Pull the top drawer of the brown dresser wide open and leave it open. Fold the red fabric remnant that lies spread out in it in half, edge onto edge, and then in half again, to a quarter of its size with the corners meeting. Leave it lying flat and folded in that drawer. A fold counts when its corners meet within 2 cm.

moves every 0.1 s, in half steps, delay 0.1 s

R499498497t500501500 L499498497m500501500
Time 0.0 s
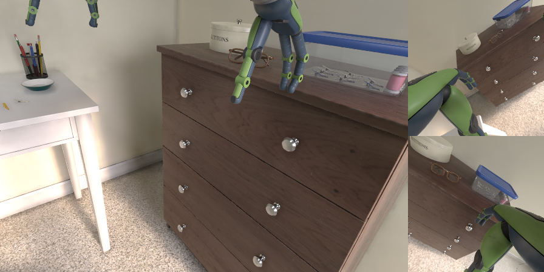C528 R527530353500600500577500563118t515472641i523610644m506610644e513444244 L415515415500600500423500436118t515527641i523390644m506390644e375431313

Rt500506502i500494500m500494500 L504500500501504498500t500495502i500506500m500506500
R497498497500498500500t500511502i500488500m500488500 L512506503503508497500t500489502i500512500m500512500
R498498495503496499500t500511504i500488500m500488500 L525514508506518496500t500489502i500512500m500512500
R498498495503494499500t500512501i500488500m500488500 L540524514508526492500t500491503i500512500m500512500
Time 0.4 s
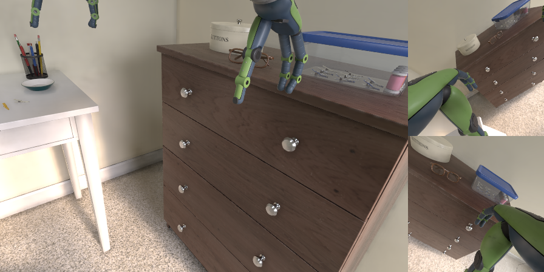C528 R526530353500600500577500564107t515480643i523601644m506602644e513444244 L416516416501600500421501438106t515520643i523399644m506398644e375431314

R497498492503492499500t500510500i500488500m500488500 L551532519511536489500t500491501i500512500m500512500
R495498491501492498500t500506498i500488500m500488500 L557540524512540488500t500491500i500512500m500512500
R495496491503490499500t500505499i500488500m500488500 L561542525514544486500t500495498i500512500m500512500
R495496491503490499500t500506501i500488500m500488500 L563542526514544486500t500498498i500512500m500512500
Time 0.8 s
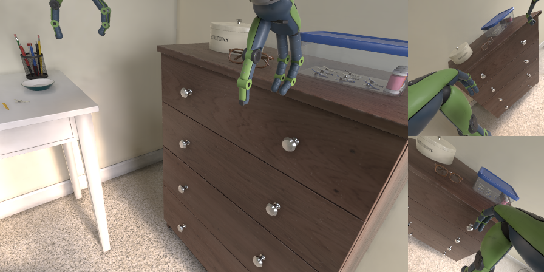C528 R526530352501600501574499567081t515491644i523587644m506587644e513443242 L424521420507600505411508455080t515508645i523413644m506413644e376433321

R493496491503488499500i500488500m500488500 L565542527514546486500t500499497i500505500m500505500
R494496489503488497500t500508499i500488500m500488500 L565542527514546486500t500494499i500505500m500505500
R492496488503486497500t500506500i500488500m500488500 L562542528514546486500t500490502
R492496488503486497500t500510501i500488500m500488500 L562542528512544486500t500488502m500503500
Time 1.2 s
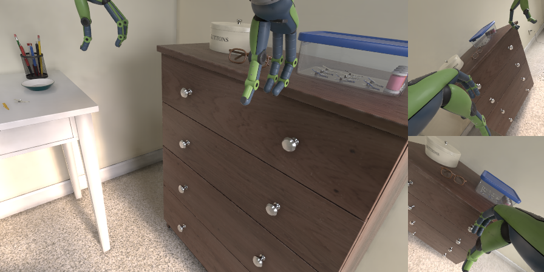C528 R525530351502600503570497572060t515497645i523572644m506572644e514442240 L435528425516598509404517480070t515507643i523422644m506422644e380436333

R492496488503486497500t500512502i500495500m500495500 L564542529512544486500t500489502
R491496490503486497500t500512501i500495500m500495500 L565542527512544486500t500497501i500504500m500502500
R491496490503486497500t500512501i500497500m500497500 L564542529514546486500t500487503i499511498m500506499
R491496490503486499500t500512500 L564542529514546486500t500498501i500502500m500501500
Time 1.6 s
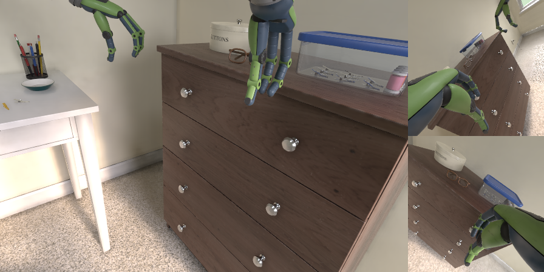C528 R524529350503600505564494577037t515511646i523563644m506563644e514441237 L446535430526596511403525506056t515497646i523426644m506425644e385442347

R492496488503486499500t500504501i500496499m500497499 L564544529514546486500t500489501i500503499m500502499
R492498488503486497500t500515501i499489496m500494498 L562544528514544486500t500504498i501493501m500496500
R492496488505486498500t500501500i500499500m500499500 L564544529512544486500
R492496488505486498500t500511500i499497499m500498499 L564542529512544486500m500497501
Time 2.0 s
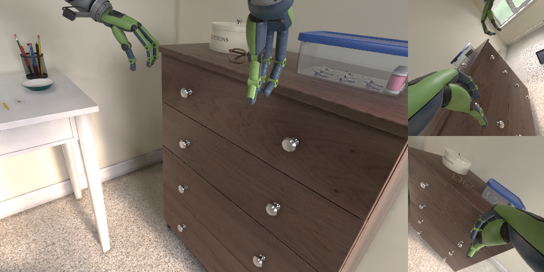C528 R523529349504600507557492581018t515524648i523554642m506558643e514440234 L456543435536593510410531532049t515490647i523427643m506426643e391451360

R492496488503484499500t499496499i501507502m500503501 L564544529512546486500
R492496488503484497500 L564544529514546486500
R492498488503486497500 L561544530514544486500
R494498489503486497500t500498500 L561542530514542488500
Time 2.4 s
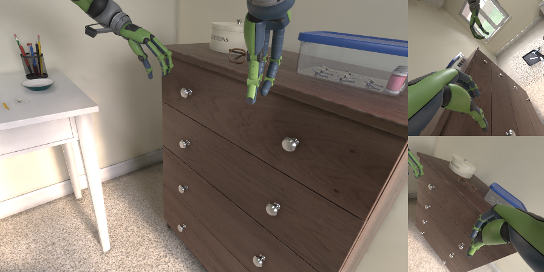C528 R521529347505599509550490586023t515523647i523560643m506560643e514439231 L467550440545589506424534556054t515493646i523424644m506424644e398463373

R493496491503488499500 L557540526511536489500
R493496491503488499500 L550536521508528492500
R493496491503490499500 L545532517507516494500
R495496491503490499500 L540530514503508497500
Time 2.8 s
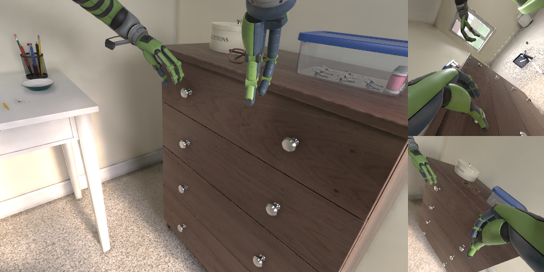C528 R520529346505599511544488589024t515522647i524560644m506560643e515439229 L476556444550586501439535571054t515493646i523424644m506424644e405477382

R497498492503492499500 L540530512
R497498492503494499500 L538530512
R496498494501494498500 L538530512
L537530511
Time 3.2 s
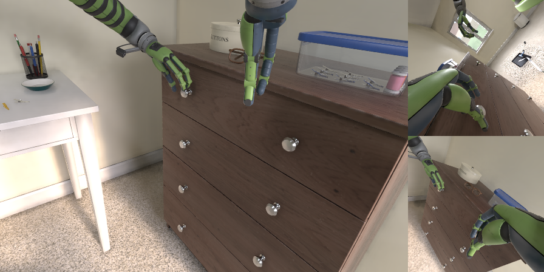C528 R520528345506599513540486591024t515522647i524560644m506560643e515438227 L483562447551586501441534573054t515493646i523424644m506424644e409485386

L528524510
R500498496
L506504500
hold
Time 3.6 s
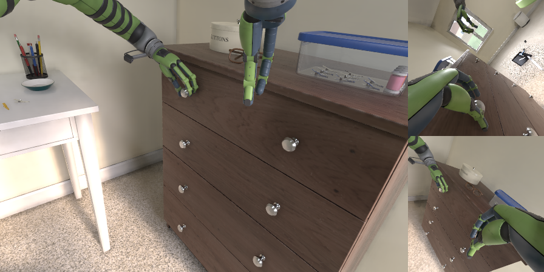C528 R519528345506599512539486591024t515522647i524560644m506560643e515438226 L487566448551586501441534573054t515493646i523424644m506424644e413491388

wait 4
R500498496 L500496496
L500494496
hold
hold
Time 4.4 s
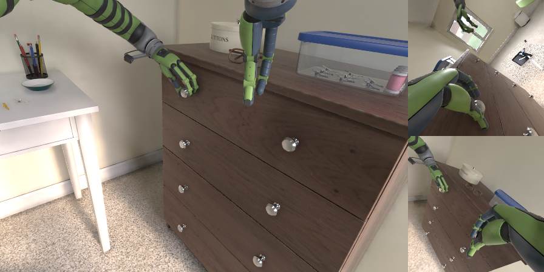C528 R519528345506599512539486591024t515522647i524560644m506560643e515438226 L487566448551586501440534573054t515493646i523424644m506424644e413491388

hold
Lt500499500i500501500m500501500
L499498497t500495501i500505500m500505500
Lm500505500
L498500495t499500500i500505500m500505500
Lt500502500i500505500m500505500
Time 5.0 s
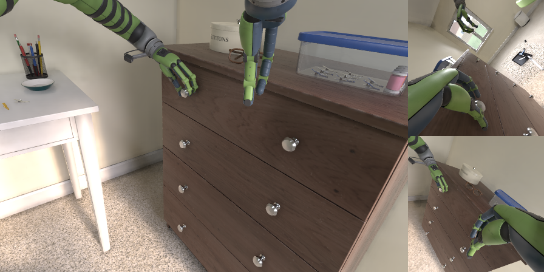C528 R519528345506599512539486591024t515522647i524560644m506560643e515438226 L487565448551586501440534573048t515491646i523428644m506428644e413490388

Li500505500m500505500
Li500505500m500505500
Lt500501500i500505500m500505500
Li500505500m500505500
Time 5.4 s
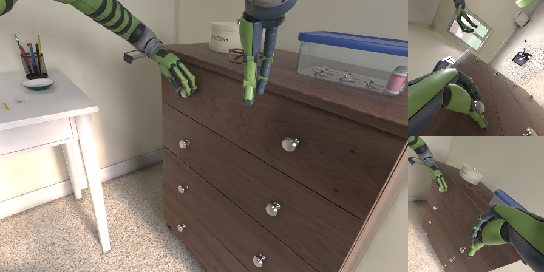C528 R519528345506599512539486591024t515522647i524560644m506560643e515438226 L487566448551586501440534573044t515493646i523434644m506433644e413490388

Li500505500m500505500
Lt500501500i500501500m500505500
Lm500505500
Lm500506500
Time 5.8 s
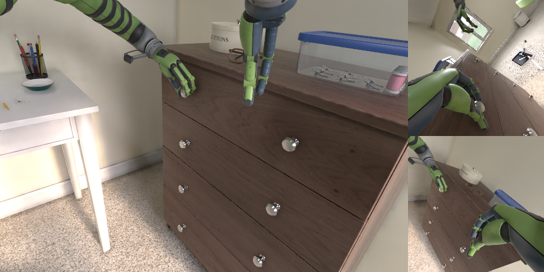C528 R519528345506599512539486591024t515522647i524560644m506560643e515438226 L487566448551586501441534573040t515494646i524438644m506439644e413490388

L493498495t500501499m500506499
L488498488m500506499
L477498482m500506499
L465498470m500507499
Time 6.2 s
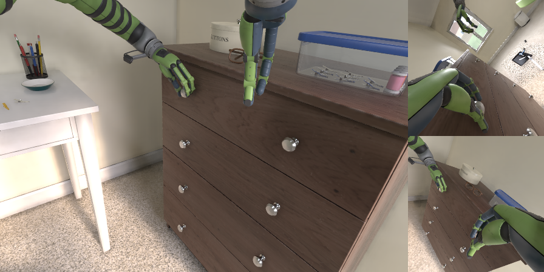C528 R520528345506599512539486591024t515522647i524560644m506560643e515438226 L487566447551586502440534573040t515495646i524437644m506444645e412489387

L440500451m501508498
R498496495 L412500431m501509498
R498496495 L391502414m502510497
L386500409m501510497
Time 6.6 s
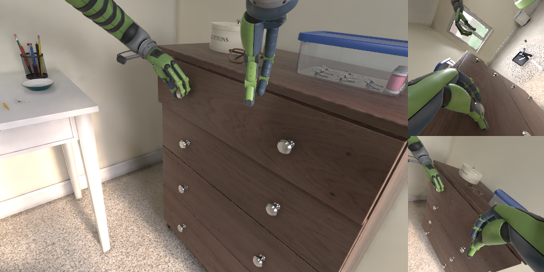C528 R520528345506599512539486591024t515522647i524560644m506560643e515438226 L481565442552586502440534572038t515495646i524438644m505445647e407482385

L390500411t500493501i499505498m500507495
L392500412t500492501i499506498e444432453
R501498498 L390500411t500490502i499507499m500506496
L388498410i499507498m500508496
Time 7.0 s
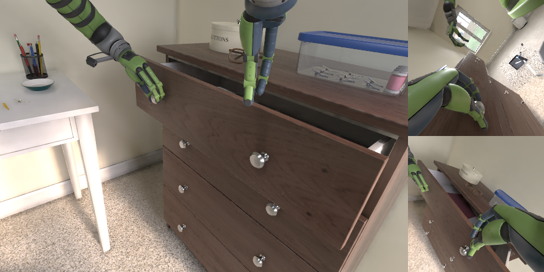C528 R520528345506599512539486591024t515522647i524560644m506560643e515438226 L464566428552586502440534572034t515492646i523438643m506447646e395470377

L388498410t501491501i499508498m500509496
L388500410t501491501i499509497
L390500411i499510497m500510496
L392500412t500489501
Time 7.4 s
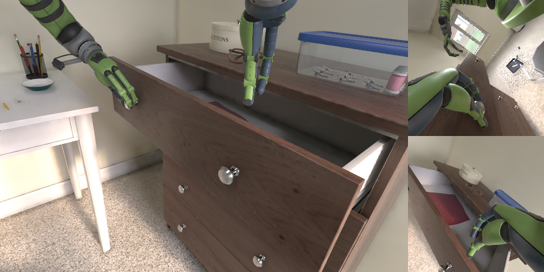C528 R519528345506599512539486591024t515522647i524560644m506560643e515438226 L447566415552586502440534572032t515490647i523439644m506448646e387460369

L398500417t500489501i498511497
L408500425t500488501i498511496m500510495e451472456
L422500437t500487501i498512496e444482462
L437500448t501486501m500511495e442490467
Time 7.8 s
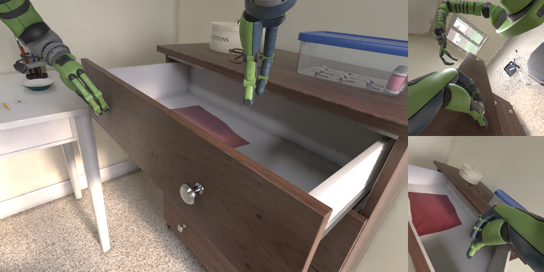C528 R519528345506599512539486591024t515522647i524560644m506560643e515438226 L431565402552586502440535572031t515489647i523439644m506448646e380454362

L447500456t501485501i498513496e449494472
L454500464t501484501i498514495e454496475
L466500473e468498483
Lt500482501i498515494m499512494e480498490
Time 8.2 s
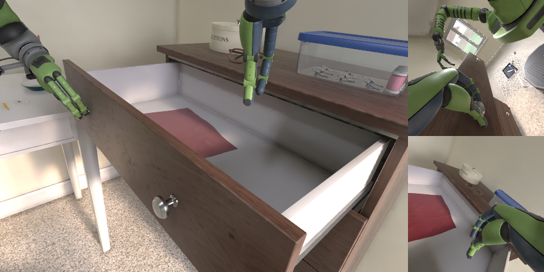C528 R519528345506599512539486591024t515522647i524560644m506560643e515438226 L423565395552586502440535572030t515489647i523439644m506448646e372453357

hold
Lt501480501i497516494
hold
Lt502479500i498517493m500513493
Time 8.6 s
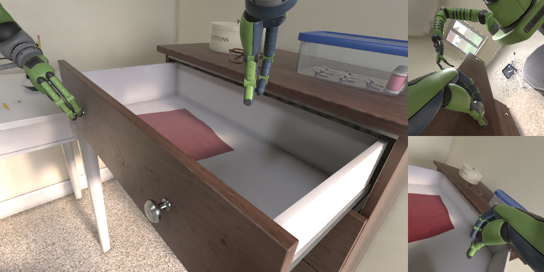C528 R519528345506599512539486591024t515522647i524560644m506560643e515438226 L421565393552586501440535572029t514488647i523439644m505448646e369452356

Lt501489501i499510497m500507497
Lt500499500i500501500m500501500
Lt500501500i500499500m500499500
Lt500502500i500499500m500499500
Lt500502500i500499499m500499499
Lt500502500i500498499m500498499
Lt501509498i500490499m501490498
Li500489499m501483498
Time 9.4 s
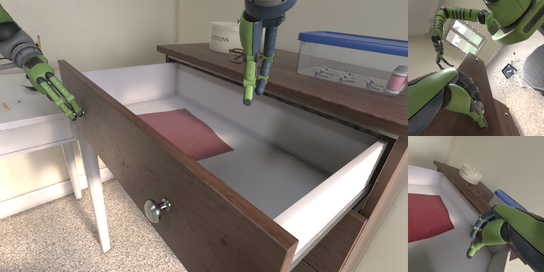C528 R519528345506599512539486591024t515522647i524560644m506560643e515438226 L420566393551586502440534572036t514491647i523436644m505445647e369452355

Lt501505499i500492500m502481496
Lt501500500i500499501m501483496
Lt500497500i500501500m500495499
L501498498t500496500m500502501
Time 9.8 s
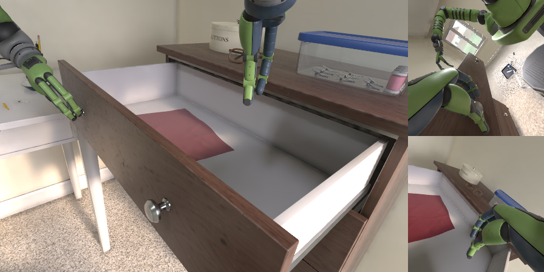C528 R519528345506599512539486591024t515522647i524560644m506560643e515438226 L420566393551586502440534572058t515498646i523426644m506425643e369452355

Lt500496500
Lt500496500
R498500499 L492490494t500496500m500502500
R493504506499504502500 L476472490
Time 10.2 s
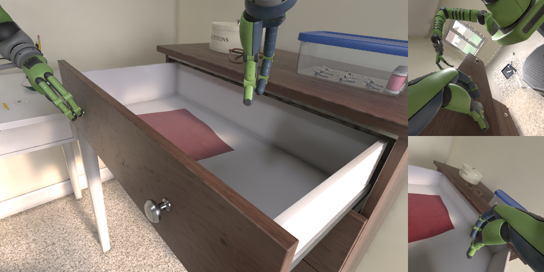C528 R519528345506599512539486591024t515522647i524560644m506560643e515438226 L420566393551586501441534573051t515493646i523427643m506427643e369452355

R488510512499508502500 L459446489500498500500
R482514518498514504500 L449420492498494504500
R477520525497518503500 L454402501497484507500
R470526531496522505500 L472392516493474512500
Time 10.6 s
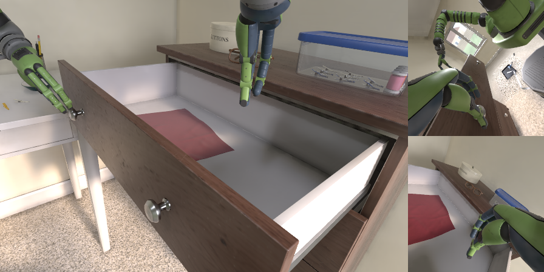C528 R518529347505599512542487590024t515522647i524560644m506560643e514439229 L415559392551586502440534572047t515490646i523427643m506428643e370448350

R467528538496524505500 L490392530489464515500
R464532539496526505500 L505394539489458517500
R465532542494526504500 L517404542488454519500
R465532542493526506500 L532418543488454519500
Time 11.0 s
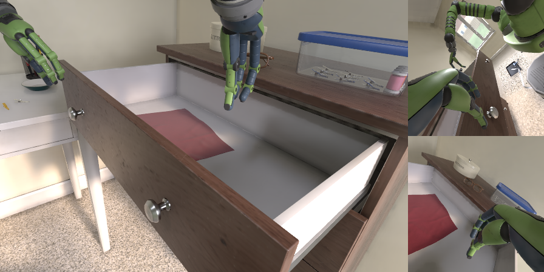C528 R513534352503600508554491584024t515522647i524560644m506560643e512441239 L411543396543590506426532559047t515490646i523427643m506428643e373440339

R463532541493526506500 L550440542489454517500
R463532541493526506500 L567462543489454517500
R463532541496528505500 L580482542489454517500
R464532539496528505500 L592496540488454519500
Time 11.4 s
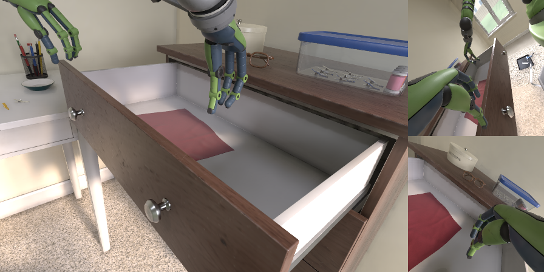C528 R507540359501600504566497575024t515522647i524560644m506560643e509445251 L417532404531595509410526535047t515490646i523427643m506428643e377436332

R466534540496528505500 L599506539488454519500
R469536537493526506500 L602512540490454520500
R469542537493526506500 L601518539490456518500
R470546535496522505500 L599526539490456518500
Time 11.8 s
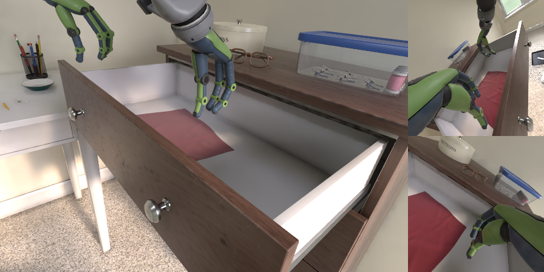C528 R502545366498600501576501564024t515522647i524560644m506560643e505451262 L432533411518598508402517509047t515490646i523427643m506428643e379436332

R468552535497520503500e465542563 L597540538490456518500
R469558533497516503500 L595562537491458516500
R471562533497516503500 L593584536491462516500
R473566530497514503500 L588604534492464514500
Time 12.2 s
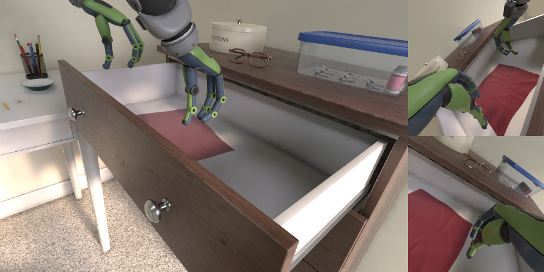C528 R497554372496600498583505555024t515522647i524560644m506560643e501458272 L446539417506600504401507484047t515490646i523427643m506428643e380439340

R478564528499514502500 L582616532494466515500
R480558522499512502500 L577618530495468513500
R482548516499510502500 L567608526495472513500
R486536512 L554588520496478509500
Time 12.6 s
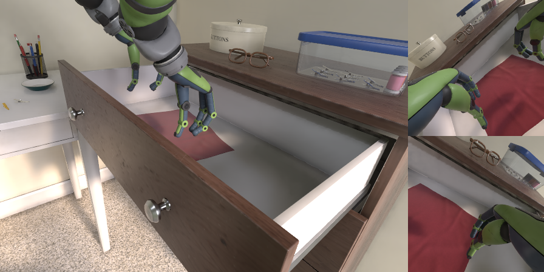C528 R492564377494600497587507548024t515522647i524560644m506560643e497466280 L459557423498600499406497465047t515490646i523427643m506428643e388447355

R491524507499504502500 L538562512499484508500
R494512504500502500500 L520534504
hold
L501504498
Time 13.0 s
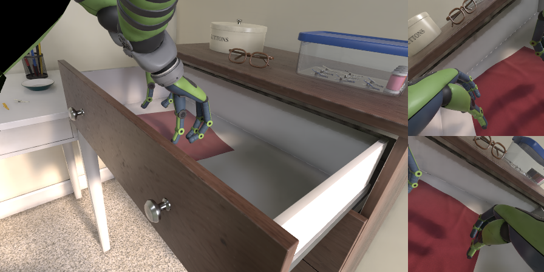C528 R491569379493600496589508545024t515522647i524560644m506560643e495470284 L466569426493600496411492456047t515489646i523427643m506428643e397452362

hold
hold
R499506497 L499506497t500498500i500501500m500502500
R500514496 L500514496t500492500i500507500m500507500
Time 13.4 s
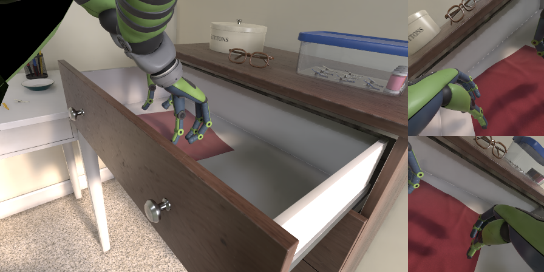C528 R491570379493600496589508545024t515522647i524560644m506560643e495470284 L467570426493600497411492455047t515490646i523427643m506428643e398452363

R500522496 L498522495t500489500i500511500m500511500
R500526496 L498524495t500495500i500511500m500506500
R497528497 L498526495500498500500t500497500i500504500m500505500
R497528497 L499526493t500498500m500501500
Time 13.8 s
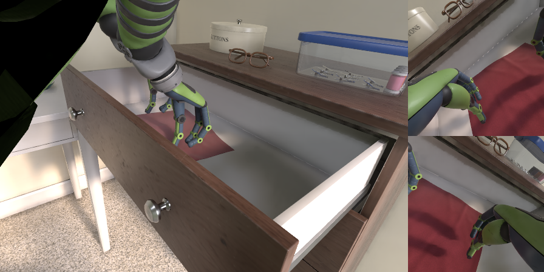C528 R490573379493600496589508545024t515522647i524560644m506560643e495471285 L466573426493600497411492455027t515479647i523437643m506437643e398454364

R497526497 L499526493t500491500i499502499m500502499
R500522496 L496522494t500498500i500501500m499500500
R500514496 L498514495t499502500i500502501m500501501
Li500500501m500501501
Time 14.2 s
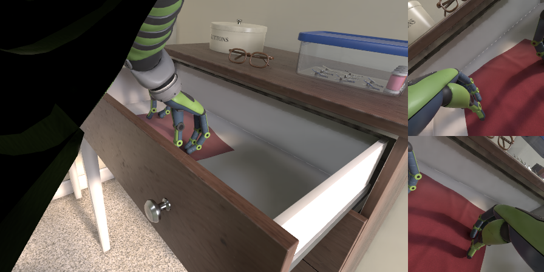C528 R490577378493600496589508545024t515521647i523560643m506560643e495473286 L466577425493600496411492454020t515474647i523439643m506439643e398455366

hold
Ri499501501
Lt500501500
L497502497500500500500
Ri500501501
Rt501501500 Li501499501
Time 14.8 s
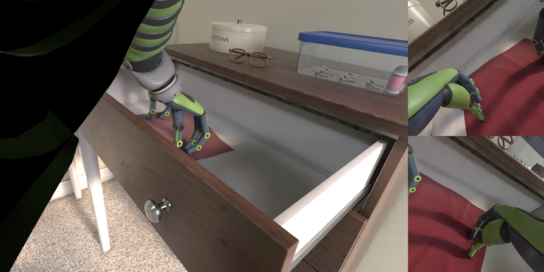C528 R490577379493600497589507545024t514521647i523560643m506560643e495473286 L466578425493600497411492454023t515479647i523440643m506440644e398456366

hold
R500506496t501505500i501496501m500495500 Lt500495500i500504501m500505500
R500504496 L499502497i500505500
R499502497499498502500t500505500i500496500m500495500 L499500497499500502500i500505500m500505500
R499502497498498504500t500505500i500495500m500495500 L499500497498500504500t500495500i500505500m500505500
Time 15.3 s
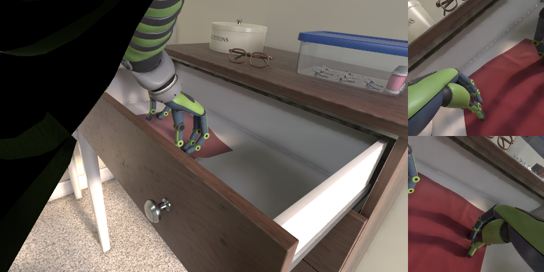C528 R490577378493600497589507545017t515524647i523555644m506556644e495473286 L466578425493600496411492454016t515476647i523445644m506444644e398456366

R501502498498500506500t500505500i500495500m500495500 L501500498498500504500i500505500m500505500
R502502496496500505500t500505500m500495500 L501500498498500506500t500495500i500505500m500505500
R502502496496500505500t500505500i500495500m500495500 L501500498498500506500t500496500i500505500m500505500
R502502496496500505500t500505499i500495500m500495500 L501500498498500506500t500496500i500505500m500505500
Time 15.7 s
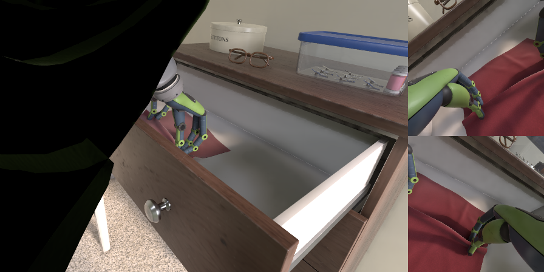C528 R490577378491599495588510546008t515527646i523550644m506550644e496473286 L466578425491599495412490454007t514472646i523451644m506450644e399456366

R501502498498500506500m500495500 L501500498498500506500t500496500i500505500m500505500
R501502498498500506500t500505499i500495500m500495500 L501500498498500506500t500496500i500505500m500506500
Rt500505499i500495500m500495500 L501500498498500506500i500505500m500506500
R501502498498500504500t500501500i500495500m500495500 Lt500496500
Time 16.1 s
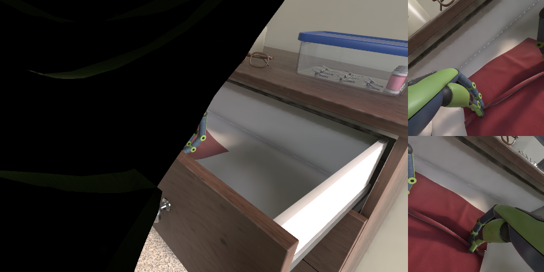C528 R490577378488599494588514545000t515531646i524545644m506545644e498474286 L466578425488599494412486455000t514470646i523456644m506456644e402455366

Rt501509500i498496498m500497498
Rt501519498i497492495m500494496 Lt501492500i498505498m500504498
Rt502527497i496489493m499493495 Lt501483499i497509495m499506496
Lt502476498i495513493m499508495
Lt502476497
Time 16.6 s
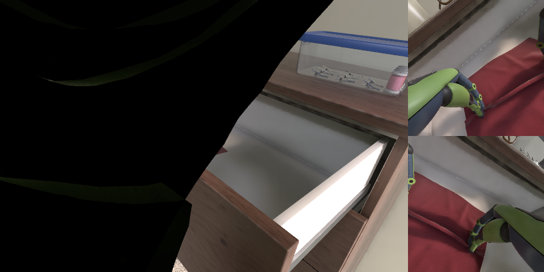C528 R490577379487599493588515545000t515532646i523543643m507544644e498475286 L466578425487599493412485454000t514470646i523459644m506458644e403455366

hold
hold
hold
R499486493500498500500 L492480494500498500500
R496468490501496498500 L485460489500496500500
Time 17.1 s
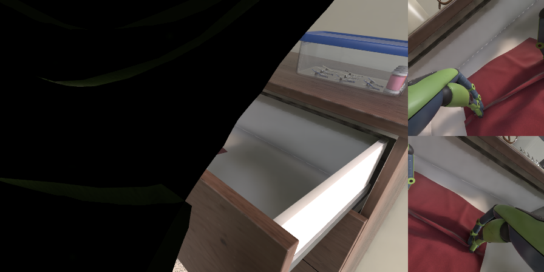C528 R490577379487599493588515545000t514533646i523542643m506544644e498475286 L466578425487599493412485454000t513469646i521459644m506459644e404455366

R490444487501494498500e493468480 L477434482501494498500
R486428486501492498500 L471420477501492498500
R484422482500492500500 L466414473501490498500
R481420479500490500500 L461416469500490500500
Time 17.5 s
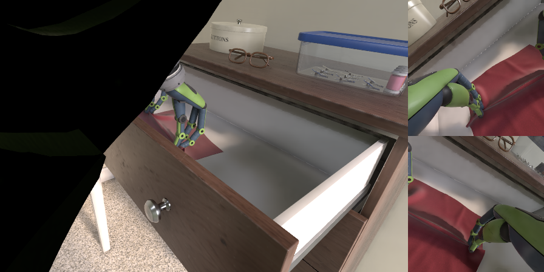C528 R489571377488599493587514548000t514533646i523542643m505544644e498470284 L463570423488599493414486452000t513469646i521459644m506459644e400450360

R475424477499490502500 L454422464498488504500
R470428473496488505500 L448430459494488508500
R463436465492486510500 L444440453491486511500
R458444461490486513500 L439448449490486513500
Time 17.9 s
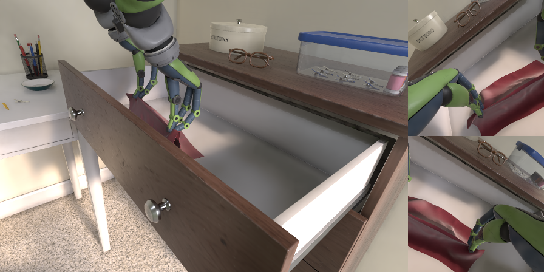C528 R485559374487599492584515553000t514533646i523542643m505544644e498464278 L456558417487599491417484447000t514469646i521459644m506459644e395442349

R454448459489486517500 L435454447489486515500
R452456459489486517500 L435460447489488515500
R457462463489488515500 L442466452490488513500
R465472468491490511500 L453472461493490512500
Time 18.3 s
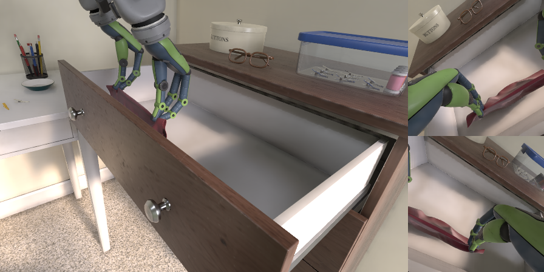C528 R478550368480597485578525558000t514533646i523542643m505545644e501460274 L446550409480597485423475442000t514469646i521459644m506459644e389438340

R479480478 L469482474
hold
R496496494499498502500
hold
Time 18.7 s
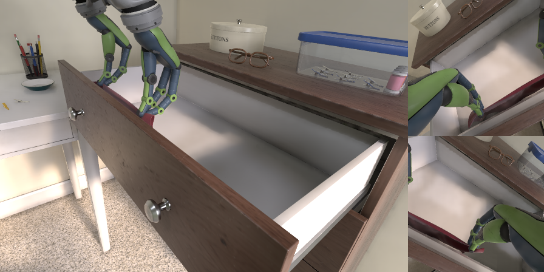C528 R473547364476595481574531560000t514533646i523542643m505545644e502458272 L440547404476595481427470439000t514469646i521459644m506458644e385436335

hold
R499498497
hold
hold
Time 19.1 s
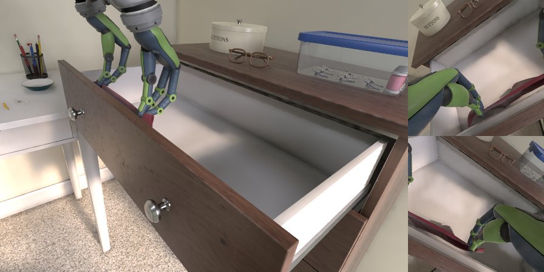C528 R473547364476595480574531560000t514533646i523542643m505545644e502458272 L440546404476595481427469439000t514469646i521459644m506458644e385436335

hold
hold
hold
hold
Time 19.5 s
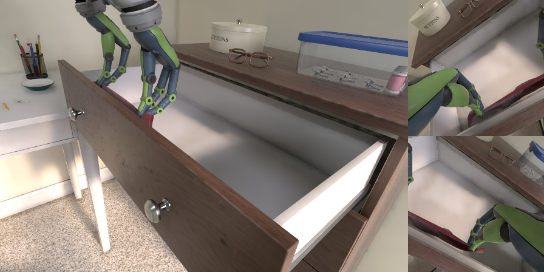C528 R473547364476595480574531560000t514533646i523542643m505545644e502458272 L440546404476595481427469439000t514469646i521459644m506458644e385436335

hold
hold
hold
hold
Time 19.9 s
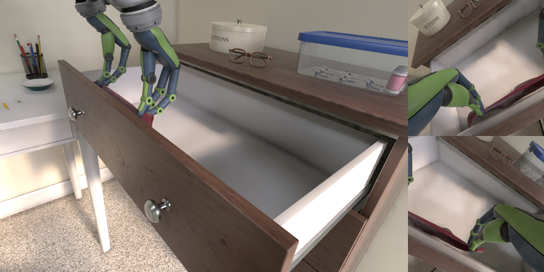C528 R473547364476595480574531560000t514533646i523542643m505545644e502458272 L440546404476595481427469439000t514469646i521459644m506458644e385436335

hold
hold
hold
hold
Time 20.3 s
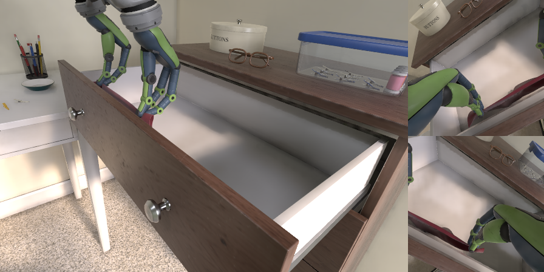C528 R473547364476595480574531560000t514533646i523542643m505545644e502458272 L440546404476595481427469439000t514469646i521459644m506458644e385436335

hold
R519506512496500505500 L519506512496500505500
R537514526492500510500e519536527 L536514528491500511500
R558526543487500516500e528558542 L558524543487500516500
R567532552486500518500 L565530551484500517500
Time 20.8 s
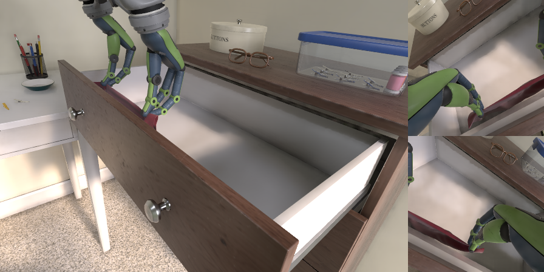C528 R476548366473594478573535559000t514533646i523542643m505545644e503461273 L443548407473594478428465440000t514469646i521459644m506458644e388437338

R569538552486500518500 L567536552487500516500
R567542552489500515500 L567542552489500515500t503477498
R564548548491500511500 L564548550493500512500
R561552547494500510500 L563552548494500510500e572562571
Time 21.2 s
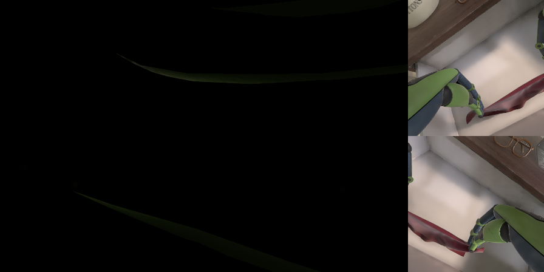C528 R486554375465589471569546556000t514534646i523542643m505545644e508473282 L453554415465589471431454444000t514469646i521459644m506458644e402443351

R556554543494500508500 L557552545494500508500e565564564
R553552539495500507500 L552552541e559562557
R546550534 L546548534497500503500
R542546530 L542544530
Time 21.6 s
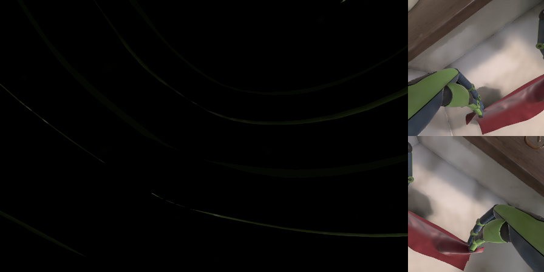C528 R495563382460586467566551554000t514534646i523542643m505545644e509487289 L462562423461586468434449445000t514469646i521459644m506458644e413453362

R539544527 L538544529
R537544526 L536542528
R533542525 L533542525
R530538521 L530538521
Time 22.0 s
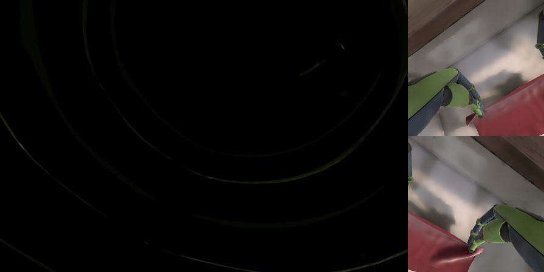C528 R501570387460585467566552554000t514534646i523542643m505545644e508498294 L468570427460585467434448446000t514469646i521459644m506458644e420461368

R521526513 L520526515
hold
hold
L501498498
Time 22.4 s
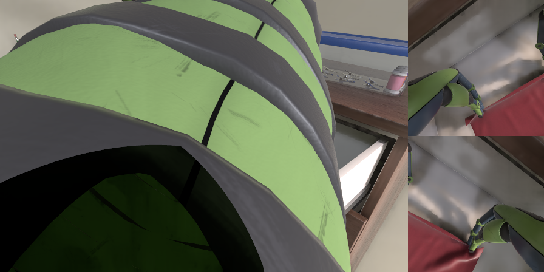C528 R505574390460586467566552554000t514534646i523542643m505545644e506505297 L471574430460586467434448446000t514469646i521459644m506458644e424466371

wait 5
Rt502520497i497492495m500495496 Lt503480498i498510494m500506496
Rt501504500i499506499m501506498 Lt502494500i501497498m500494498
Rt501486501i500520501m501519500 Lt501509501i502482500m500481500
Rt501478501i501523501m500517500 Lt501515500i501479500m500484499
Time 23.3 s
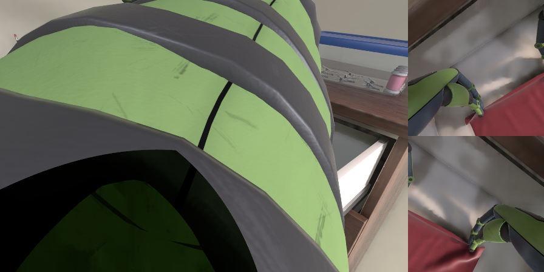C528 R505575390460586467566552554000t514536646i523547643m506549643e506506297 L471574430460586467434448446000t514467646i522455643m506455643e424466371

Rt501477500i500521501m500518501 Lt501518500i501480501m500483501
Rt500488499i500510500m500509500 Lt500509499i500491500m500492500
Rt500497499i499503500 Lt500503500
Li500501500
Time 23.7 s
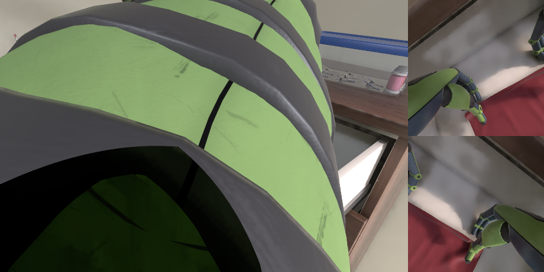C528 R505574390460586467566552554041t515513646i523569644m506567643e506506297 L471574430460586467434448446032t515483647i523435644m506436644e424466371

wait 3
Rm500502501
R503494499503500497500 L502490501503500497500t500499500
R507484503508500492500 L508480506508500490500
R510472506512500488500m500502500 L513468505513504484500
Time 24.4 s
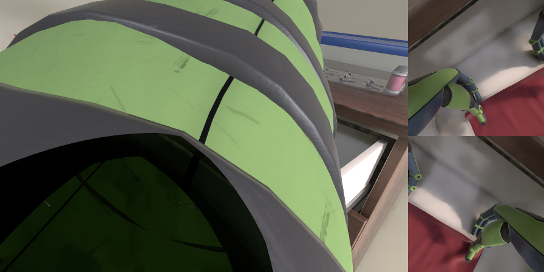C528 R505574390461586468567551555039t515514646i523569644m506569644e506505297 L472574430461586468433449445032t515483647i523436644m506435644e424466371

R511456505513500484500m500500499 L515458500515508480500
R508444501516496483500 L513456490512518481500
R504434495515492485500m500499500 L509460484507530483500
R499422491517484485500e510418465 L505466478502538486500
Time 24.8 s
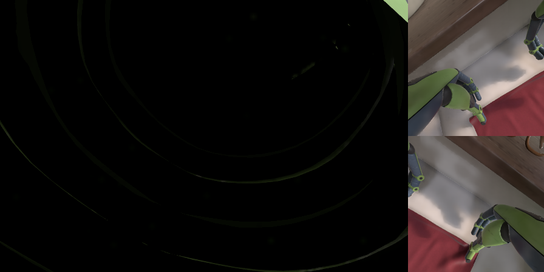C528 R507568391469591474570541559040t515514646i523569644m506569643e507498294 L475568431468592476426460446032t515482647i523436644m506435644e419461368

R494404484519480486500e512406455 L504468476501544487500
R492392473520476484500e514394441 L501470470498546488500
R495386461520474482500e520388426 L502470464498548488500
R502396442520474484500e529390415 L502474460498548488500
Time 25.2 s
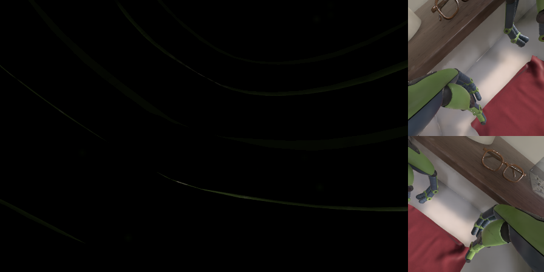C528 R507553389479596481566528570039t515514646i523569644m506569644e509483287 L475564428470594484412466466032t515482647i523436644m506435644e413459368

R512412423515478489500e536396402 L501476457498546488500
R525434404512484492500 L501480457498546488500
R534454393509488495500 L501486457498546488500
R539470386507490494500 L500488459500548489500
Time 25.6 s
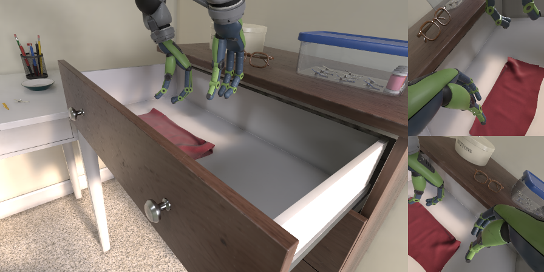C528 R510540378488598488559517579039t515514646i523569644m506569644e514465272 L476561422473596491405472491032t515482647i523436644m506435644e407457367

R539478384507490494500 L501492457500548489500
R540480382507490494500 L501494457498546490500
R542480383506490496500 L499496454498546490500
R542480383506490496500 L499498454498546490500
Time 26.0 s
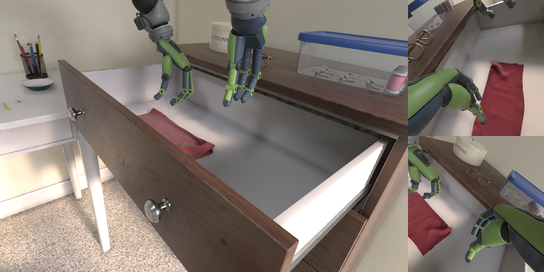C528 R517537360492599491555512583039t515514646i523569644m506569644e521453253 L476560416477597497404477516032t515482647i523436644m506435644e403457367

R542482383506490496500e506450386 L499500454498548488500
R542482383506490496500 L499502456498548488500
R542482383504492495500 L499502461498548488500
R542482383504492495500 L499504461498546488500
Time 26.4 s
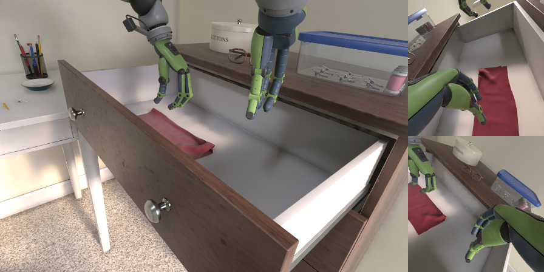C528 R524534342495600495550507586039t515515646i523569644m506569644e522444234 L476560409483598502410483541032t515482647i523436644m506435644e400457368

R542482383507492494500 L499508461498546488500
R540482389507490494500 L498516462498546490500
R536484398506492496500 L498526473499546491500
R529486415503492497500 L499530482499542491500
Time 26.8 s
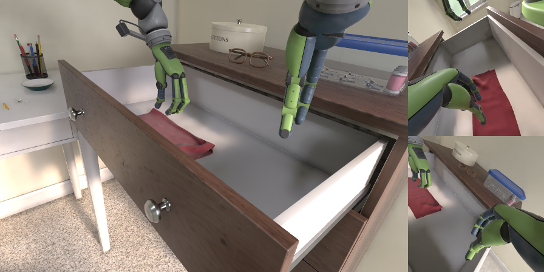C528 R531531324499600499546502589039t515515646i523569644m506569644e520438215 L476562403490599505423489563032t515482647i523436644m506435644e398459369

R522490436 L498528490499534493500
R513492458501496498500 L498520495500522496500
L499510497499512497500
hold
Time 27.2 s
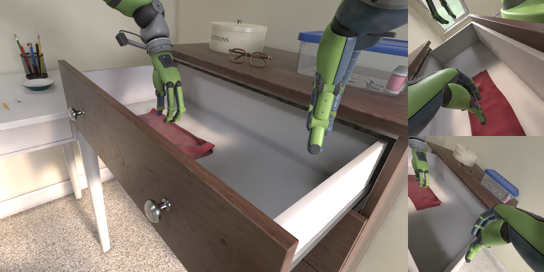C528 R534529314500600500543500590039t515515646i523569644m506569644e516436204 L476566402494600506436492576032t515482647i523436644m506435644e398463373

hold
hold
hold
R494504510500504500500t499493499i500505500m500505500
R486510524503508499500t500488499i500510500m500511500
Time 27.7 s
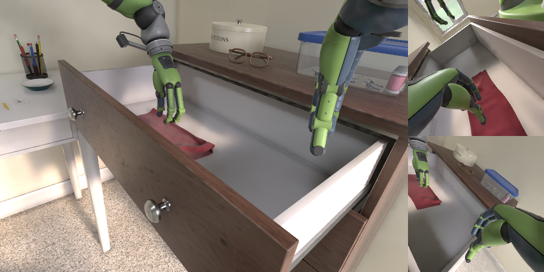C528 R534529314500600500543500590040t515514646i523569644m506569644e515436203 L477567402495600505437492577032t515482647i523436644m506435644e398464373

R475518546503514499500t500483498i500515500m500515500
R463524563503518497500t500482497i500517500m500517500
R455530577503522497500t500483499i500518500m500517500
R451534586503524497500t500483499i500518500m500518500
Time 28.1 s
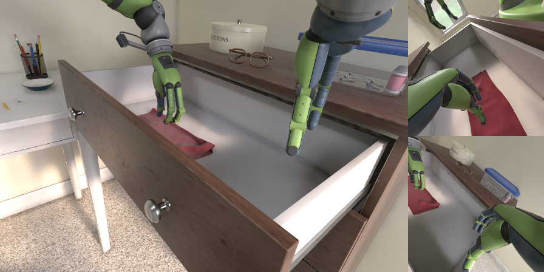C528 R530533321501600501550499587076t515496644i523587644m506587644e517437209 L477567402495600506437492577032t515482647i523436644m506435644e398464373

R450536590503526497500t500483499i500517500m500518500
R447536591503526497500t500482496i500515500m500515500
R447536591504526495500t500489497
R447536591504526495500e479530619
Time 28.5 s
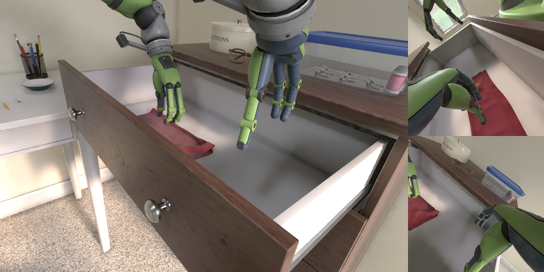C528 R523539336502600502562498579118t515475642i523608644m506608644e518440226 L477567402495600506437492577032t515482647i523436644m506435644e398464373

R449538591504526495500
R447538591503526497500
R451544588503526497500
R450548585503524497500
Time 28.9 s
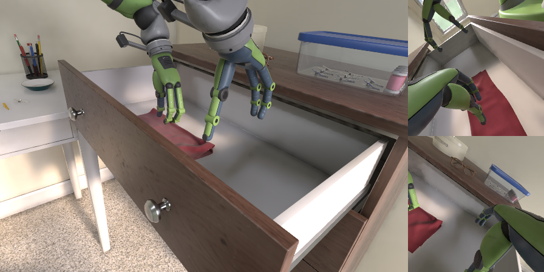C528 R514545351504600502573495569118t515473641i523610644m506610644e515445245 L476567402495600506437492577032t515482647i523436644m506435644e398464373

R453556582503520497500
R454562579503516497500
R459570574503512497500
R460572570503512497500
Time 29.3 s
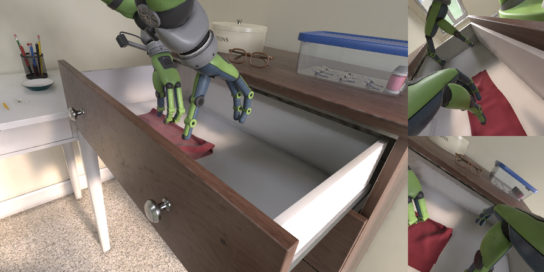C528 R507554365505600503580494560118t515472641i523610644m506610644e509454263 L476567402495600506437492577032t515482647i523436644m506435644e398464373

R462572565503510499500
R467566558503510499500
R473556545503508499500
R481546531
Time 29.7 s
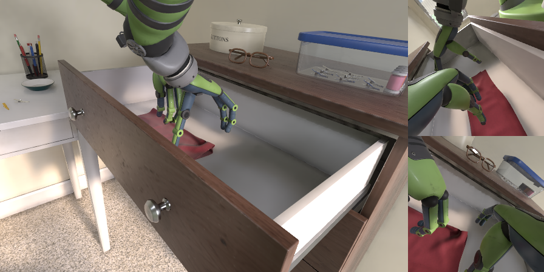C528 R501566376506600503583493555118t515472641i523610644m506610644e504464277 L476567402495600506437492577032t515482647i523436644m506435644e398464373

R488536519
R494530510
R496526505
R497526501
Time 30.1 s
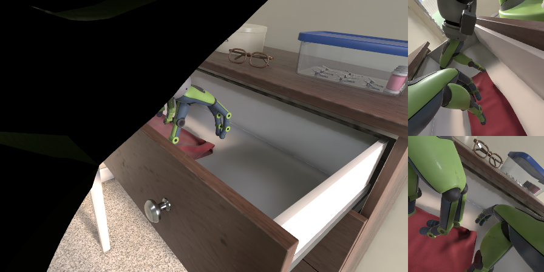C528 R499572379507600504584492554118t515472641i523610644m506610644e501470282 L476567402495600506437492577032t515482647i523436644m506435644e398464373

R499526497
R501524498
R499518497
hold
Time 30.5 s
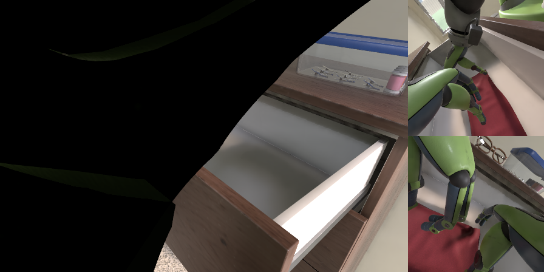C528 R499577380507600504584492554118t515472641i523610644m506610644e500472284 L476567402495600505437492577032t515482647i523436644m506435644e398464373

R499502497
hold
hold
Ri501489501m500482500
Ri501480502m500479500
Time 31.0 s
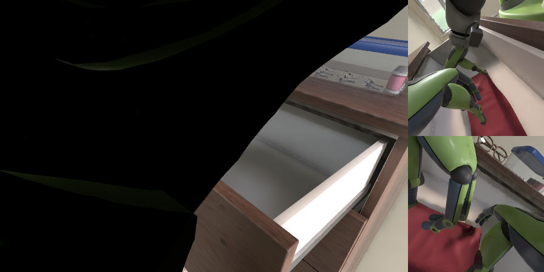C528 R499577380506600504584493554118t515472641i523610644m506610644e501473285 L476567402495600505437492577032t515482647i523436644m506435644e398464373

Ri501481502m500479499
Ri500485500m500487500
Ri499491498
Ri499493498
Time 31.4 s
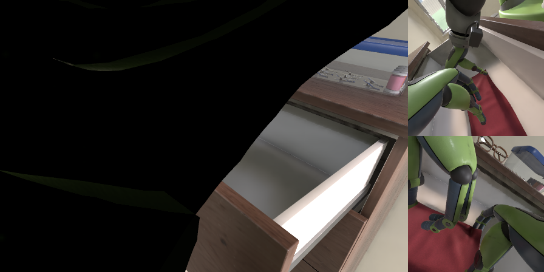C528 R499577380506600504584493554099t515472641i524587646m506585644e501473285 L476567402495600505437492577032t515482647i523436644m506435644e398464373

hold
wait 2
Ri500492500m500492500
Ri500486500m500486500
hold
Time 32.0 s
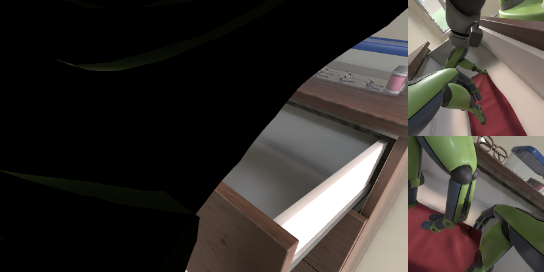C528 R499577380506600504584493554094t515472641i523581644m506581644e501473285 L476567402495600505437492577032t515482647i523436644m506435644e398464373

hold
hold
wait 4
R508490501
R517478505
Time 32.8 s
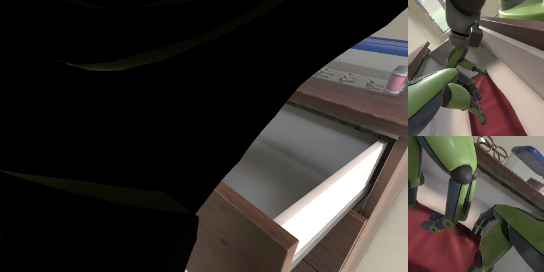C528 R499577380506600504584493554082t515472641i523569644m506569644e501473284 L476567402495600505437492577032t515482647i523436644m506435644e398464373

R523464503
R523450492500498500500
R519430469500494500500
R520412447500488500500
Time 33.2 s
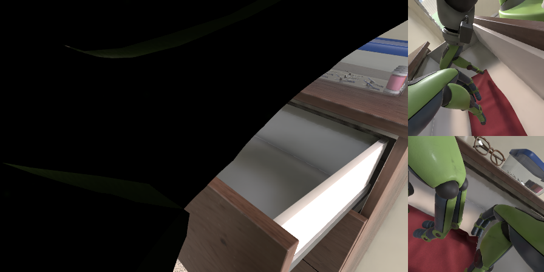C528 R502573380507600504584492554082t515472641i523569644m506569644e502471283 L476567402495600505437493577032t515482647i523436644m506435644e398464373

R521398429499486502500
R526394416497484501500
R534402403497480503500
R541412396497474503500
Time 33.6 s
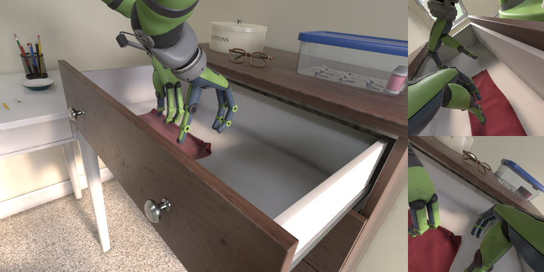C528 R505558371506600504580493560082t515472641i523569644m506569644e507459270 L476567402495600505437493577032t515482647i523436644m506435644e398464373

R551426387497472503500
R557436383497470503500
R559444379495470502500
R561446380494470504500
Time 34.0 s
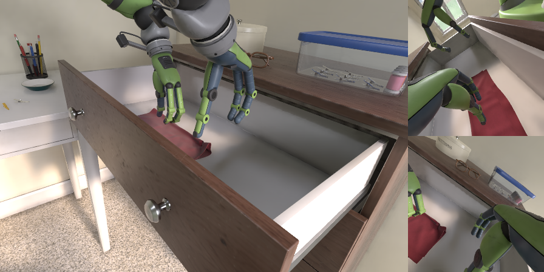C528 R513545354504600504570495571082t515472641i523569644m506569644e515447249 L476567402495600505437493577032t515482647i523436644m506435644e398464373

R561448380496470505500
R560448382496470505500
R558450386497470503500
R553452392497472503500
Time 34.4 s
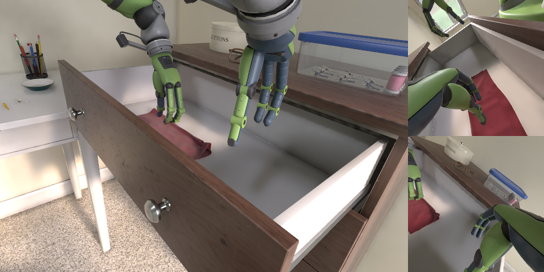C528 R522537335502600502557498582081t515472641i523569644m506569644e519440226 L476567402495600505437493577032t515482647i523436644m506435644e398464373

R543460412497476503500
R534470434497482503500
R519482460
R510490480
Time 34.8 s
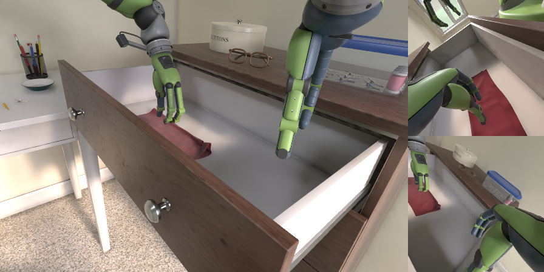C528 R530530320500600500545499589081t515472641i523569644m506569644e517437208 L476567402495600505437493577032t515482647i523436644m506435644e398464373

hold
R502498496500500500500
hold
hold
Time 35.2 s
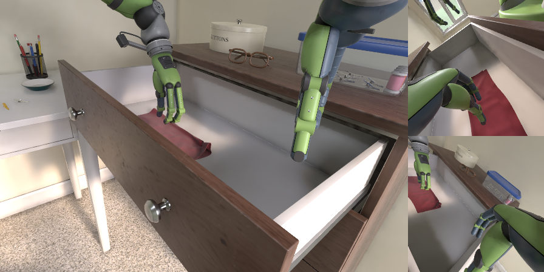C528 R531529318500600500543500590081t515472641i523569644m506569644e517436206 L477567402495600505437492577032t515482647i523436644m506435644e398464373

L499512497
L498526499
L500540500
L500542500
R499498497 L501542498
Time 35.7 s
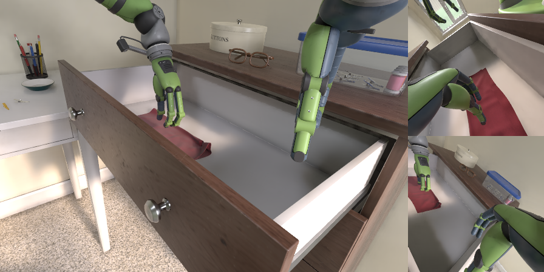C528 R531529318500600500543500590081t515472641i523569644m506569644e517436206 L477570402495600505437493577032t515482647i523436644m506435644e399465375

L498540499
L498528499
hold
hold
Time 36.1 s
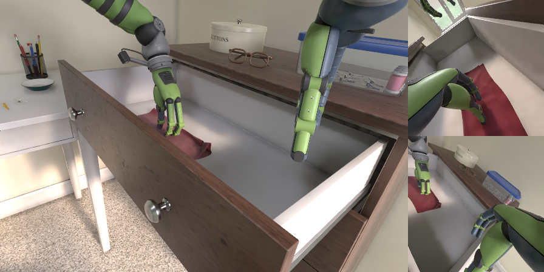C528 R531529318500600500543500590081t515472641i523569644m506569644e517436206 L476577402495600505437492577032t515482647i523436644m506435644e400469377

hold
Lt500497500i500502500m500502500
Lt500495500i500504500m500505500
Lt500495500
Lt500495500i500504500m500505500
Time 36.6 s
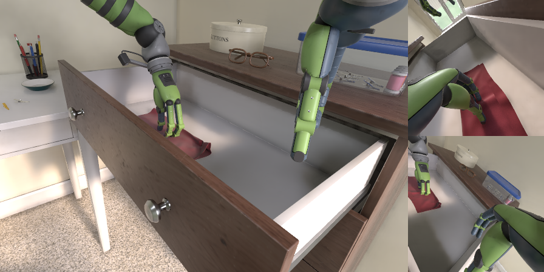C528 R531529318500600500543500590081t515472641i523569644m506569644e517436206 L477578402495600505437493577027t515480647i523438643m506437643e400469377

Lt500495500i500504501m500505500
Lt500495500m500505500
Lt500495500i500504500m500505500
Lt500495500i500505500m500505500
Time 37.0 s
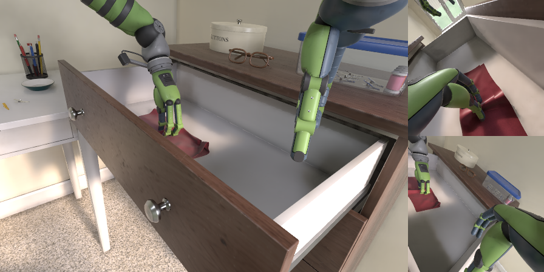C528 R531529318500600500543500590081t515472641i523569644m506569644e517436206 L477577402495600505437492577017t515475647i523443644m506444644e400469377

Lt500495500i500505500m500505500
Li500505500m500505500
Lt500495500i500505500m500505500
Li500505500m500505500
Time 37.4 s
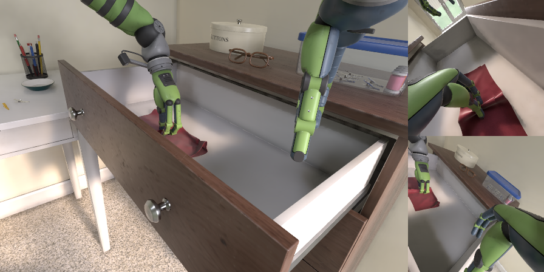C528 R531529318500600500543500590081t515472641i523569644m506569644e517436206 L476578402495600506437492577008t515472646i523449644m506450644e400469377

Li500505500m500505500
Lt500495500i500506500m500505500
Li500506500m500505500
Lt500499500i500502499m500501499
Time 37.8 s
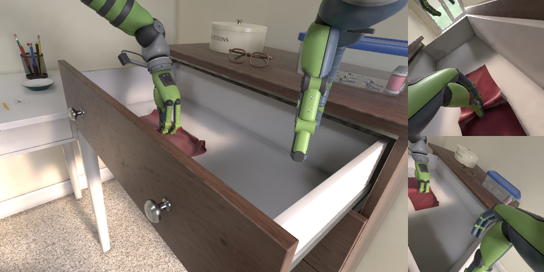C528 R531529318500600500543500590081t515472641i523569644m506569644e517436206 L476577402495600506437492577001t515471646i523454644m506455644e400469377

Lt501490500i498506497m500504498
Lt502481498i496510494m500506496
Lt502474497i496513493m499508495
L501500498502500501500
L502500496504500502500
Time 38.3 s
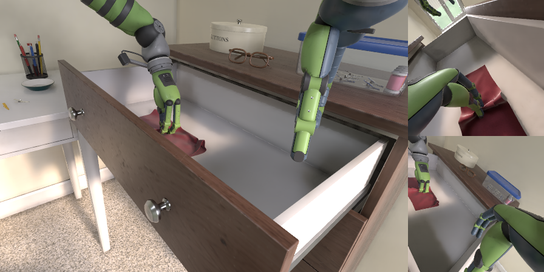C528 R531529318500600500543500590081t515472641i523569644m506569644e517436206 L476578402495600506437492577000t514470646i524457644m506456644e400469377

L502500496506500502500m500508496
L502500496506500502500
L502500496505500504500
L500500496505500504500
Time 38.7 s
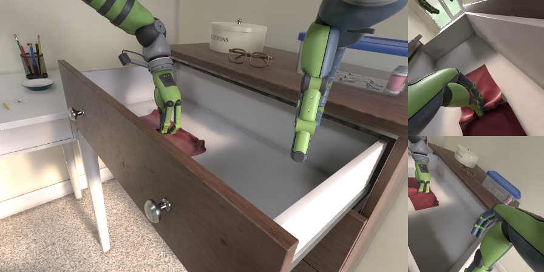C528 R531529318500600500543500590081t515472641i523569644m506569644e517436206 L477578402493599508437489577000t514470646i524457644m506456644e400468377

L500500496505500504500
L499500497505500504500
hold
hold
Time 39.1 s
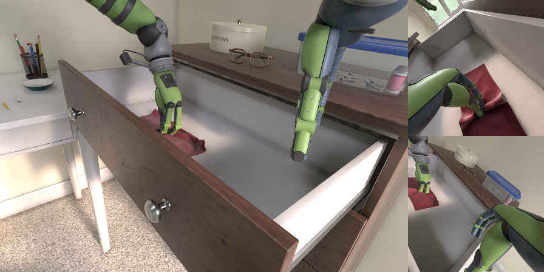C528 R531529318500600500543500590081t515472641i523569644m506569644e517436206 L477578402491599511437486576000t514470646i524457644m506456644e401467376

hold
L493478506502500501500
L485458515504500502500
L479434526506500502500
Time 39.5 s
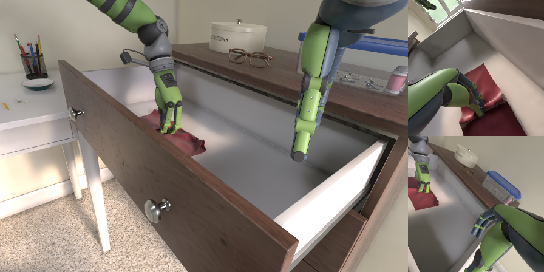C528 R531529318500600500543500590081t515472641i523569644m506569644e517436206 L476577403490599511437485576000t514470646i524457644m506456644e402467376

L473418530505500504500
L469412533505500504500
L468410536506500507500
L467412538508500508500
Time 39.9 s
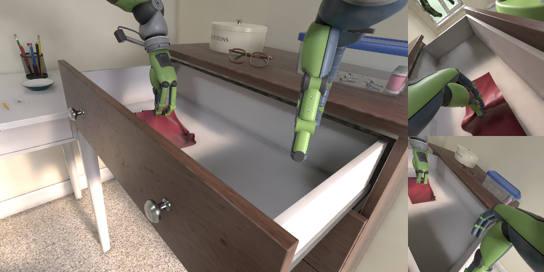C528 R531529318500600500543500590081t515472641i523569644m506569644e517436206 L472564408489598514437482576000t514470646i524457644m506456644e399461371

L463414541510500508500
L463416543512500512500
L460420544514500512500
L466430540514500512500
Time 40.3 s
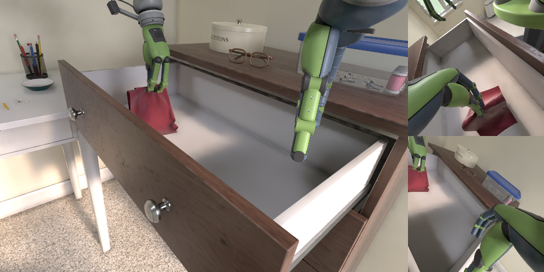C528 R531529318500600500543500590081t515472641i523569644m506569644e517436206 L466551415484597520438475575000t514470646i524457644m506456644e397457367

L469444533513500510500
L480462522
L489480511505498504500
hold
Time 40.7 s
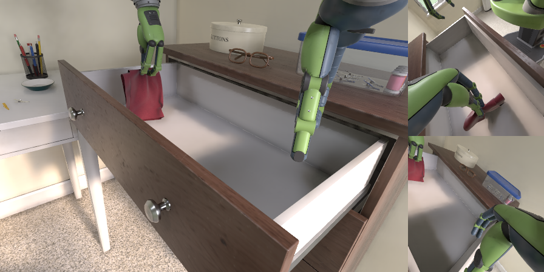C528 R531529318500600500543500590081t515472641i523569644m506569644e517436206 L461542421479594526440467573000t514470646i524457644m506456644e397453364

hold
hold
hold
hold
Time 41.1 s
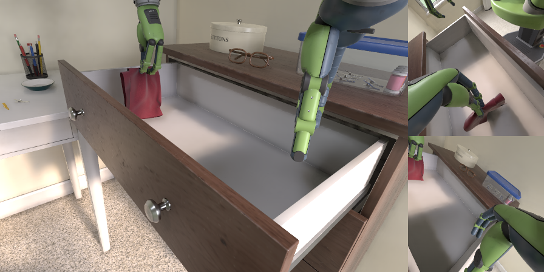C528 R531529318500600500543500590081t515472641i523569644m506569644e517436206 L461542421478594526440466572000t514469646i524457644m506456644e397453364

hold
hold
hold
hold
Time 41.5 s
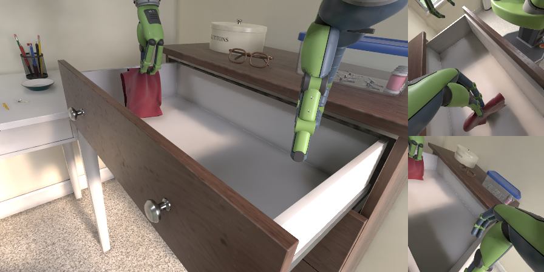C528 R531529318500600500543500590081t515472641i523569644m506569644e517436206 L461542421478594526440466572000t514469646i524457644m506456644e397453364

hold
hold
hold
hold
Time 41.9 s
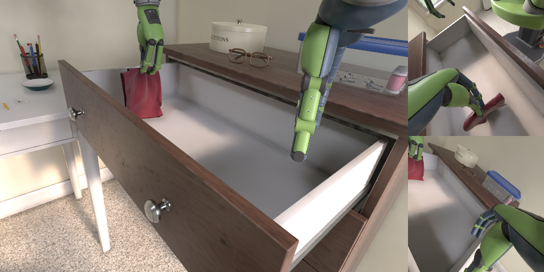C528 R531529318500600500543500590081t515472641i523569644m506569644e517436206 L461542421478594526440466572000t514469646i524457644m506456644e397453364

hold
hold
hold
hold
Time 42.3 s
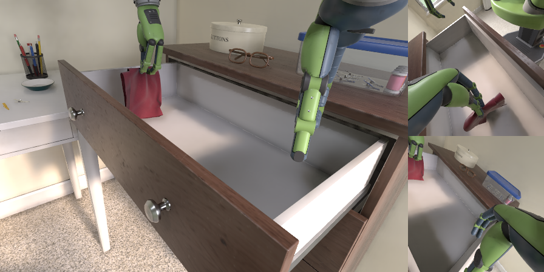C528 R531529318500600500543500590081t515472641i523569644m506569644e517436206 L461542421478594526440466572000t514469646i524457644m506456644e397453364

hold
L515502478505500504500
L530508458511500509500
L548516437516502513500
L556520428520500515500
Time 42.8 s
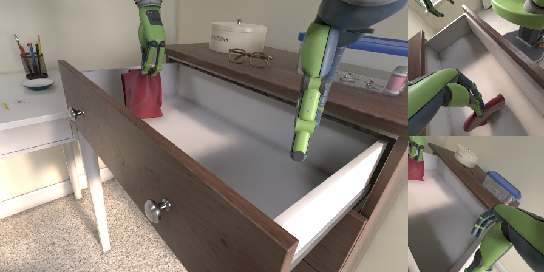C528 R531529318500600500543500590081t515472641i523569644m506569644e517436206 L462542419476593528440464571000t514469646i524457644m506456644e398453363

L560526423520500515500
L562532424520500515500
L560536423516500513500
L559540425514500512500
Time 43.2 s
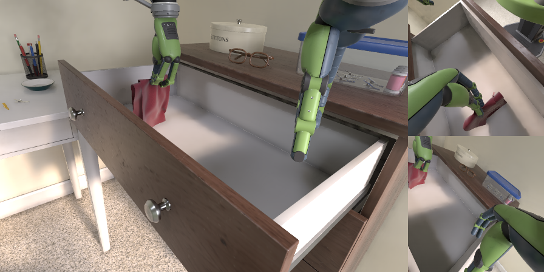C528 R531529318500600500543500590081t515472641i523569644m506569644e517436206 L471546409468587538444451567000t514469646i524457644m506456644e404450360

L557544426513500510500
L555548430511500509500m500509496
L554548433510500506500
L549548440508500506500
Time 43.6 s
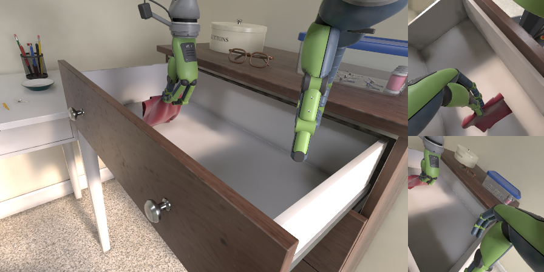C528 R531529318500600500543500590081t515472641i523569644m506569644e517436206 L481553397463582544448442563000t514469646i524457644m506456644e412450359

L542544446507502505500t502475497
L535542452505502504500
L534540455
L530540458504500502500
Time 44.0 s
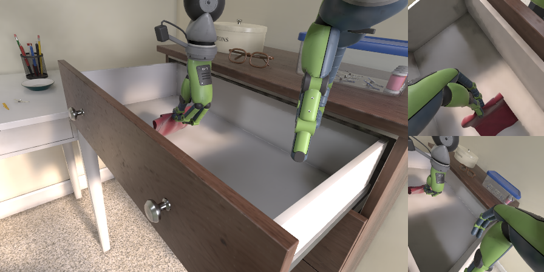C528 R531529318500600500543500590081t515472641i523569644m506569644e517436206 L488561389460579547450438560000t514469646i524457644m507456644e421453359

L529540460
L529542460
L528540464502500501500
L526536468
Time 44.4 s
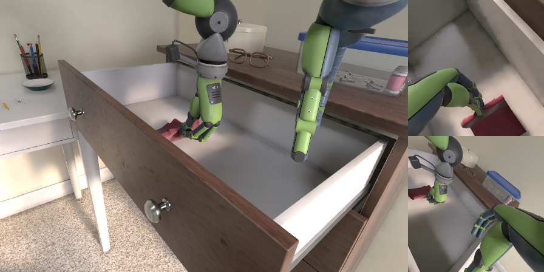C528 R531529317500600500543500590081t515472641i523569644m506569644e517436206 L493567382459577549450437559000t514469646i524457644m507456644e428455359

L518524477
hold
hold
hold
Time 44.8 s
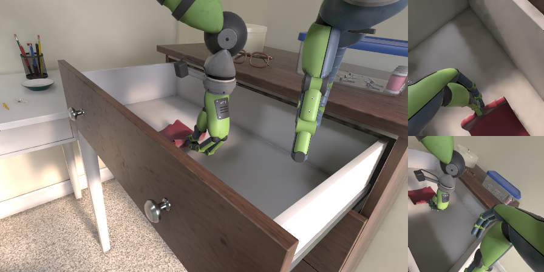C528 R531529317500600500543500590081t515472641i523569644m506569644e517436206 L497572378459577549451436559000t514469646i524457644m507456644e433458360

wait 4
L498498499
hold
hold
L498500499502500501500t502480498i496509495m499505496
Lt501499501i499492499m499489499
Lt501520500i500474501m499477500
Lt501529499i500473500m499473500
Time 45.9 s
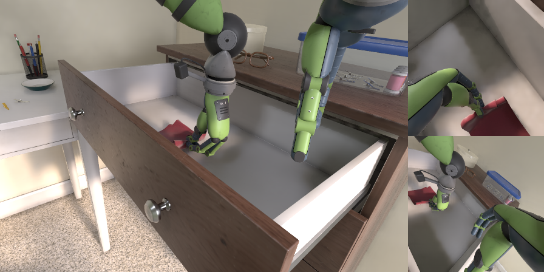C528 R531529317500600500543500590081t515472641i523569644m506569644e517436206 L496573378459577549451436559000t514468646i524455644m507453644e433458359

Lt500528499i500472501m500480500
Lt500513499i499486500m500486500
Lm500492500
Lm500492500
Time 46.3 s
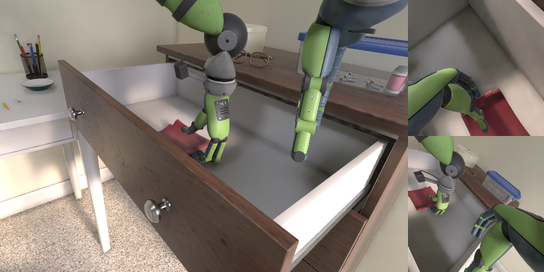C528 R531529317500600500543500590081t515472641i523569644m506569644e517436206 L496573379459576550451436559056t515496646i524423644m506428643e433458359

Lm500492500
hold
Lm500492501
hold
L504494491496500498500m500492502
L512484481492500494500
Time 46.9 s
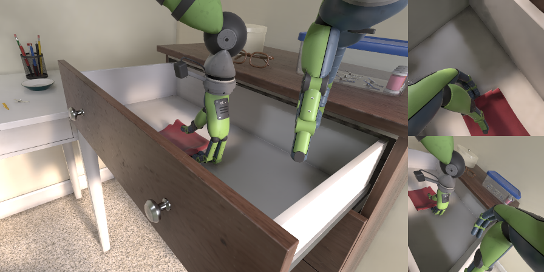C528 R531529317500600500543500590081t515472641i523569644m506569644e517436206 L496572379459577549451436559059t515497646i523422644m506424643e433457359

L519470475489500491500m501493502
L518456477486500488500m500499500
L511444483483500484500m500504499
L502436494475500481500m500505499
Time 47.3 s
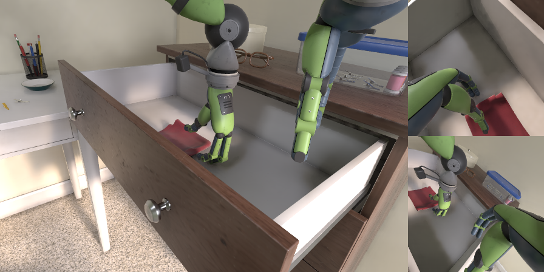C528 R532529317500600500543500590081t515472641i523569644m506569644e517436206 L499569375463581545448441562063t515497646i523422644m506416645e431456359

L494426504471500477500e423490518
L486418514468500474500m500502500
L473414528468498472500
L460416544470494473500
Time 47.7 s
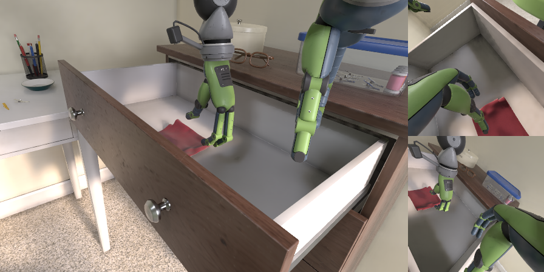C528 R531529317500600500543500590081t515472641i523569644m506569644e517436206 L500559374473591533442458570060t515497646i523422644m506421644e420454361

L444426561473490476500
L428440579478486480500
L418452589484482482500
L411460595485482485500
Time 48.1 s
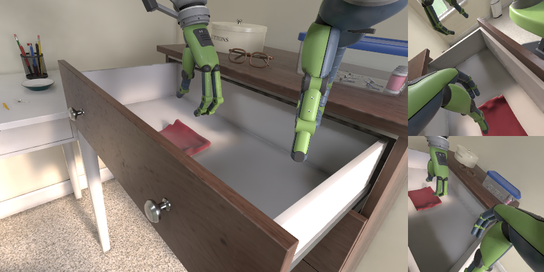C528 R531529317500600500543500590081t515472641i523569644m506569644e517436206 L493547382485597517434477572060t515497646i523422644m506421644e405452362

L409464599486480486500
L407466598486480486500
L410468597488482488500
L412468591488482488500
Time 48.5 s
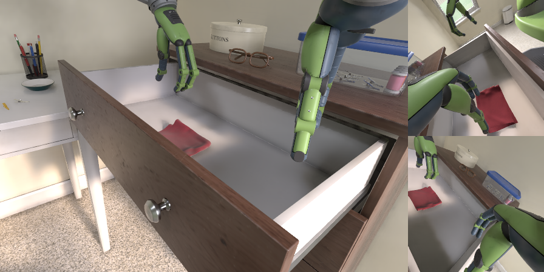C528 R531529318500600500543500590081t515472641i523569644m506569644e517436206 L479541398493599508425489566060t515497646i523422644m506421644e394451361

L424472579489484489500
L441478560493488491500
L460484540496492494500
hold
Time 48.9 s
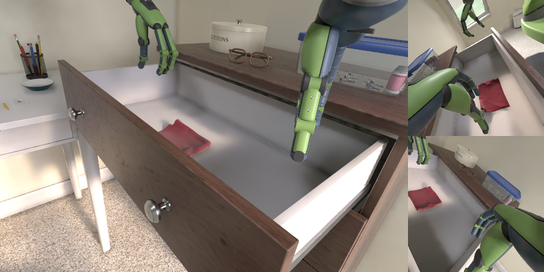C528 R531529318500600500543500590081t515472641i523569644m506569644e517436206 L466537411499600501419499559060t515497646i523422644m506421644e388453362

hold
hold
hold
hold
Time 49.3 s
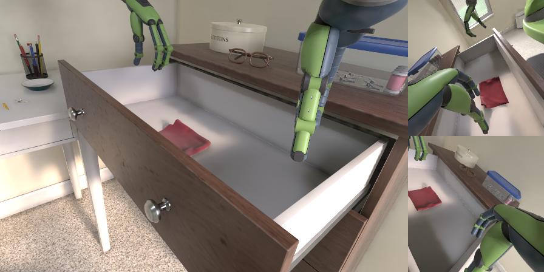C528 R531529318500600500543500590081t515472641i523569644m506569644e517436206 L464536414500600500418500558060t515497646i523422644m506421644e386453362

hold
hold
L502498496
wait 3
L512518498501502503500
L527542498504506506500
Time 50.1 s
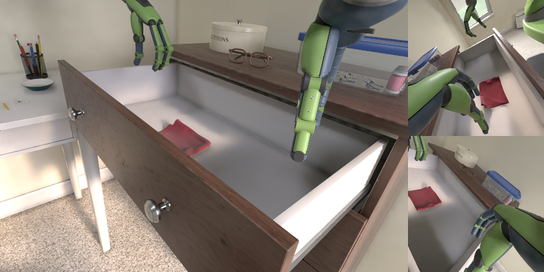C528 R531529318500600500543500590081t515472641i523569644m506569644e517436206 L464536414500600500418500558060t515497646i523422644m506421644e387453362

L546574499507510509500
L558598500511514511500
L564610498510516513500
L562610497511516511500
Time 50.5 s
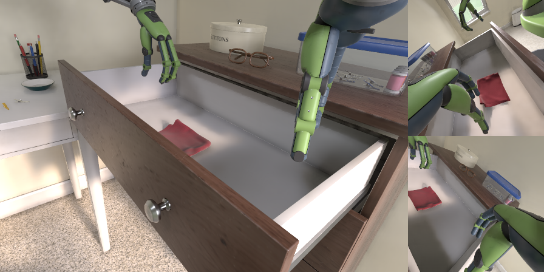C528 R531529318500600500543500590081t515472641i523569644m506569644e517436206 L470546414496600503421495561060t515497646i523422644m506421644e391458368

L548594498509512510500
L534574497508508506500
L520558498505504504500
L510550498
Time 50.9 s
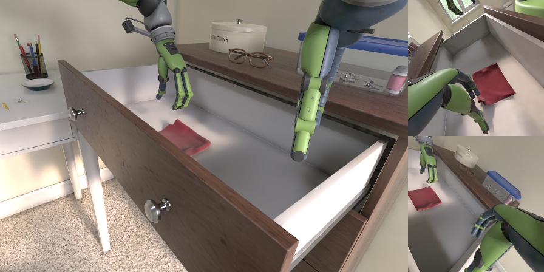C528 R531529318500600500543500590081t515472641i523569644m506569644e517436206 L478562415490599508426487566060t515497646i523422644m506421644e400466375

L505548498
L501546498
L501546498
L499542497
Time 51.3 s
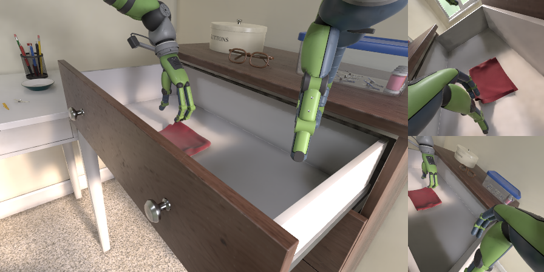C528 R531529318500600500543500590081t515472641i523569644m506569644e517436206 L479570415489599509427486567060t515497646i523422644m506421644e402470378

L499530497
hold
hold
hold
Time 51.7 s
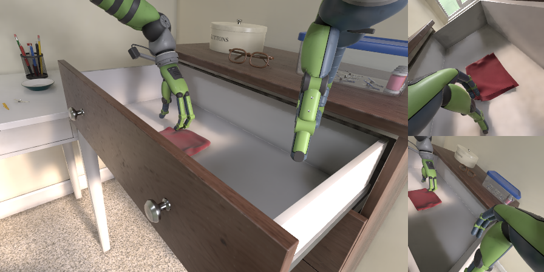C528 R531529318500600500543500590081t515472641i523569644m506569644e517436206 L479576415489599509427486567060t515497646i523422644m506421644e402472379

L501478498
L498454499
L496432498
L492420499
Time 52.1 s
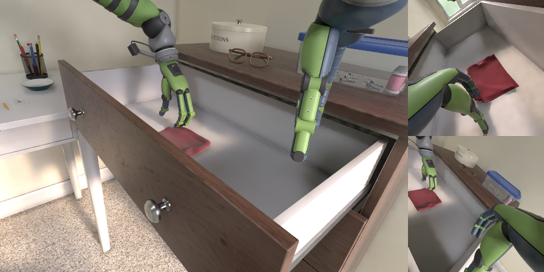C528 R531529318500600500543500590081t515472641i523569644m506569644e517436206 L479572415489599509427486567060t515497646i523422644m506421644e402471379

L478410500497496497500
L464398503494492493500
L448386505493488491500
L439380507492488488500e440454458
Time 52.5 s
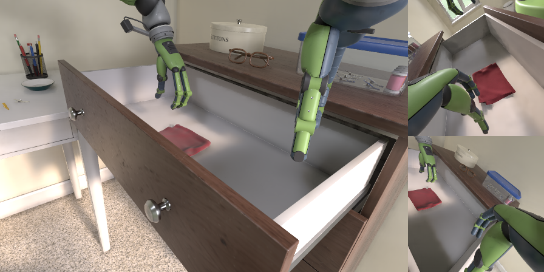C528 R531529318500600500543500590081t515472641i523569644m506569644e517436206 L476558415492599507425489565060t515497646i523422644m506421644e398465374

L434380507492488488500
L435386506489488489500
L445404503490488492500
L458426502494492493500
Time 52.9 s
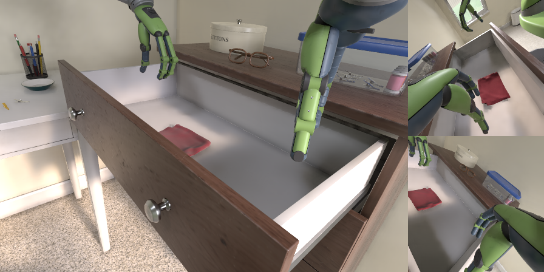C528 R531529318500600500543500590081t515472641i523569644m506569644e517436206 L466539416498600502420497560060t515497646i523422644m506421644e389457367

L474454500
L487476499498498499500
L496490498498498499500
L498496499
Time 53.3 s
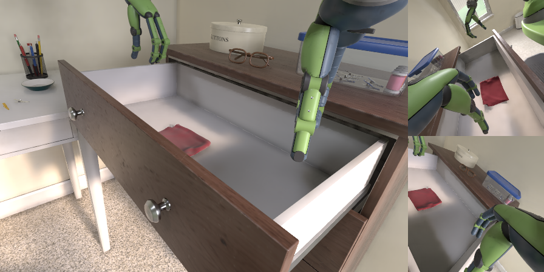C528 R531529318500600500543500590081t515472641i523569644m506569644e517436206 L462532416500600500419500558060t515497646i523422644m506421644e386454363

hold
L499498497
hold
hold
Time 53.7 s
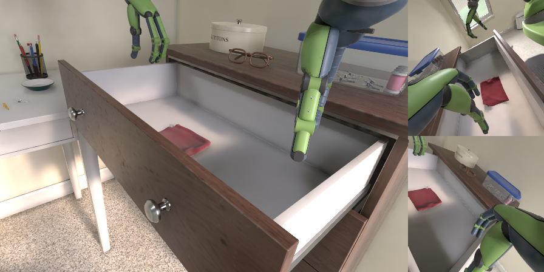C528 R531529318500600500543500590081t515472641i523569644m506569644e517436206 L462532416500600500418500558060t515497646i523422644m506421644e386454363

hold
hold
hold
hold
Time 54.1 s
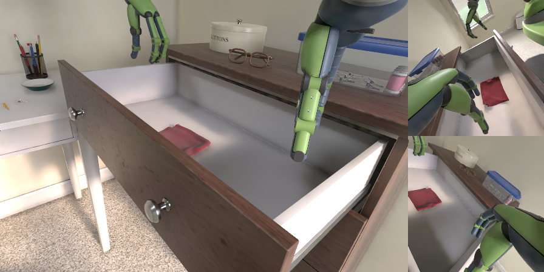C528 R531529318500600500543500590081t515472641i523569644m506569644e517436206 L462532416500600500418500558060t515497646i523422644m506421644e386454363

hold
hold
hold
hold
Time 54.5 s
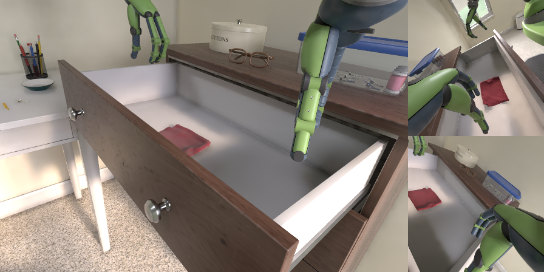C528 R531529318500600500543500590081t515472641i523569644m506569644e517436206 L462532416500600500418500558060t515497646i523422644m506421644e386454363

done
